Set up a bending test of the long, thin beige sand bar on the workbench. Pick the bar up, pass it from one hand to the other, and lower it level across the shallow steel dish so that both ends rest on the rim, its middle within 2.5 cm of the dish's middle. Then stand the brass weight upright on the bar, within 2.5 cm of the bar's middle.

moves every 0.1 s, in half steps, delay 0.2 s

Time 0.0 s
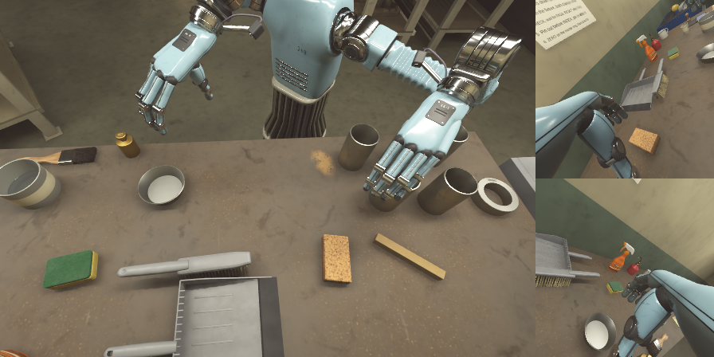C558 R458597353500600500435500424108t516523626i525655627m507655627r489656622l472656603e441568444 L564605323500600500565500576108t516477626i525345627m507345627r489344622l472344603e632609386

hold
R500492502 L500494502
R500478502e507470507 L500480502e493494493
R502462504e511448513 L502462502e489482489
R502448504498500500500e513442513 L502450504e491468491
R500454502e511450509 L500454504e494466495
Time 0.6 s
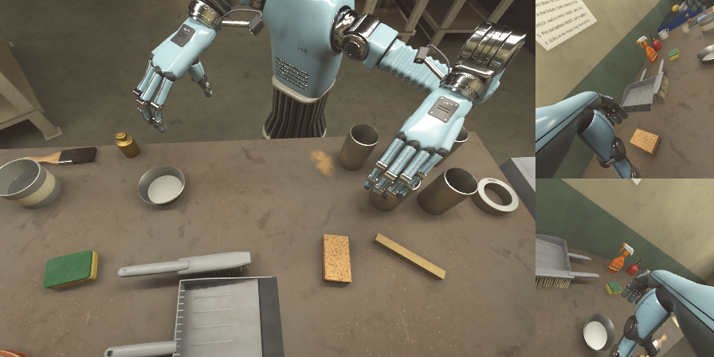C558 R458592353500600500435500424108t516523626i525655627m507655627r489656622l472656603e442562446 L564600323500600500565500576108t516477626i525345627m507345627r489344622l472344603e631607385

R498458500e511452507 L498456500e496464496
R498462500e509454507 L498460498e498464498
R500462500e509454507 L500460500e498466498
R500464500500500500500e508456505 L500464500e496470498
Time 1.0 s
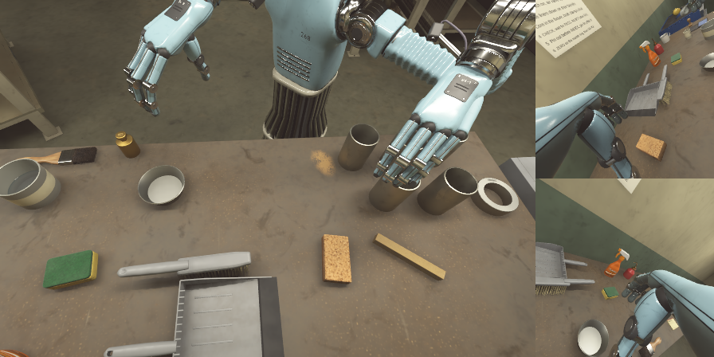C558 R458582353500600500435500424108t516523626i525655627m507655627r489656622l472656603e444551448 L564590324500600500565500576108t516477626i525345627m507345627r489344622l472344603e630598383

R498474500e506460505 L498474500e496478500
R498492500e502478504 L498490500e496492500
Le498502498
hold
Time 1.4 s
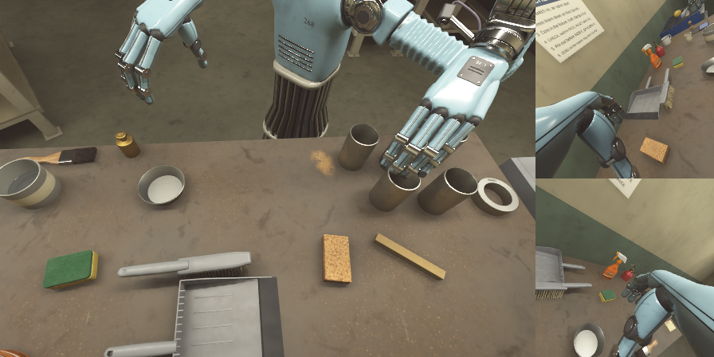C558 R458577353500600500435500424108t516523626i525655627m507655627r489656622l472656603e446543449 L564585323500600500565500576108t516477626i525345627m507345627r489344622l472344603e629593383

hold
hold
R500498502
L498502498502502500500
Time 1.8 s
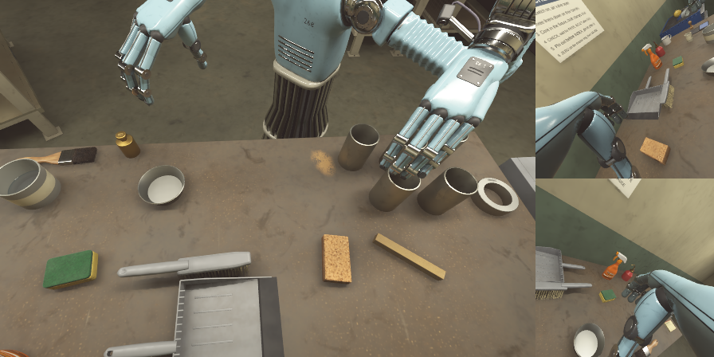C558 R458577353500600500435500424108t516523626i525655627m507655627r489656622l472656603e446543449 L564585323500600500565500576108t516477626i525345627m507345627r489344622l472344603e629594383

L497512492504504502500
L496522482508508503500
L498532474514510505500e496498496
L499544464517512507500e496496496
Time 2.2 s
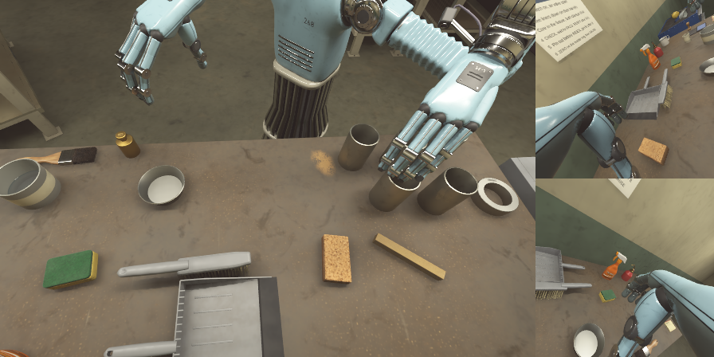C558 R458577353500600500435500424108t516523626i525655627m507655627r489656622l472656603e446543449 L563588321499600504568498573108t516477626i525345627m507345627r489344622l472344603e628594382

L502554458517512511500e496500496
L510564449517510515500e494502495
L517572442515506515500e494502495
L529578439514502517500e493502493
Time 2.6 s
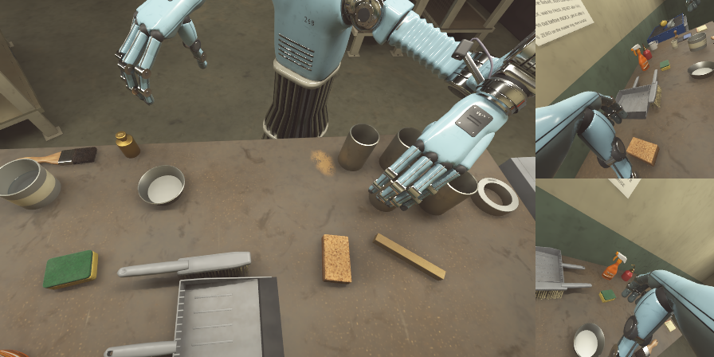C558 R458577353500600500435500424108t516523626i525655627m507655627r489656622l472656603e446543449 L564600313492598519575493566108t516477626i525345627m507345627r489344622l472344603e627593381

L543584436512496517500e494504495
L557586435505488514500e495502494
L569584438501482510500e496502496
L580580445499480506500e496502496
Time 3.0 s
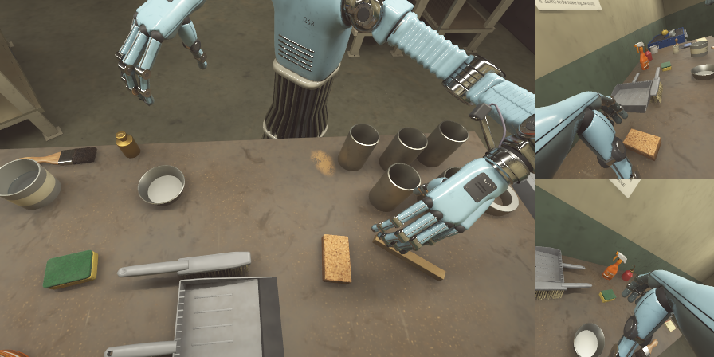C558 R458577353500600500435500424108t516523626i525655627m507655627r489656622l472656603e446543449 L572618299480594527574496567108t516477626i525345627m507345627r489344622l472344603e625593379

L586574450496478500500e498500496
L587564458494478497500e500500498
L582548469494480495500e500498500
L569536480494482495500e502498500
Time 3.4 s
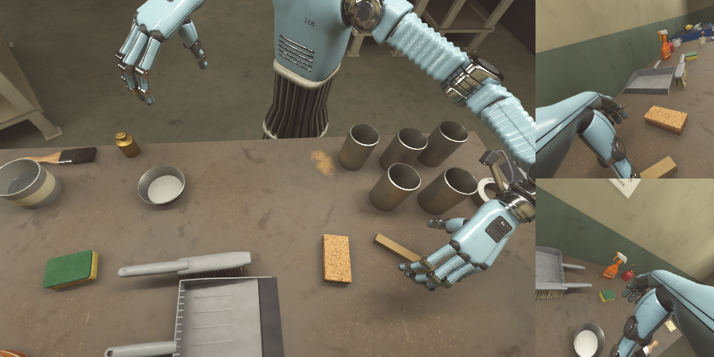C558 R458578353500600500435500424108t516523626i525655627m507655627r489656622l472656603e446543449 L590634287474594522563499577108t516477626i525345627m507345627r489344622l472344603e623594378

L549524488495488494500e500498502
L528514494497494494500
L510504497
hold
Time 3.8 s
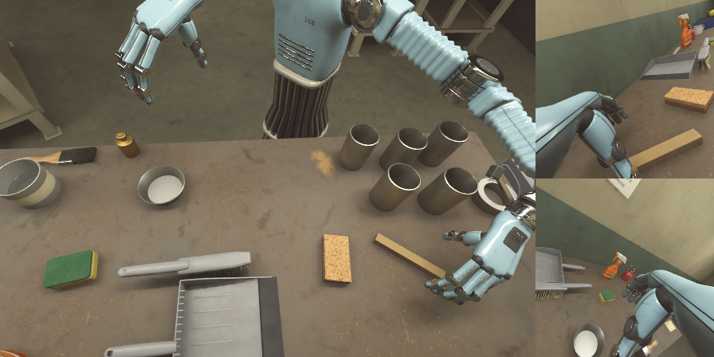C558 R458577353500600500435500424108t516523626i525655627m507655627r489656622l472656603e446543449 L602640284475595517556500583108t516477626i525345627m507345627r489344622l472344603e623594378

hold
hold
hold
hold
hold
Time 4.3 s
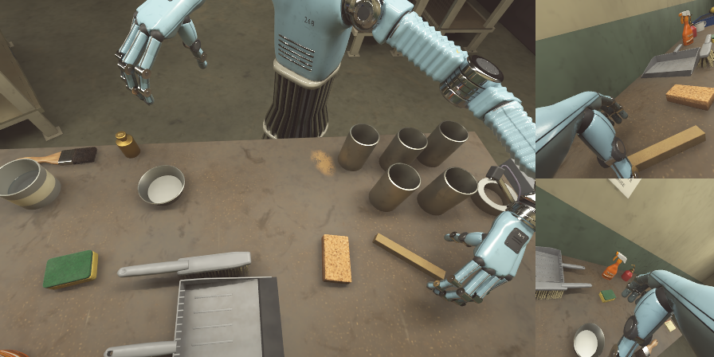C558 R458577353500600500435500424108t516523626i525655627m507655627r489656622l472656603e446543449 L602640284476596517556500583108t516477626i525345627m507345627r489344622l472344603e623594378

hold
L500518502t500493500i500507500m500507500r500507500l500504503
L502540502t500491502i500512500m500512500r500512500l500509503
L502550502t500489501i500512500m500512500r500512500l500510502
L502550502t500490500i500512500m500512500r500512500l500512500
L502540502500498500500t500488500i500512500m500512500r500512500l500511499
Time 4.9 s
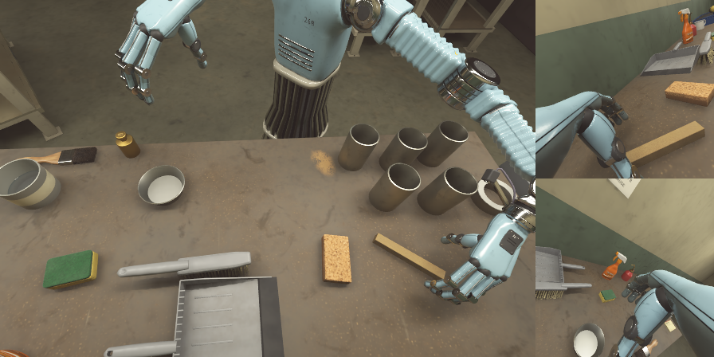C558 R458577353500600500435500424108t516523626i525655627m507655627r489656622l472656603e446543449 L602646284476596517556500583100t516470627i525354627m506354627r489354622l472352607e621598377

L500528502t500492500i500512500m500512500r500512500l500511499
L500514502i500512500m500512500r500512500l500511499
Lt500495499i500512500m500512500r500512500l500511500
Lt500492500i500505500m500505500r500505500l500505500
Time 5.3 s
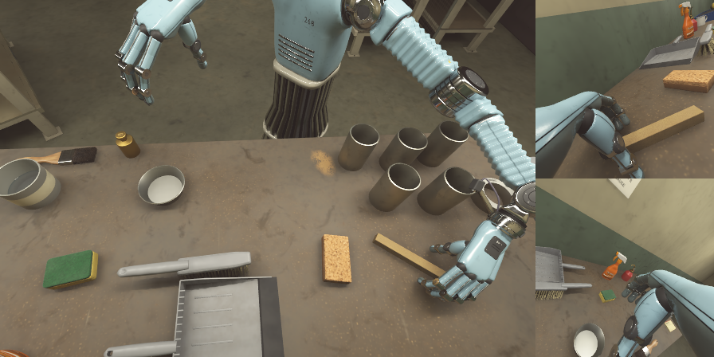C558 R458577353500600500435500424108t516523626i525655627m507655627r489656622l472656603e446543449 L602654284475595517555500583073t516459628i525370627m506369627r489369622l473367606e619601377

Lt500489500i500504500m500504500r500504500l500503500
Lt500489500m500502500
Lt500499500i500503500
Lt500494501i500507500m500504500
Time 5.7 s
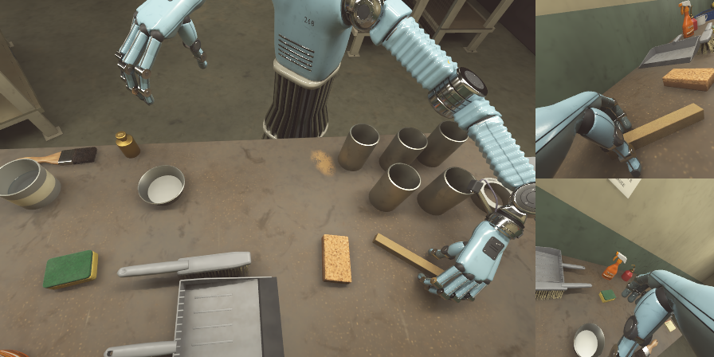C558 R458577353500600500435500424108t516523626i525655627m507655627r489656622l472656603e446543449 L602654284475596516555500583054t516449628i525379627m506378627r489378622l473375606e620601377

Rt500507501i500489500m500489500r500489500l501495503 Lt500496499i500505500m500505500r500505500l500505500
Rt500509502i500488500m500488500r500488500l500491503 Lt500497499i500505500m500505500
Rt500511500i500488500m500488500r500488500l500489502 Lt500498499i500505500m500505500r500505500l500505500
Rt500511500i500488500m500488500r500488500l500488500 Lt500495500i500505500m500505500r500505500l500505500
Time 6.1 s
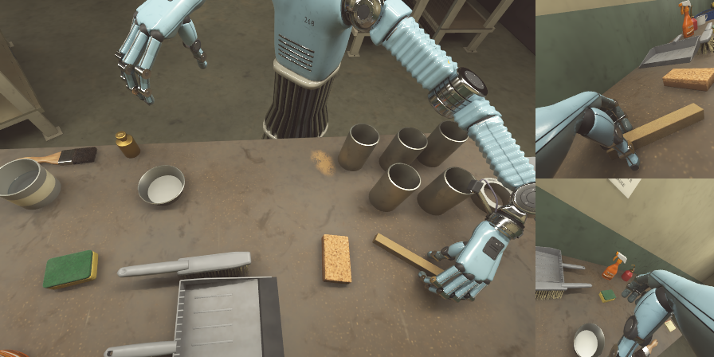C558 R458577353500600500435500424106t516526627i525648628m506649627r489649623l473652606e446543449 L602654284475596516555500583043t516443628i525385627m506383627r489381622l472379606e620601377

Rt500511500i500488500m500488500r500488500l500489499 Lt500495499i500505500m500505500r500505500l500505500
Ri500488500m500488500r500488500l500489499 Lt500495499i500505500m500505500r500505500l500505500
Ri500495500m500495500r500495500l500494500 Lt500496499i500505500m500505500r500505500l500505500
Rt500505499i500495500m500495500r500495500l500495500 Lt500495499i500500499m500505500r500505500l500505500
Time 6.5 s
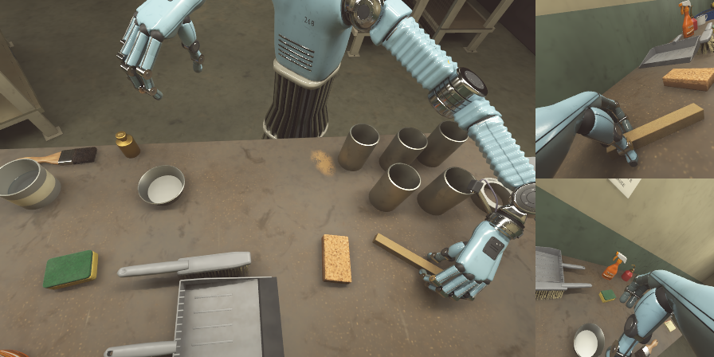C558 R458577353500600500435500424078t516538630i525633627m506633627r489633622l473636606e446543449 L602654284475596516555500583032t516438627i525391627m506389627r489388622l472385606e620601377

Rt500507500i500496500m500496500r500496500 Lt500495502i500499500m500505500r500505500l500505500
Rt500500499i500499500m500499500r500497500 Lt500495500i500498500m500505500r500505500l500505500
Rt500505500i500495500m500497500 Lt500494501i500503500m500501500r500505500l500505500
Rt500505500i500499500m500499500 Lt500491497i499508499m500503499
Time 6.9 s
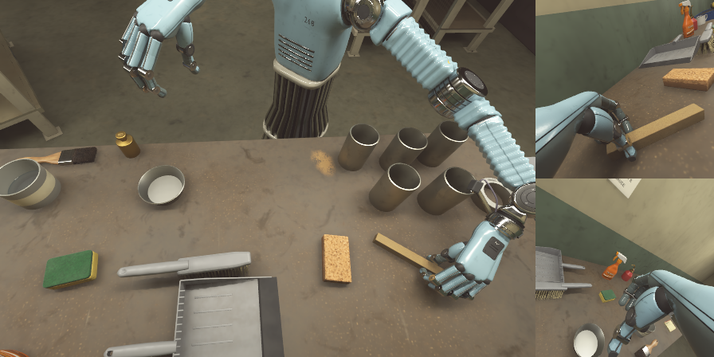C558 R458577353500600500435500424064t516546628i525626627m506626627r489627622l473629606e446543449 L602654284475596516555500583022t517431628i525392627m506394628r489394622l472391606e620601377

L500500502t501484495i499512498m500505498r500503499
Rt500505500 Lt501484494m500506498r500503499
Rt500505500i500497500m500498500 Lt500483495i499512497m500508498l500503500
Rt500502500i500501500m500501500 Lt500482495
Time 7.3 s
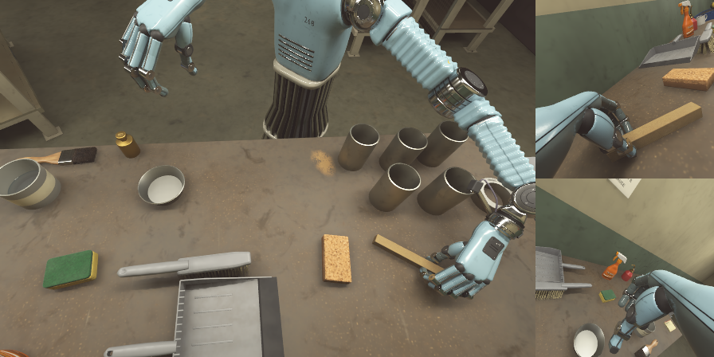C558 R458577353500600500435500424058t516550628i525625627m506625627r489626622l473629606e446543449 L602654284475596516555500583017t517429628i525395627m506395627r489396622l472395606e620601377

Ri500501500m500501500
Rm500501500
R510506497 L498490502
R529518489498498496500 L498472504
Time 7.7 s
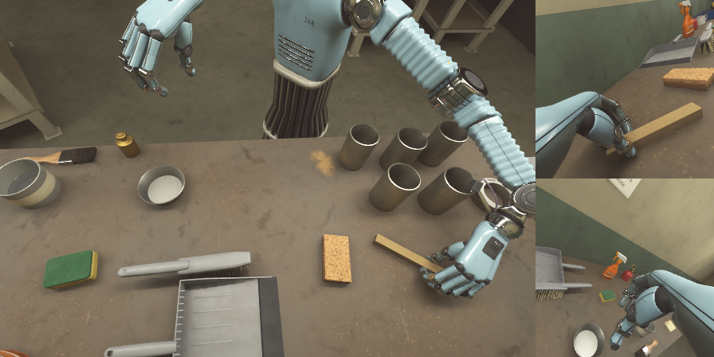C558 R458577353500600500435500424056t516553628i525625627m506625627r489626622l473629606e446543449 L602654284475596516555500583017t516429628i525396627m507396627r489396622l472398606e620601377

R549530482494494495500 L491454507
R564540476491492493500 L473442514498500502500
R576546473489492491500 L454444524498498504500e552462542
R584548473489492491500 L435454534498496504500
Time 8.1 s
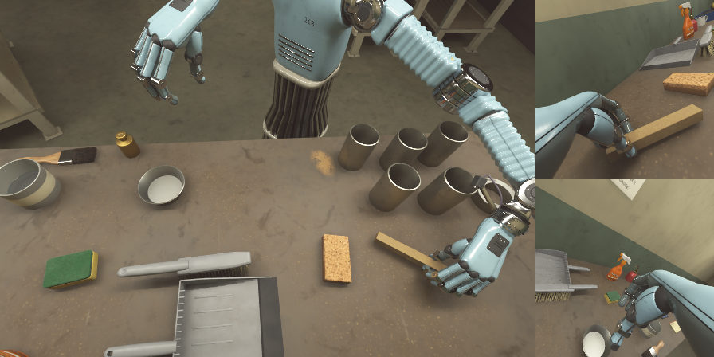C558 R466582350503600497437499422056t516553628i525625627m506625627r489626622l473629606e448546444 L601648285476596516555500584017t516429628i525396627m507396627r489396622l472398606e626597381

R586548472489492491500 L419464543498498504500
R586550472487490491500 L412470546497498506500
R584552475487490491500 L412476548497496506500
R582550477489490489500 L414480548499498506500e511446513
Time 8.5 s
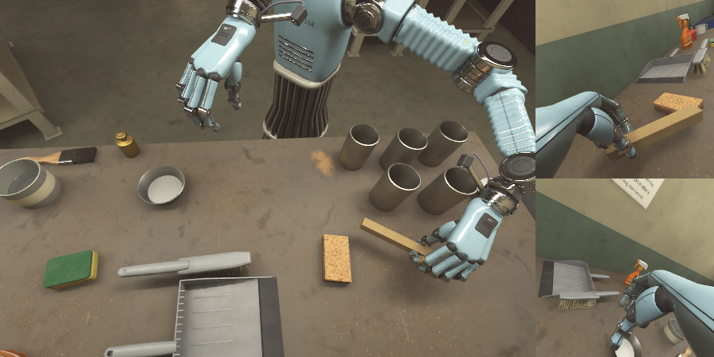C558 R485593343510599489442497419056t516553628i525625627m506625627r489626622l473629606e454553436 L585638293473595514553503585017t516429628i525396627m507396627r489396622l472398606e636587390

R582552477489492489500 L414482546499498506500t502481494
R584554475489492491500 L415486543499498506500
R584556473489492491500 L425492539498498504500
R578552469491494493500 L438494531498498504500
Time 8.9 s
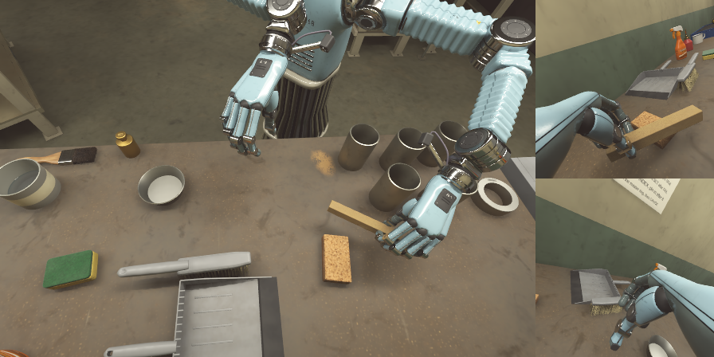C558 R504605337518597482447494415056t516553628i525625627m506625627r489626622l473629606e461561429 L566634303469595511550507586016t516428628i525396627m507396627r489396622l472398606e636573391

R568546470494496495500 L452496526500498504500
R554534473494496497500 L464496521
R540526476 L473496516500500502500
R530522479 L483494512500500502500
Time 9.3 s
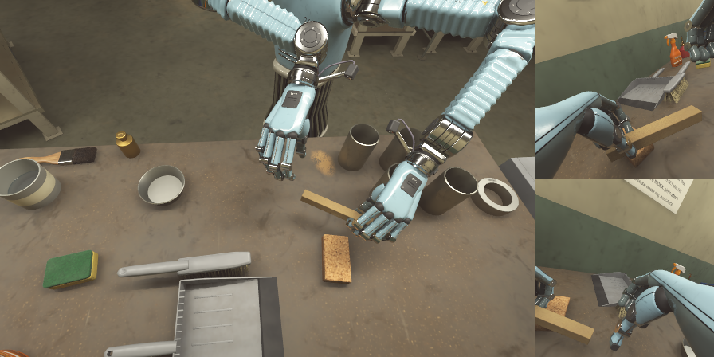C558 R521616330524595478451492413056t516553628i525625627m506625627r489626622l473629606e473568422 L553634309467594509549509587016t516428628i525396627m507396627r489396622l472398606e630561388

R523518482
R513510491
hold
hold
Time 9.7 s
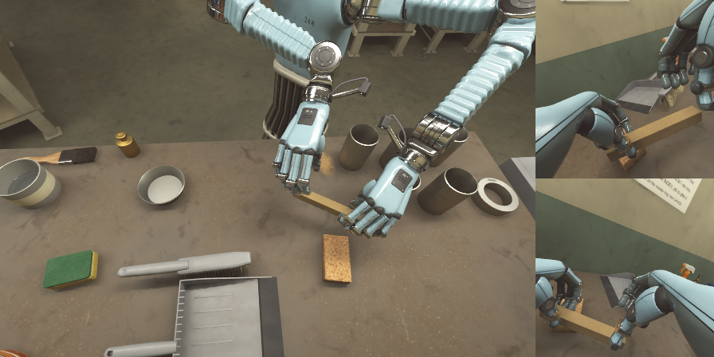C558 R528621325524594478451492413056t516553628i525625627m506625627r489626622l473629606e479571420 L551633310466594509549509587016t516428628i525396627m507396627r489396622l472398606e629560387

hold
R498500500
hold
R502508498500498498500t500501500i500499500r500495500l500495500
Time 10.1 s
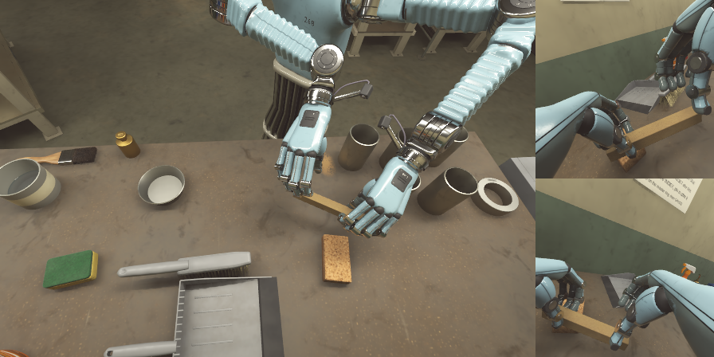C558 R528621325524594477451491413056t516553628i525625627m506625627r489626622l473629606e479572420 L551633310466594510549509587016t516428628i525395627m507396627r489396622l472398606e629560387

R505526490498494498500t500507500i500495500m500497500
R509540485498494498500t500502500i500499500m500499500
R513542483498494496500t500508500i500494500m500496500e520514494
R513538487t500501500i500498500e524506494
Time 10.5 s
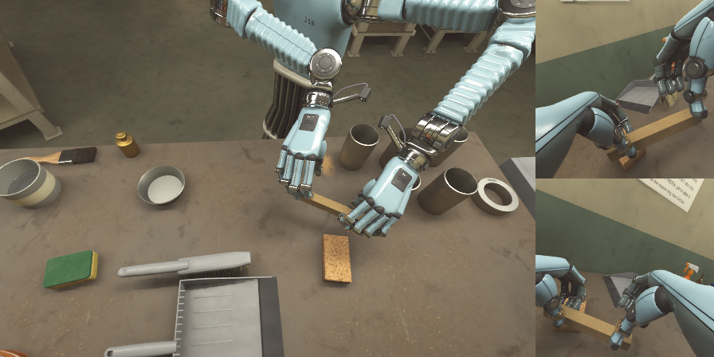C558 R529625323526594477454491412050t516556628i525622627m506624627r489622622l473625606e480575419 L550633310466594509549509587016t516428628i525395627m507396627r489396622l472398606e629560387

R509530493t500505500i500495500
R506520497t500498499i500501500
R502508500m500499500
hold
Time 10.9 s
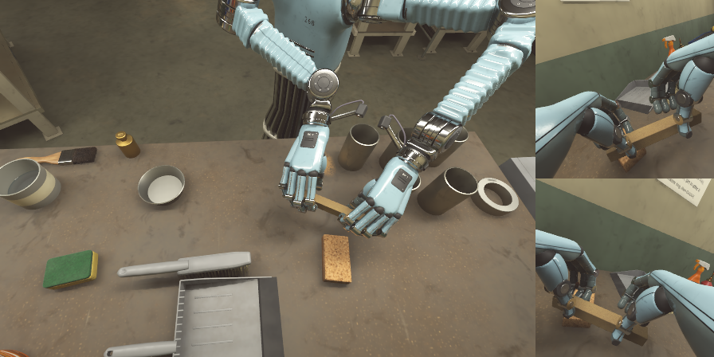C558 R532633321528593477456492411043t516560628i525618627m506621627r489621622l473624606e484577419 L551633310466594509549509587016t516428628i525395627m507396627r489396622l472398606e629560387

Rt500499500 Lt503481494i498511498m499507499r500502501
hold
hold
hold
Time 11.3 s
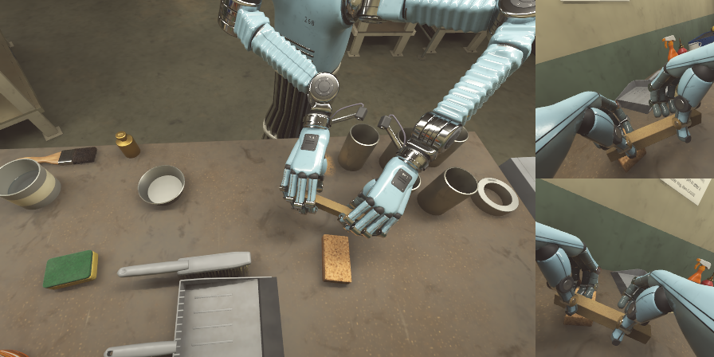C558 R532633320527593477455491411045t516559627i525620627m506620627r489621622l473624606e484577419 L551633310466594509549509587017t517428628i525395628m506396628r489396623l472398606e629560387

R498498502
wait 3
Rt500505499i500495500m500495500r500495500l500495500
hold
Rt500505499i500495500m500495500r500495500l500495500
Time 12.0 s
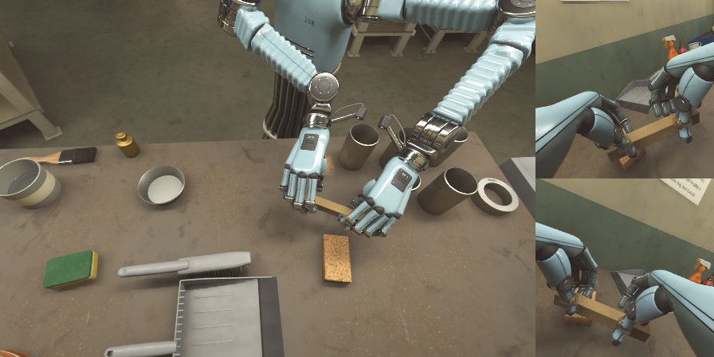C558 R531633321527593477455491411045t516559627i525620627m506620627r489621622l473624606e484577419 L551633310466594509549509587017t517428628i524394628m506396628r489397623l472398606e629560387

Rt500505499i500495500m500495500r500495500l500495500
Rt500505502i500495500m500495500r500495500l500495500
Rt500505500i500495500m500495500r500495500l500495500
Rt500506499i500495500m500495500r500495500l500495500
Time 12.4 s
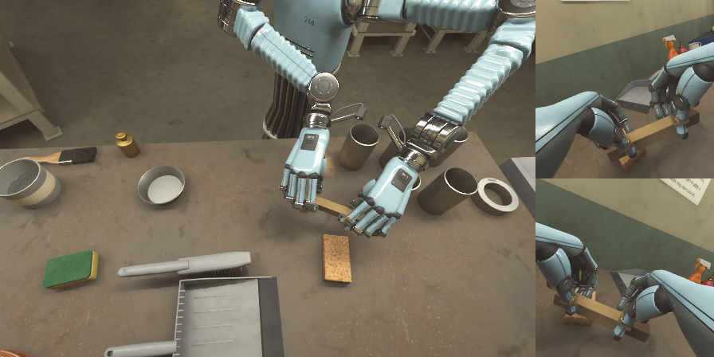C558 R531633321527593477455491411030t516567626i525613627m506613627r489614622l473617606e484577419 L550633310466594509549509587017t517428628i524394628m506396628r489397623l472398606e629560387

Ri500495500m500499500r500495500l500495500
Ri500501500m500501500r500495500l500495500
Rt500502501i500498500m500499500r500499500l500495500
Rt500507499i499494499m500496499r500499500l500497500
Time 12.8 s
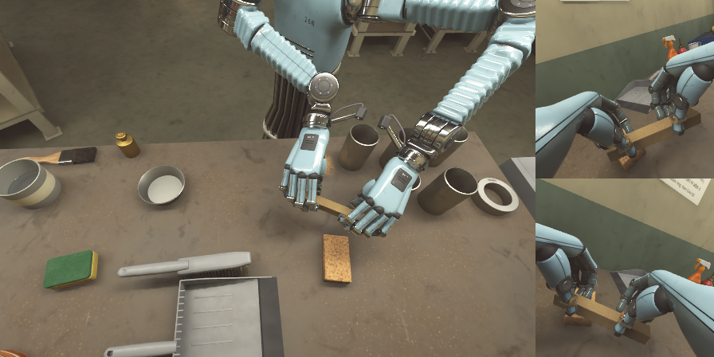C558 R531633320527593477455491411020t517572626i525608628m506609628r489608623l472610606e484577419 L550633310466594510549509587017t517428628i524395628m506396628r489396623l472398606e629560387

Rt501513496i499488497m500493498r500497499
Rt501515495i499488497
Rt501515495i499485497m500491498l500497500
Rt502517491l500496500 Lt501481494i499512497r500503499
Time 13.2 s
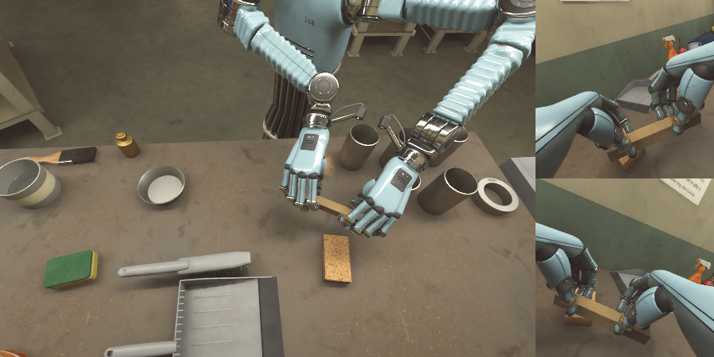C558 R531633320527593477455491411017t516574627i525607627m506608627r489608622l472607606e484577419 L550633310466594510549509587017t517428628i524395628m506395628r489396623l472398606e629560387

Rm500492499
Rt502518491r500497500l500499500
L500500500t501490497i499506498m500504499r500502500
Lt501500500i499500500m500501500r500500501
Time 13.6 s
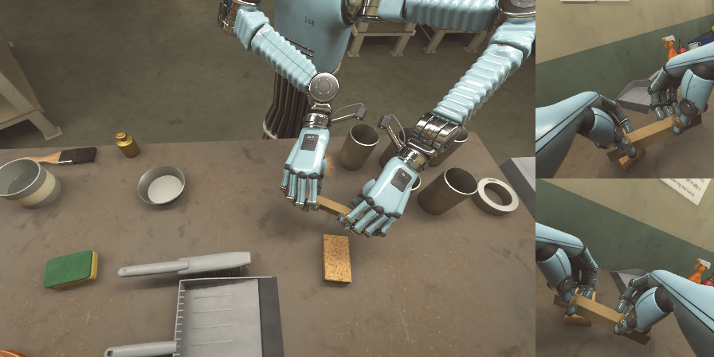C558 R531633320527593477455491411016t516573626i526606627m507606627r489607622l472604606e484577419 L550633310466594510549509587017t516428628i525395628m506396628r489396623l472398606e629560387

Lt500502500i500498500m500498500r500498500l500498500
Lt500504500i500496500m500496500r500496500l500495500
Lt500506501i500490499m500490499r500490499l500487500
Lt501516498i500479499m500479499r500482500l500481501
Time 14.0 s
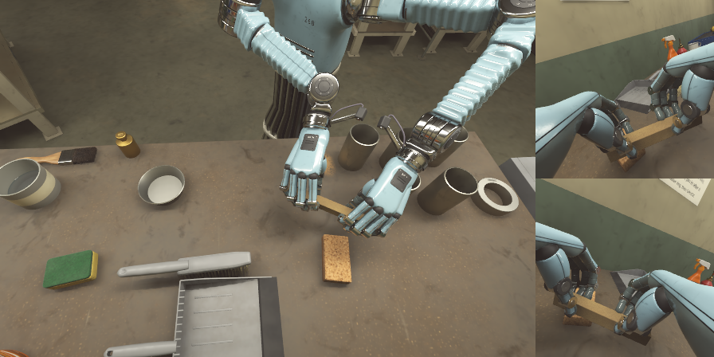C558 R531633320527593477455491411016t517573626i526606627m507606627r489606622l472604606e484577419 L550634310466594510549509587021t516431628i524393628m506394628r489395624l472397606e629560387

Lt501516499m500483500l501478501
Lt500510499i500490500m500489500r500487499l500485499
Lt499505499l500492499
hold
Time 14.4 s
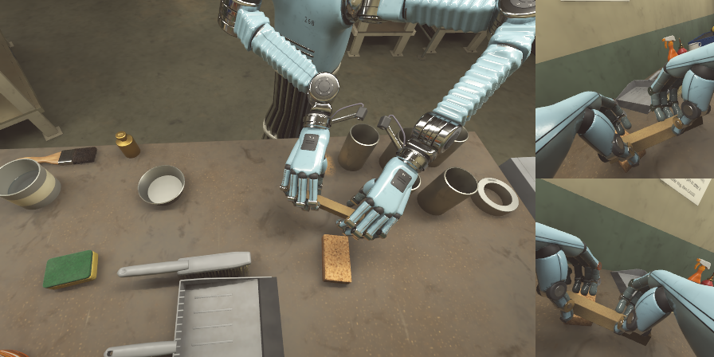C558 R532633321527593477455491411016t517573626i526606627m507606627r489606622l472604606e484577419 L550633310466594510549509587058t517448630i524373627m506374628r489377624l473374607e629560387

Li500501500
hold
L504492500
L514476495
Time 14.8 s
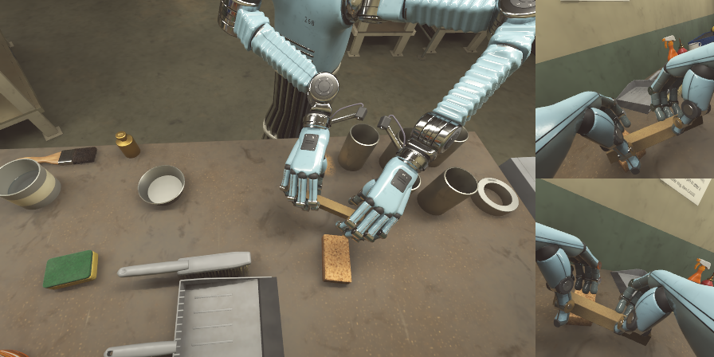C558 R531633321527593477455491411016t517573626i526606627m507606627r489606622l472604606e484577419 L550634310466594510549509587061t516450628i524373627m506373628r489372622l472369606e629560387

L520466494
L525462484498500498500
L526458458e510530501
R488498503 L521462442500500498500
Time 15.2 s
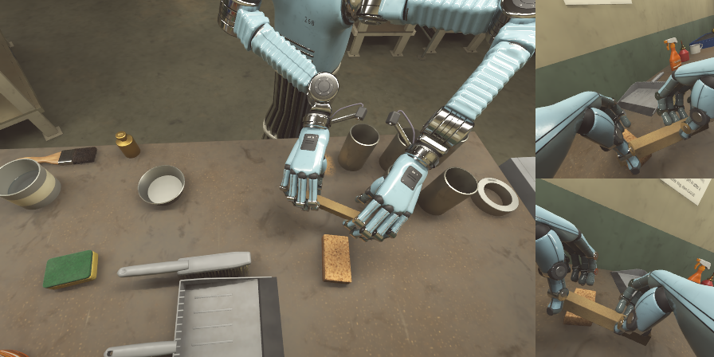C558 R532633321527593477455491411016t517573626i526606627m507606627r489606622l472604606e484577419 L555627308467594509548509587061t516450628i524373627m506373628r489372622l472369606e634564391

R466496507 L507476441498500496500
R441496511 L500488448
R421496515 L498490458496500496500e472490474
R411496518 L499494470e485504483
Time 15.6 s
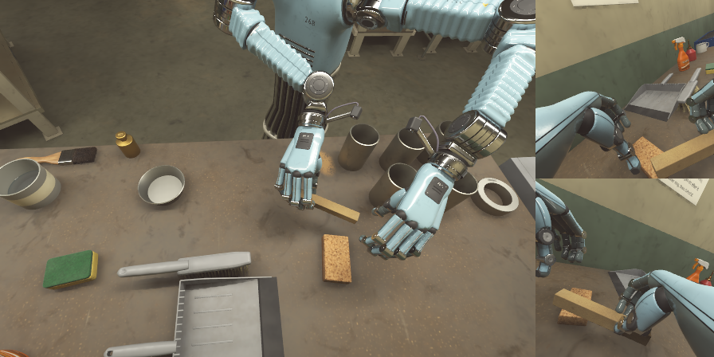C558 R525633322527593477455491411016t517573626i526606627m507606627r489606622l472604606e478576420 L557622295469595509549508587061t516450628i524373627m506373628r489372622l472369606e629564385

R407498520502502500500 L499498486e493504491
R404498522 Le498498498
R402496525500502500500
R400496525
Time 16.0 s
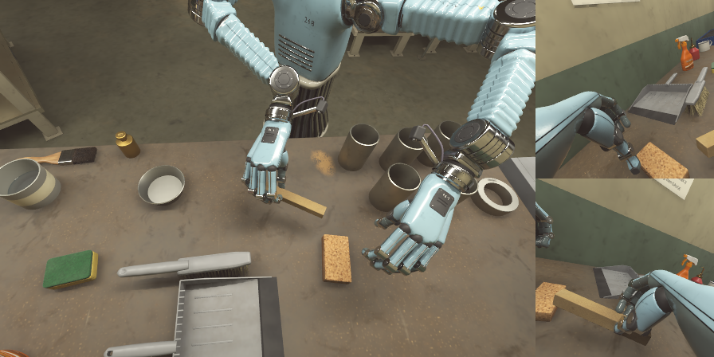C558 R504633326527594477454491412016t517573626i526606627m507606627r489606622l472604606e461574427 L557621291470595508549509587061t516450628i524373627m506373628r489372622l472369606e627565383

R400498523
R402498523
R404496524500502500500
R404496524
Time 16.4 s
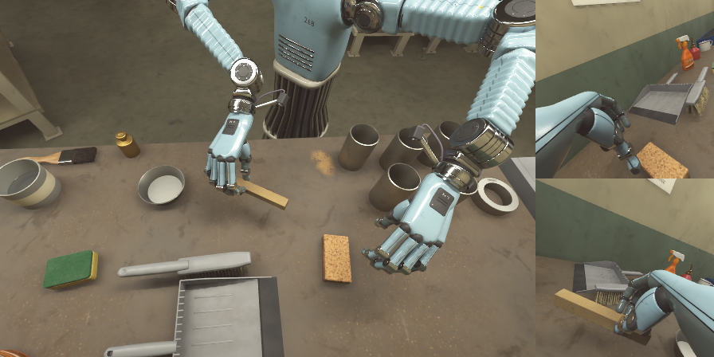C558 R482632331527593477454491412016t517573626i526606627m507606628r489606622l472604606e447573437 L557621291470595507549509587061t516450628i524373627m506373628r489372622l472369606e627565383

R400494523502502500500
R398494523502504500500
R398492525
R398494525
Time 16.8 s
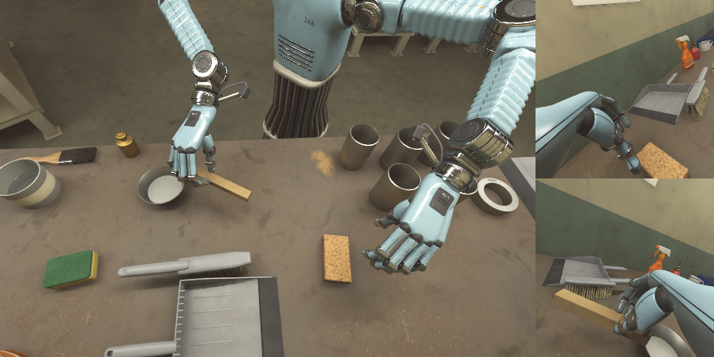C558 R460632336526594477452492413016t517573626i526606627m507606628r489606622l472604606e437571447 L557621291470595507549509587061t516450628i524373627m506373628r489372622l472369606e627565383

R398496525500502500500e475486538
R402502525e481486534
R408508522e486492525
R419516517500502500500e491502515
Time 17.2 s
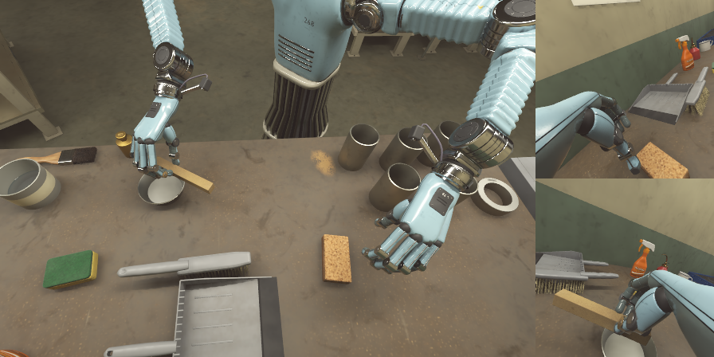C558 R437631341526594477452492413016t517573626i526606627m507606628r489607622l472604606e432568456 L557621291470595507549509587061t516450628i524373627m506373628r489372622l472369606e627565383

R439528511e495514506
R460534507e498522500
R482534504e498526498
R496522500e500522498
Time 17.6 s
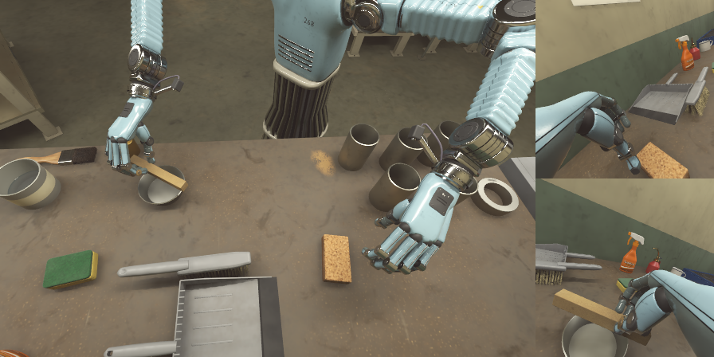C558 R423638344526594477451492413016t517573626i526606627m507606628r489607623l472604606e430571458 L557621291470595507549509587061t516450628i524373627m506373628r489372622l472369606e627565383

R500516502e500514498
R500496498498502500500e500502500
Re500502500 L502500502
hold
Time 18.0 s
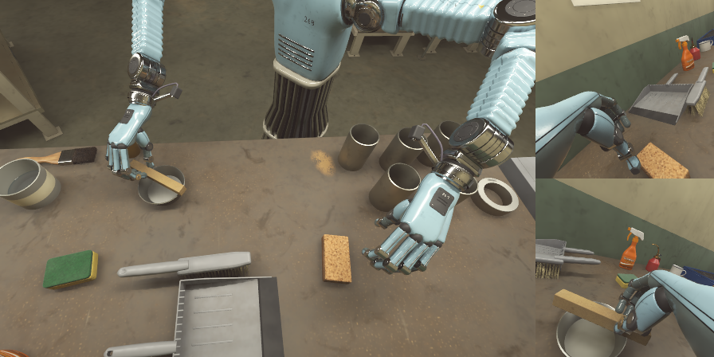C558 R423641344526594476451492413016t517573626i526606627m507606628r489607623l472604606e430574458 L557621291470595507549509587061t516450628i524373627m506373628r489372622l472369606e627565383

hold
R502502502498500502500r500497499l501499500
R504504500496500504500
R504504500496500504500
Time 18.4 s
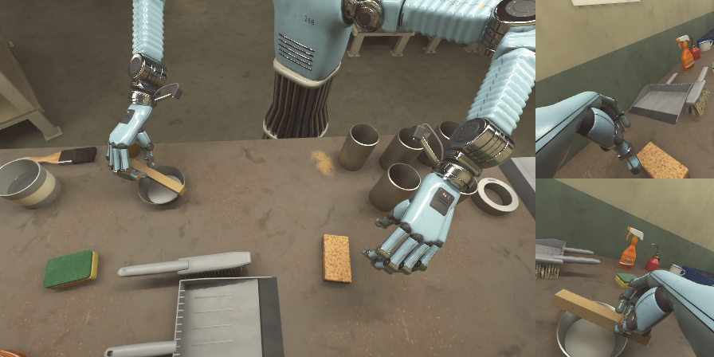C558 R423641344525594476450491414016t517573626i526606627m507606628r489607622l473604606e430574458 L557621291470595507549509587061t516450628i524373627m506373628r489372622l472369606e627565383

R506506499496500504500
R504506500496500504500
R502508500
R502506500498500502500
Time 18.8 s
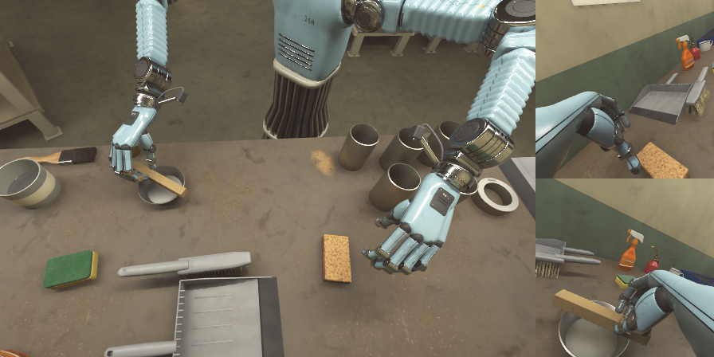C558 R424643343521594474451487414016t517573626i526606627m507606628r489606622l473604606e429579459 L557621291470595507549509587061t516450628i524373627m506373628r489372622l472369606e627565383

R502506500
R500506500
R500506500
R500506502
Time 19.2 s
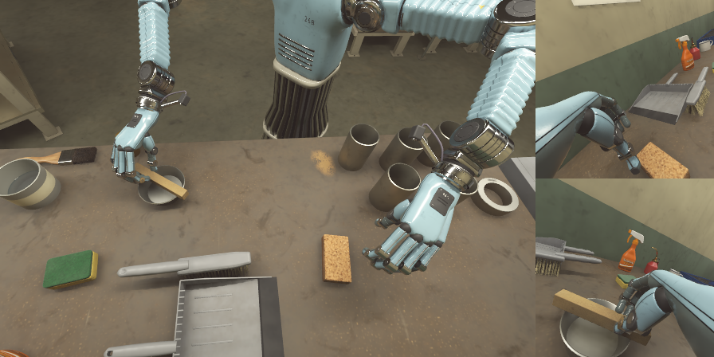C558 R424644343520594473451486414016t517573626i526606627m507606628r489606622l473604606e430581459 L557621291470595507549509587061t516450628i524373627m506373628r489372622l472369606e627565383

R500498502
hold
hold
hold
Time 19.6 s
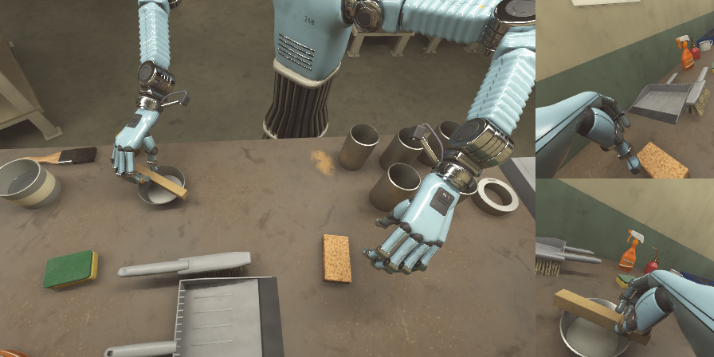C558 R424644343520594473451486414016t517573626i526606627m507606628r489606622l473604606e429581459 L557621291470595507549509587061t516450628i524373627m506373628r489372622l472369606e627565383

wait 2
R500500500t501510497i498493499m500496499r500498500
Rt500501500i500499500m500499500r500499500
Rt500498500i500502500m500502500r500502500l500502500
Rt500497501i501504500m500504500r500504500l500505500
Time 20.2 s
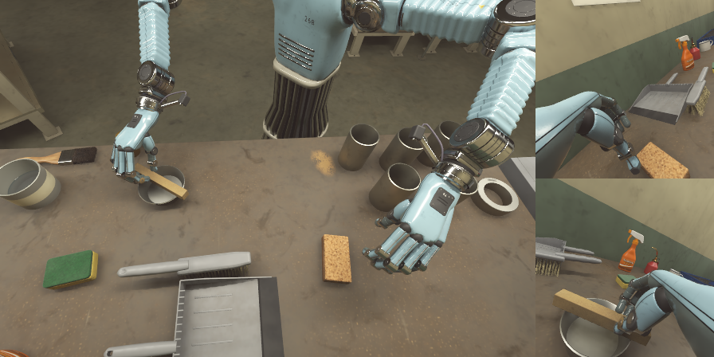C558 R424644343521594473451486414018t517572627i525606627m507606628r489606623l473603606e430581459 L557621291470595507549509587061t516450628i524373627m506373628r489372622l472369606e627565383

Rt499489501i500509500m500509500r500510500l500513500
Rt500482500i499521500m500518500r500520500l500523500
Ri499516500r500515500l499519500
Rt500486500m500509499r500509499l499512499
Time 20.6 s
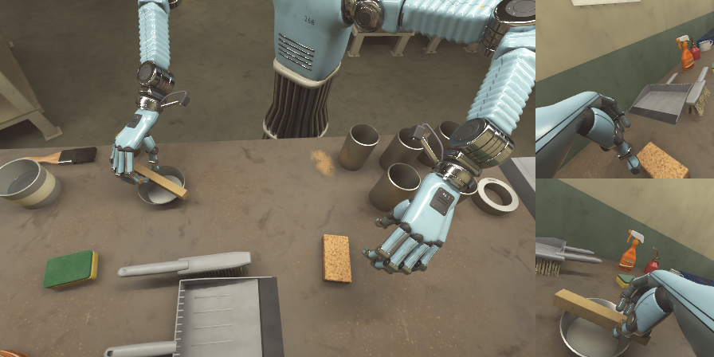C558 R424644343520594473451486414040t516561628i526618628m507617628r489618623l474618607e430581459 L557621291470595507549509587061t516450628i524373627m506373628r489372622l472369606e627565383

Rt500495500
Rt500499499r500501500
Rt500504499
hold
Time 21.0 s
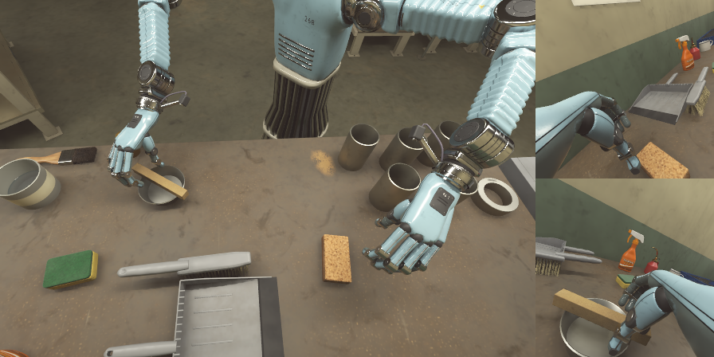C558 R424644343520594473451486414061t516549628i525627627m507626627r489627622l473630606e430581459 L557621291470595507549509587061t516450628i524373627m506373628r489372622l472369606e627565383

Rt500502500
hold
R500490502
R498472502
R495454506498498502500
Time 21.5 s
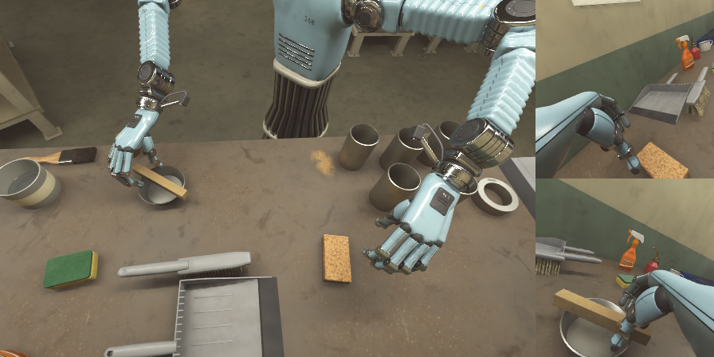C558 R424643343521594473451486414058t516552628i525627627m507626627r489627622l473630606e429581459 L557621291470595507549509587061t516450628i524373627m506373628r489372622l472369606e627565383

R487438513498494504500
R474436526499490508500
R460444544497486516500
R449460559496482520500
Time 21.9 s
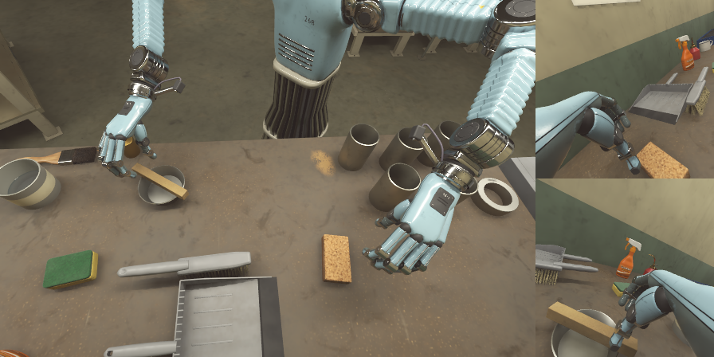C558 R421631346518594472455483412058t516552628i525627627m507626627r489627622l473630606e428571464 L557621291470595507549509587061t516450628i524373627m506373628r489372622l472369606e627565383

R446476569496480522500
R446490571496478522500
R448502569496480520500
R453510562496482518500
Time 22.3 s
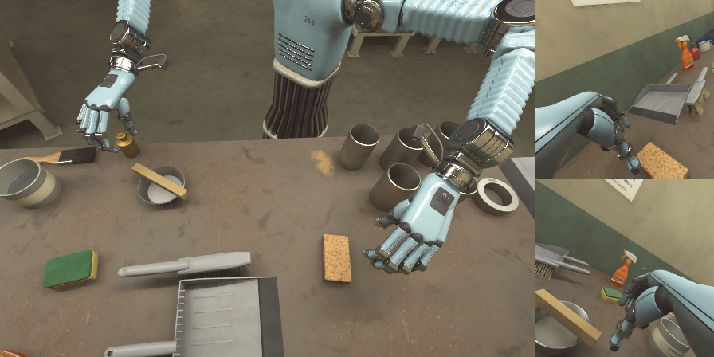C558 R409625360506595471473473408058t516552628i525627627m507626627r489627622l473630606e423566478 L557621291470595507549509587061t516450628i524373627m506373628r489372622l472369606e627565383

R462520553497484516500
R471524537497490512500
R484526519499496506500
R495524508500498502500e498512500
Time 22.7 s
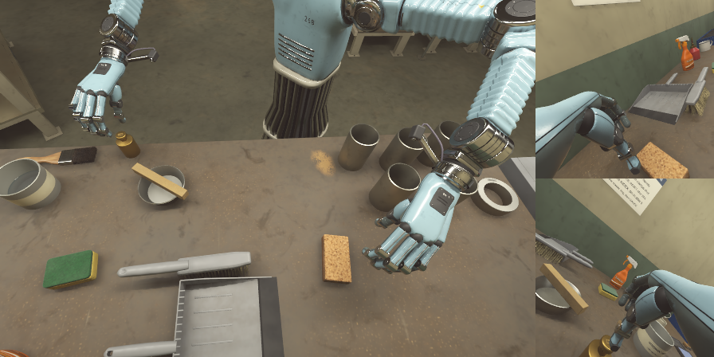C558 R399629372497595468487468406058t516552628i525627627m507626627r489627622l473630606e421570488 L557621291470595507549509587061t516450628i524373627m506373628r489372622l472369606e627565383

R498512502
hold
hold
hold
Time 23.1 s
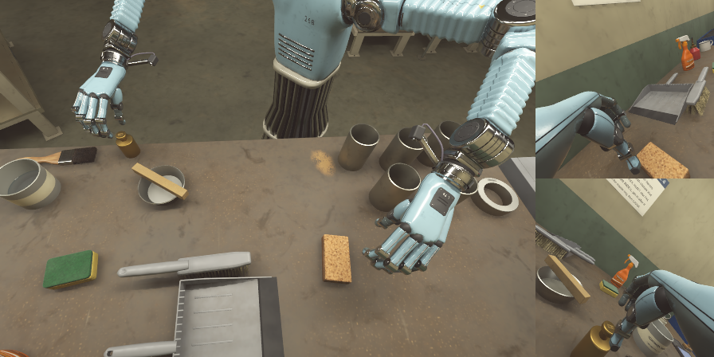C558 R399632372496595468488468406058t516552628i525627627m507626627r489627622l473630606e421572488 L557621291470595507549509587061t516450628i524373627m506373628r489372622l472369606e627565383

R504514500t500489499i500511500m500511500r500511500l500511500
R506530497
R504544498
R502552498
R502554500
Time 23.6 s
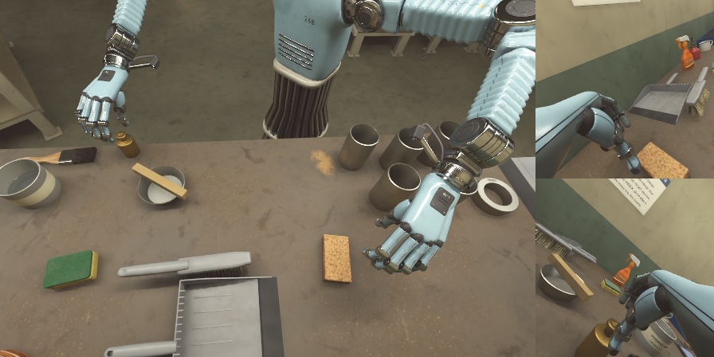C558 R399636372496595468488468406076t516544628i525636628m507636627r489637623l473640606e421577488 L557621291470595507549509587061t516450628i524373627m506373628r489372622l472369606e627565383

R500548502t500498500
R500538504
R500526502
R500514502
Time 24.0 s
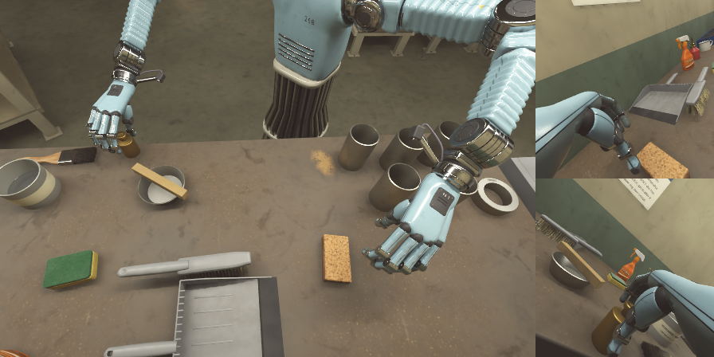C558 R400648372496595468488468406079t516541627i525637627m507637627r489638622l473641606e421587487 L557621291470595507549509587061t516450628i524373627m506373628r489372622l472369606e627565383

hold
hold
hold
Rt500505500i500495500m500495500r500495500l500494500
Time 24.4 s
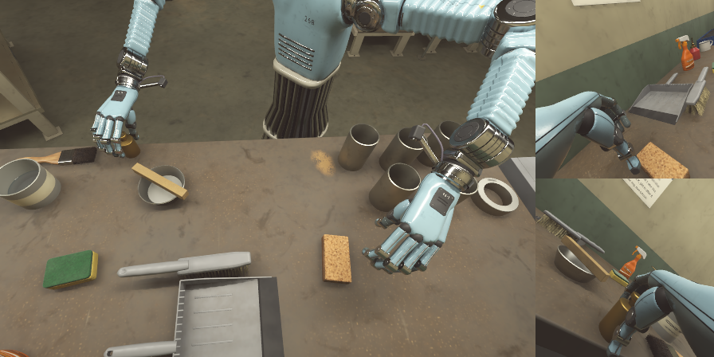C558 R400650372496595468488468406080t516541627i525637627m507637627r489638622l473641606e421588487 L557621291470595507549509587061t516450628i524373627m506373628r489372622l472369606e627565383

hold
Rt500505500i500495500m500495500r500495500l500495500
Rt500505500i500495500m500495500r500495500l500495500
Rt500505500i500495500m500495500r500495500l500494500
Rt500505500i500495500m500495500r500495500l500495500
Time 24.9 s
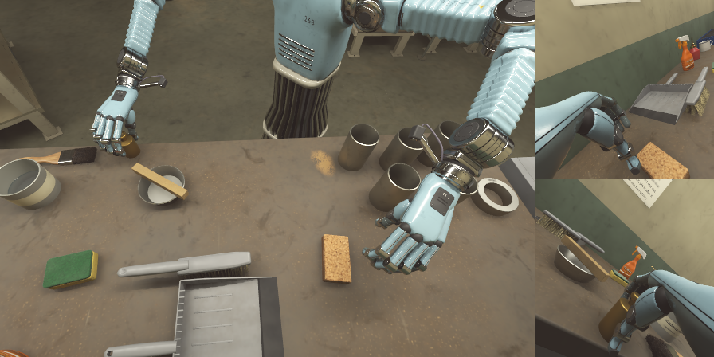C558 R400650372496595468488468406069t516547628i525632627m507631627r489633622l473634606e421588487 L557621291470595507549509587061t516450628i524373627m506373628r489372622l472369606e627565383

Rt500505500i500495500m500495500r500495500l500494500
Rt500505500i500495500m500495500r500495500l500494500
Rt500505500i500495500m500495500r500495500l500494500
Rt500505500i500495500m500495500r500495500l500494500
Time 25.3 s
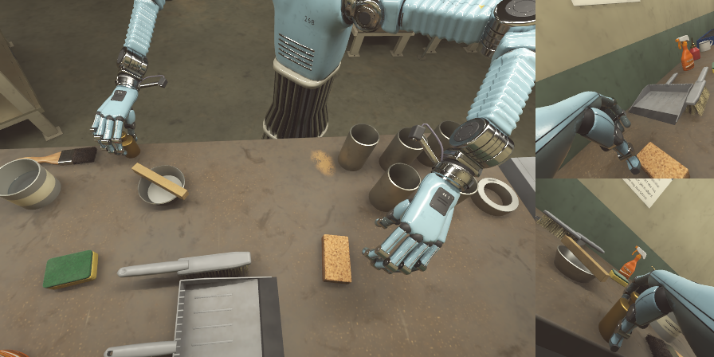C558 R400650372496595468488468406056t516553628i525625627m507625627r489626622l473626606e421588487 L557621291470595507549509587061t516450628i524373627m506373628r489372622l472369606e627565383

Rt500499500i500495500m500495500r500495500l499494500
Rt500502500i500498500m500499500r500495500l499498500
Rt500510500i499494500m500498500
Rt501518499i499490499m500496499
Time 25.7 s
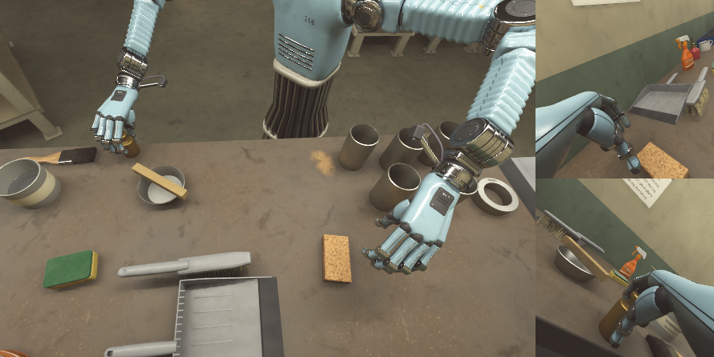C558 R400650372496595468488468406049t516555628i525621627m507620627r489619622l472619606e421588487 L557621291470595507549509587061t516450628i524373627m506373628r489372622l472369606e627565383

Rt501519498i499488499m500494499
Rt501517498i499486499m500492499r500498500l500499500
Rt501517498
hold
hold
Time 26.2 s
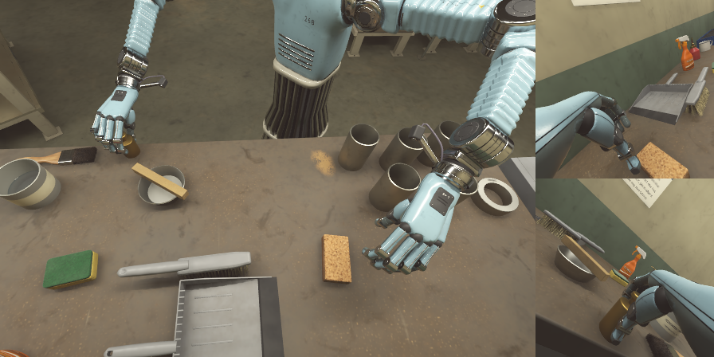C558 R400651373496595468488468406044t516560628i525621628m507620627r489616622l472619606e421589488 L557621291470595507549509587061t516450628i524373627m506373628r489372622l472369606e627565383

hold
R500496498
R500482498
R500466498
R505444494
R513428489
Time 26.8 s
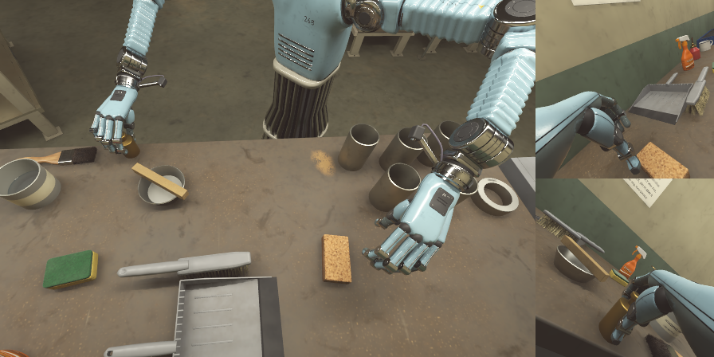C558 R399649372496595469488468406044t516560628i525621628m507620628r489615622l472619606e421586487 L557621291470595507549509587061t516450628i524373627m506373628r489372622l472369606e627565383

R524416478
R537416465
R552430449
R563450438
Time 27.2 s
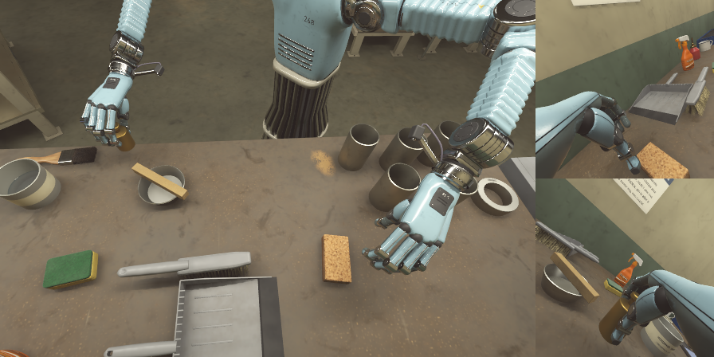C558 R404633367496595468488468406044t516560628i525621628m507620628r489615622l472619606e421575485 L557621291470595507549509587061t516450628i524373627m506373628r489372622l472369606e627565383

R572468430
R574480429
R571488438
R561494444
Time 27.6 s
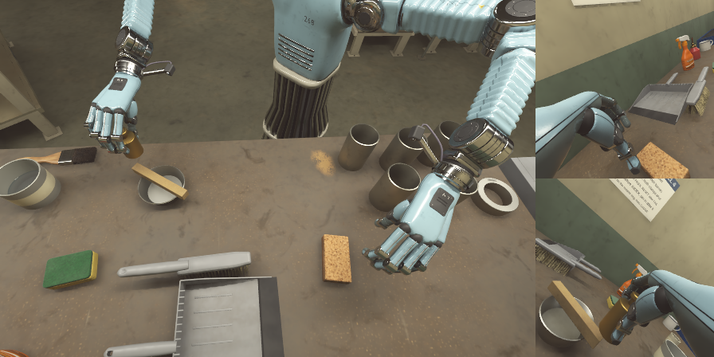C558 R419627351496595469488469406044t516560628i525621628m507620628r489615622l472619606e423576474 L557621291470595507549509587061t516450628i524373627m506373628r489372622l472369606e627565383

R550504454
R539514464
R524520480
R512520495
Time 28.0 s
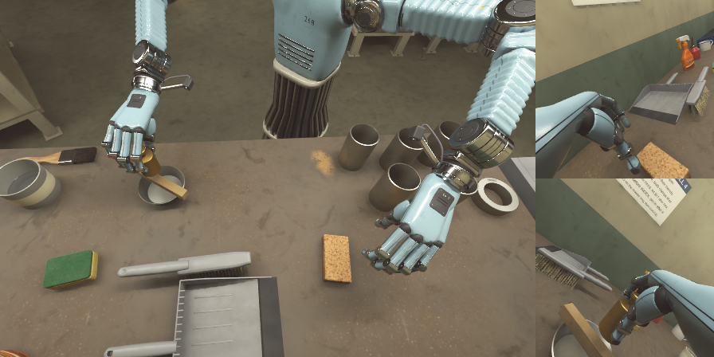C558 R431629340496595469488469406044t516560628i525621628m507620628r489615622l472619606e427583464 L557621291470595507549509587061t516450628i524373627m506373628r489372622l472369606e627565383

R502510502
hold
hold
hold
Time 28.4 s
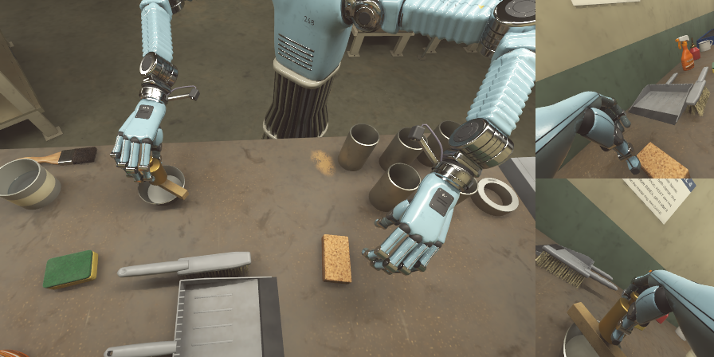C558 R432633339496595468488468406044t516560628i525621628m507620628r489615622l472619606e428586462 L557621291470595507549509587061t516450628i524373627m506373628r489372622l472369606e627565383

hold
hold
R504492504
hold
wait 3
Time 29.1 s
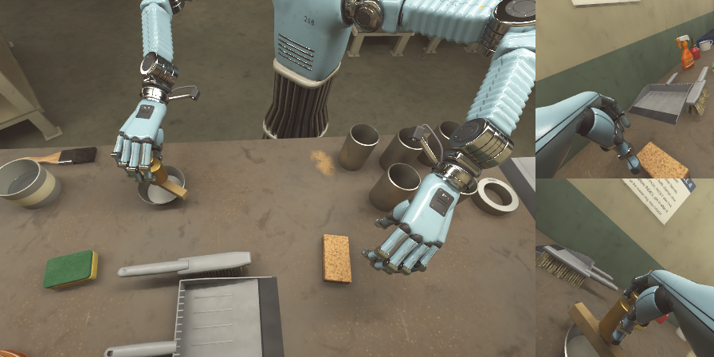C558 R432633339496595468488468406044t516560628i525621628m507620628r489615622l472619606e428587463 L557621291470595507549509587061t516450628i524373627m506373628r489372622l472369606e627565383

R498494504
R497496506498500500500
R497500508
R499500506
R500500504
R502502504t503516498i498486498
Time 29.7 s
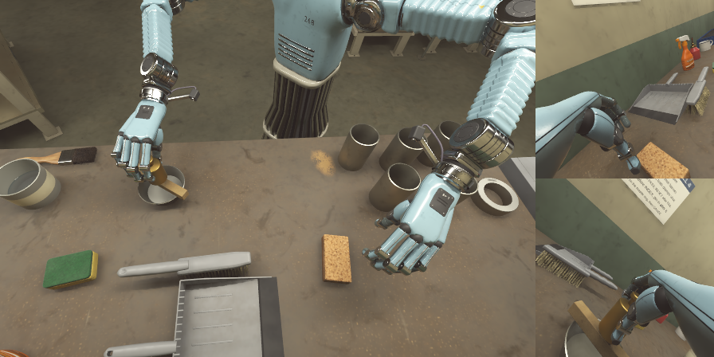C558 R432634340496595468488468406043t516560628i525621628m507620628r489615622l472619606e428588463 L557621291470595507549509587061t516450628i524373627m506373628r489372622l472369606e627565383

R503502506
R500502504
R500502504
R502504504
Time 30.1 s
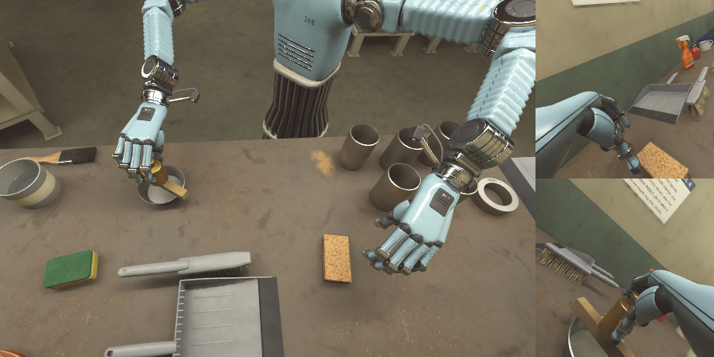C558 R432636340496595468488467406044t517560628i525621628m507620628r489615622l472619606e428590464 L557621291470595507549509587061t516450628i524373627m506373628r489372622l472369606e627565383

R500494502
hold
hold
hold
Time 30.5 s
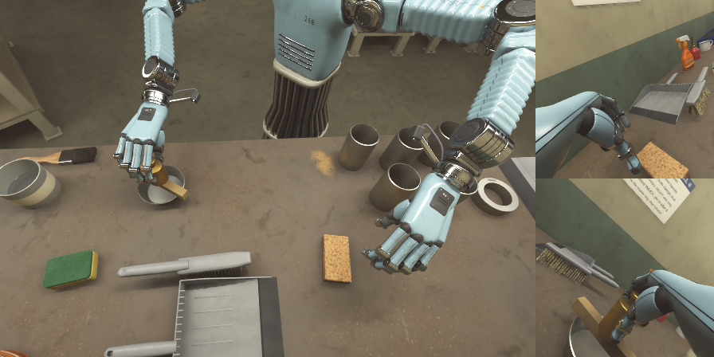C558 R432636340496595468488468406044t517560628i525621628m507620628r489615622l472619606e428590464 L557621291470595507549509587061t516450628i524373627m506373628r489372622l472369606e627565383

hold
R500494502
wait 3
Rt500516497
R500498502t500515498i499487498
Rt500507499i499494499m500497499
Rt501500500i500501500m500501500
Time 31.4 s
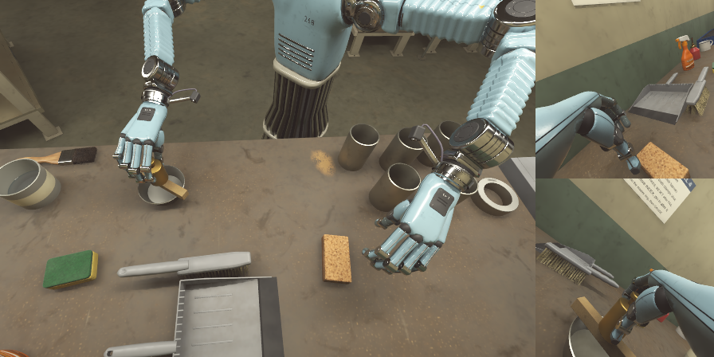C558 R432636340496595468488468406044t517560628i525621628m507620628r489615622l472619606e428590464 L557621291470595507549509587061t516450628i524373627m506373628r489372622l472369606e627565383

R500498502t501497501i500502500m500502500r500503500l500503500
Rt500495501i500504500m500504500r500505500l500505500
Rt500486500i500512499m500513499r500518500l500519500
Rt499483499i500516499m500516499r500518500l500519500
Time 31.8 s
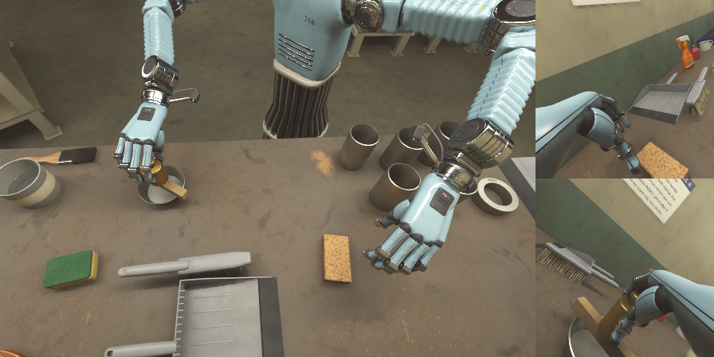C558 R432635340496595468488467406050t517557629i525624628m507623628r489618622l472621606e428590464 L557621291470595507549509587061t516450628i524373627m506373628r489372622l472369606e627565383

Ri500510500m500511500r500515500
Ri500503500m500504500
hold
hold
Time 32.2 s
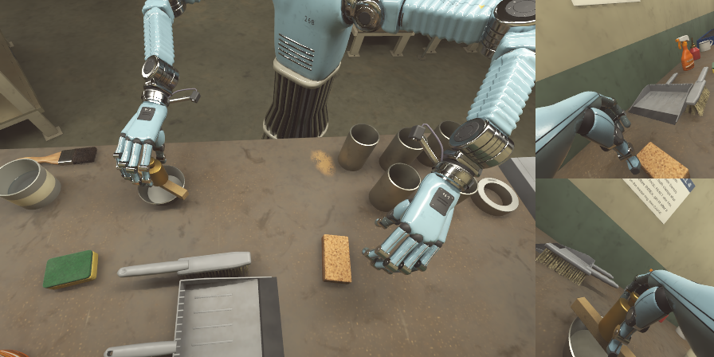C558 R432636340496594467488467406081t516541628i525638627m507638627r489638623l472640606e428590464 L557621291470595507549509587061t516450628i524373627m506373628r489372622l472369606e627565383

R500488500
R502470500
R502450500
R502438502
R504424504
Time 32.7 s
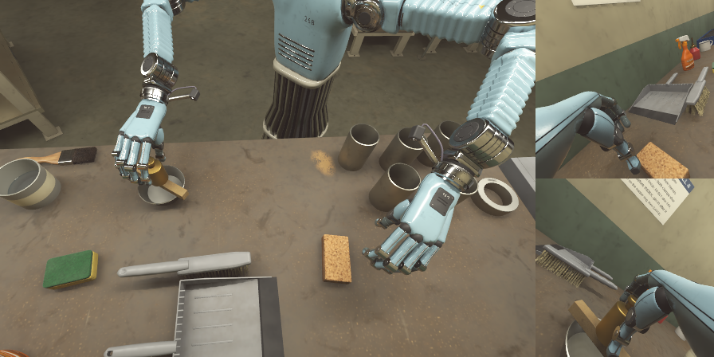C558 R432631340496594467488467406081t516540628i525637627m507638627r489638623l472640606e428585464 L557621291470595507549509587061t516450628i524373627m506373628r489372622l472369606e627565383

R505416506
R508420519
R505432540
R502454552
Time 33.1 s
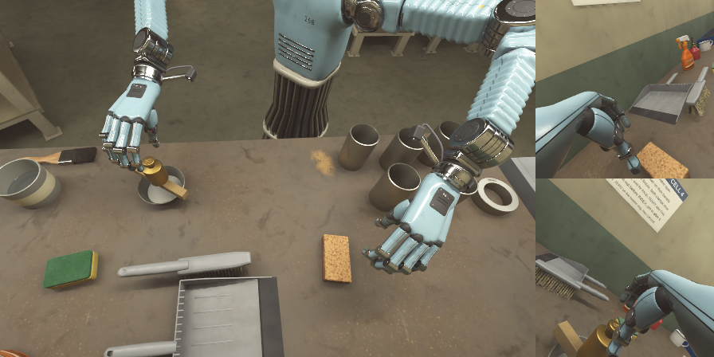C558 R433614341496594467488467406081t516540628i525637627m507638627r489638623l472640606e426572466 L557621291470595507549509587061t516450628i524373627m506373628r489372622l472369606e627565383

R502472552
R504484542
R503490532
R502494520
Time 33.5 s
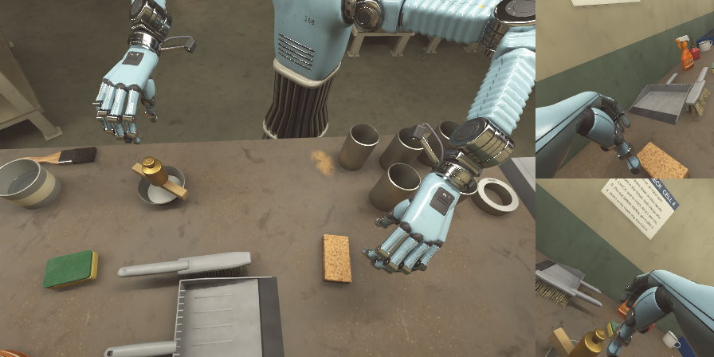C558 R434605351496594467488467406081t516540628i525637627m507638627r489638623l472640606e424567476 L557621291470595507549509587061t516450628i524373627m506373628r489372622l472369606e627565383

hold
hold
hold
hold
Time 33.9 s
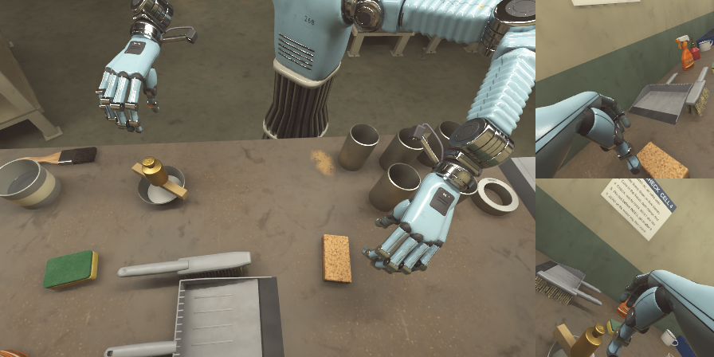C558 R434604355496594467488467406081t516540628i525637627m507638627r489638623l472640606e423566479 L557621291470595507549509587061t516450628i524373627m506373628r489372622l472369606e627565383

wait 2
R498502500
hold
R500500502
hold
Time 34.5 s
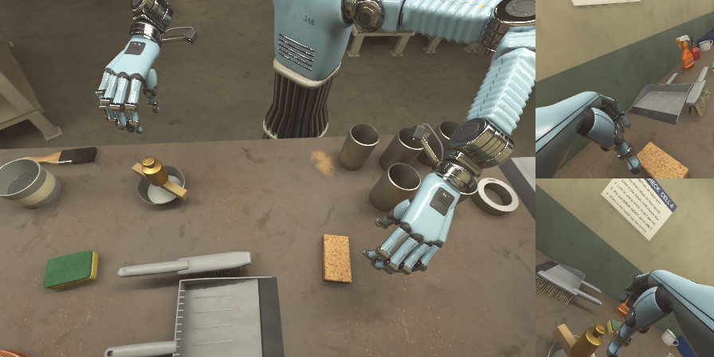C558 R434604355496595468488467406081t516540628i525637627m507638627r489638623l472640606e423566478 L557621291470595507549509587061t516450628i524373627m506373628r489372622l472369606e627565383

hold
hold
hold
hold
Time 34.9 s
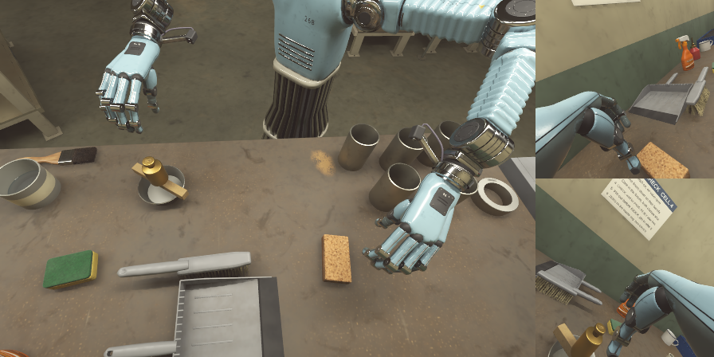C558 R434604355496595468488467406081t516540628i525637627m507638627r489638623l472640606e423566479 L557621291470595507549509587061t516450628i524373627m506373628r489372622l472369606e627565383

hold
hold
hold
hold
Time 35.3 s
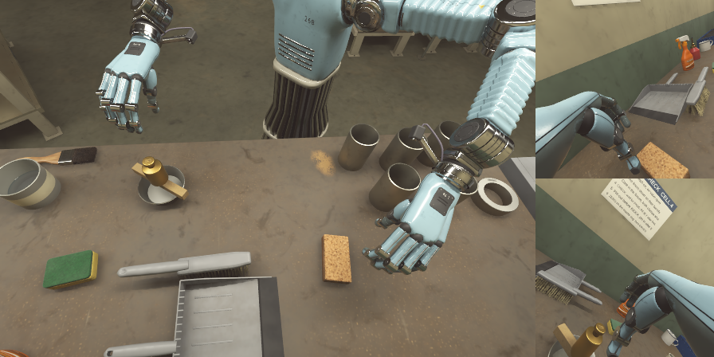C558 R434604355496595468488467406081t516540628i525637627m507638627r489638623l472640606e423566479 L557621291470595507549509587061t516450628i524373627m506373628r489372622l472369606e627565383

done
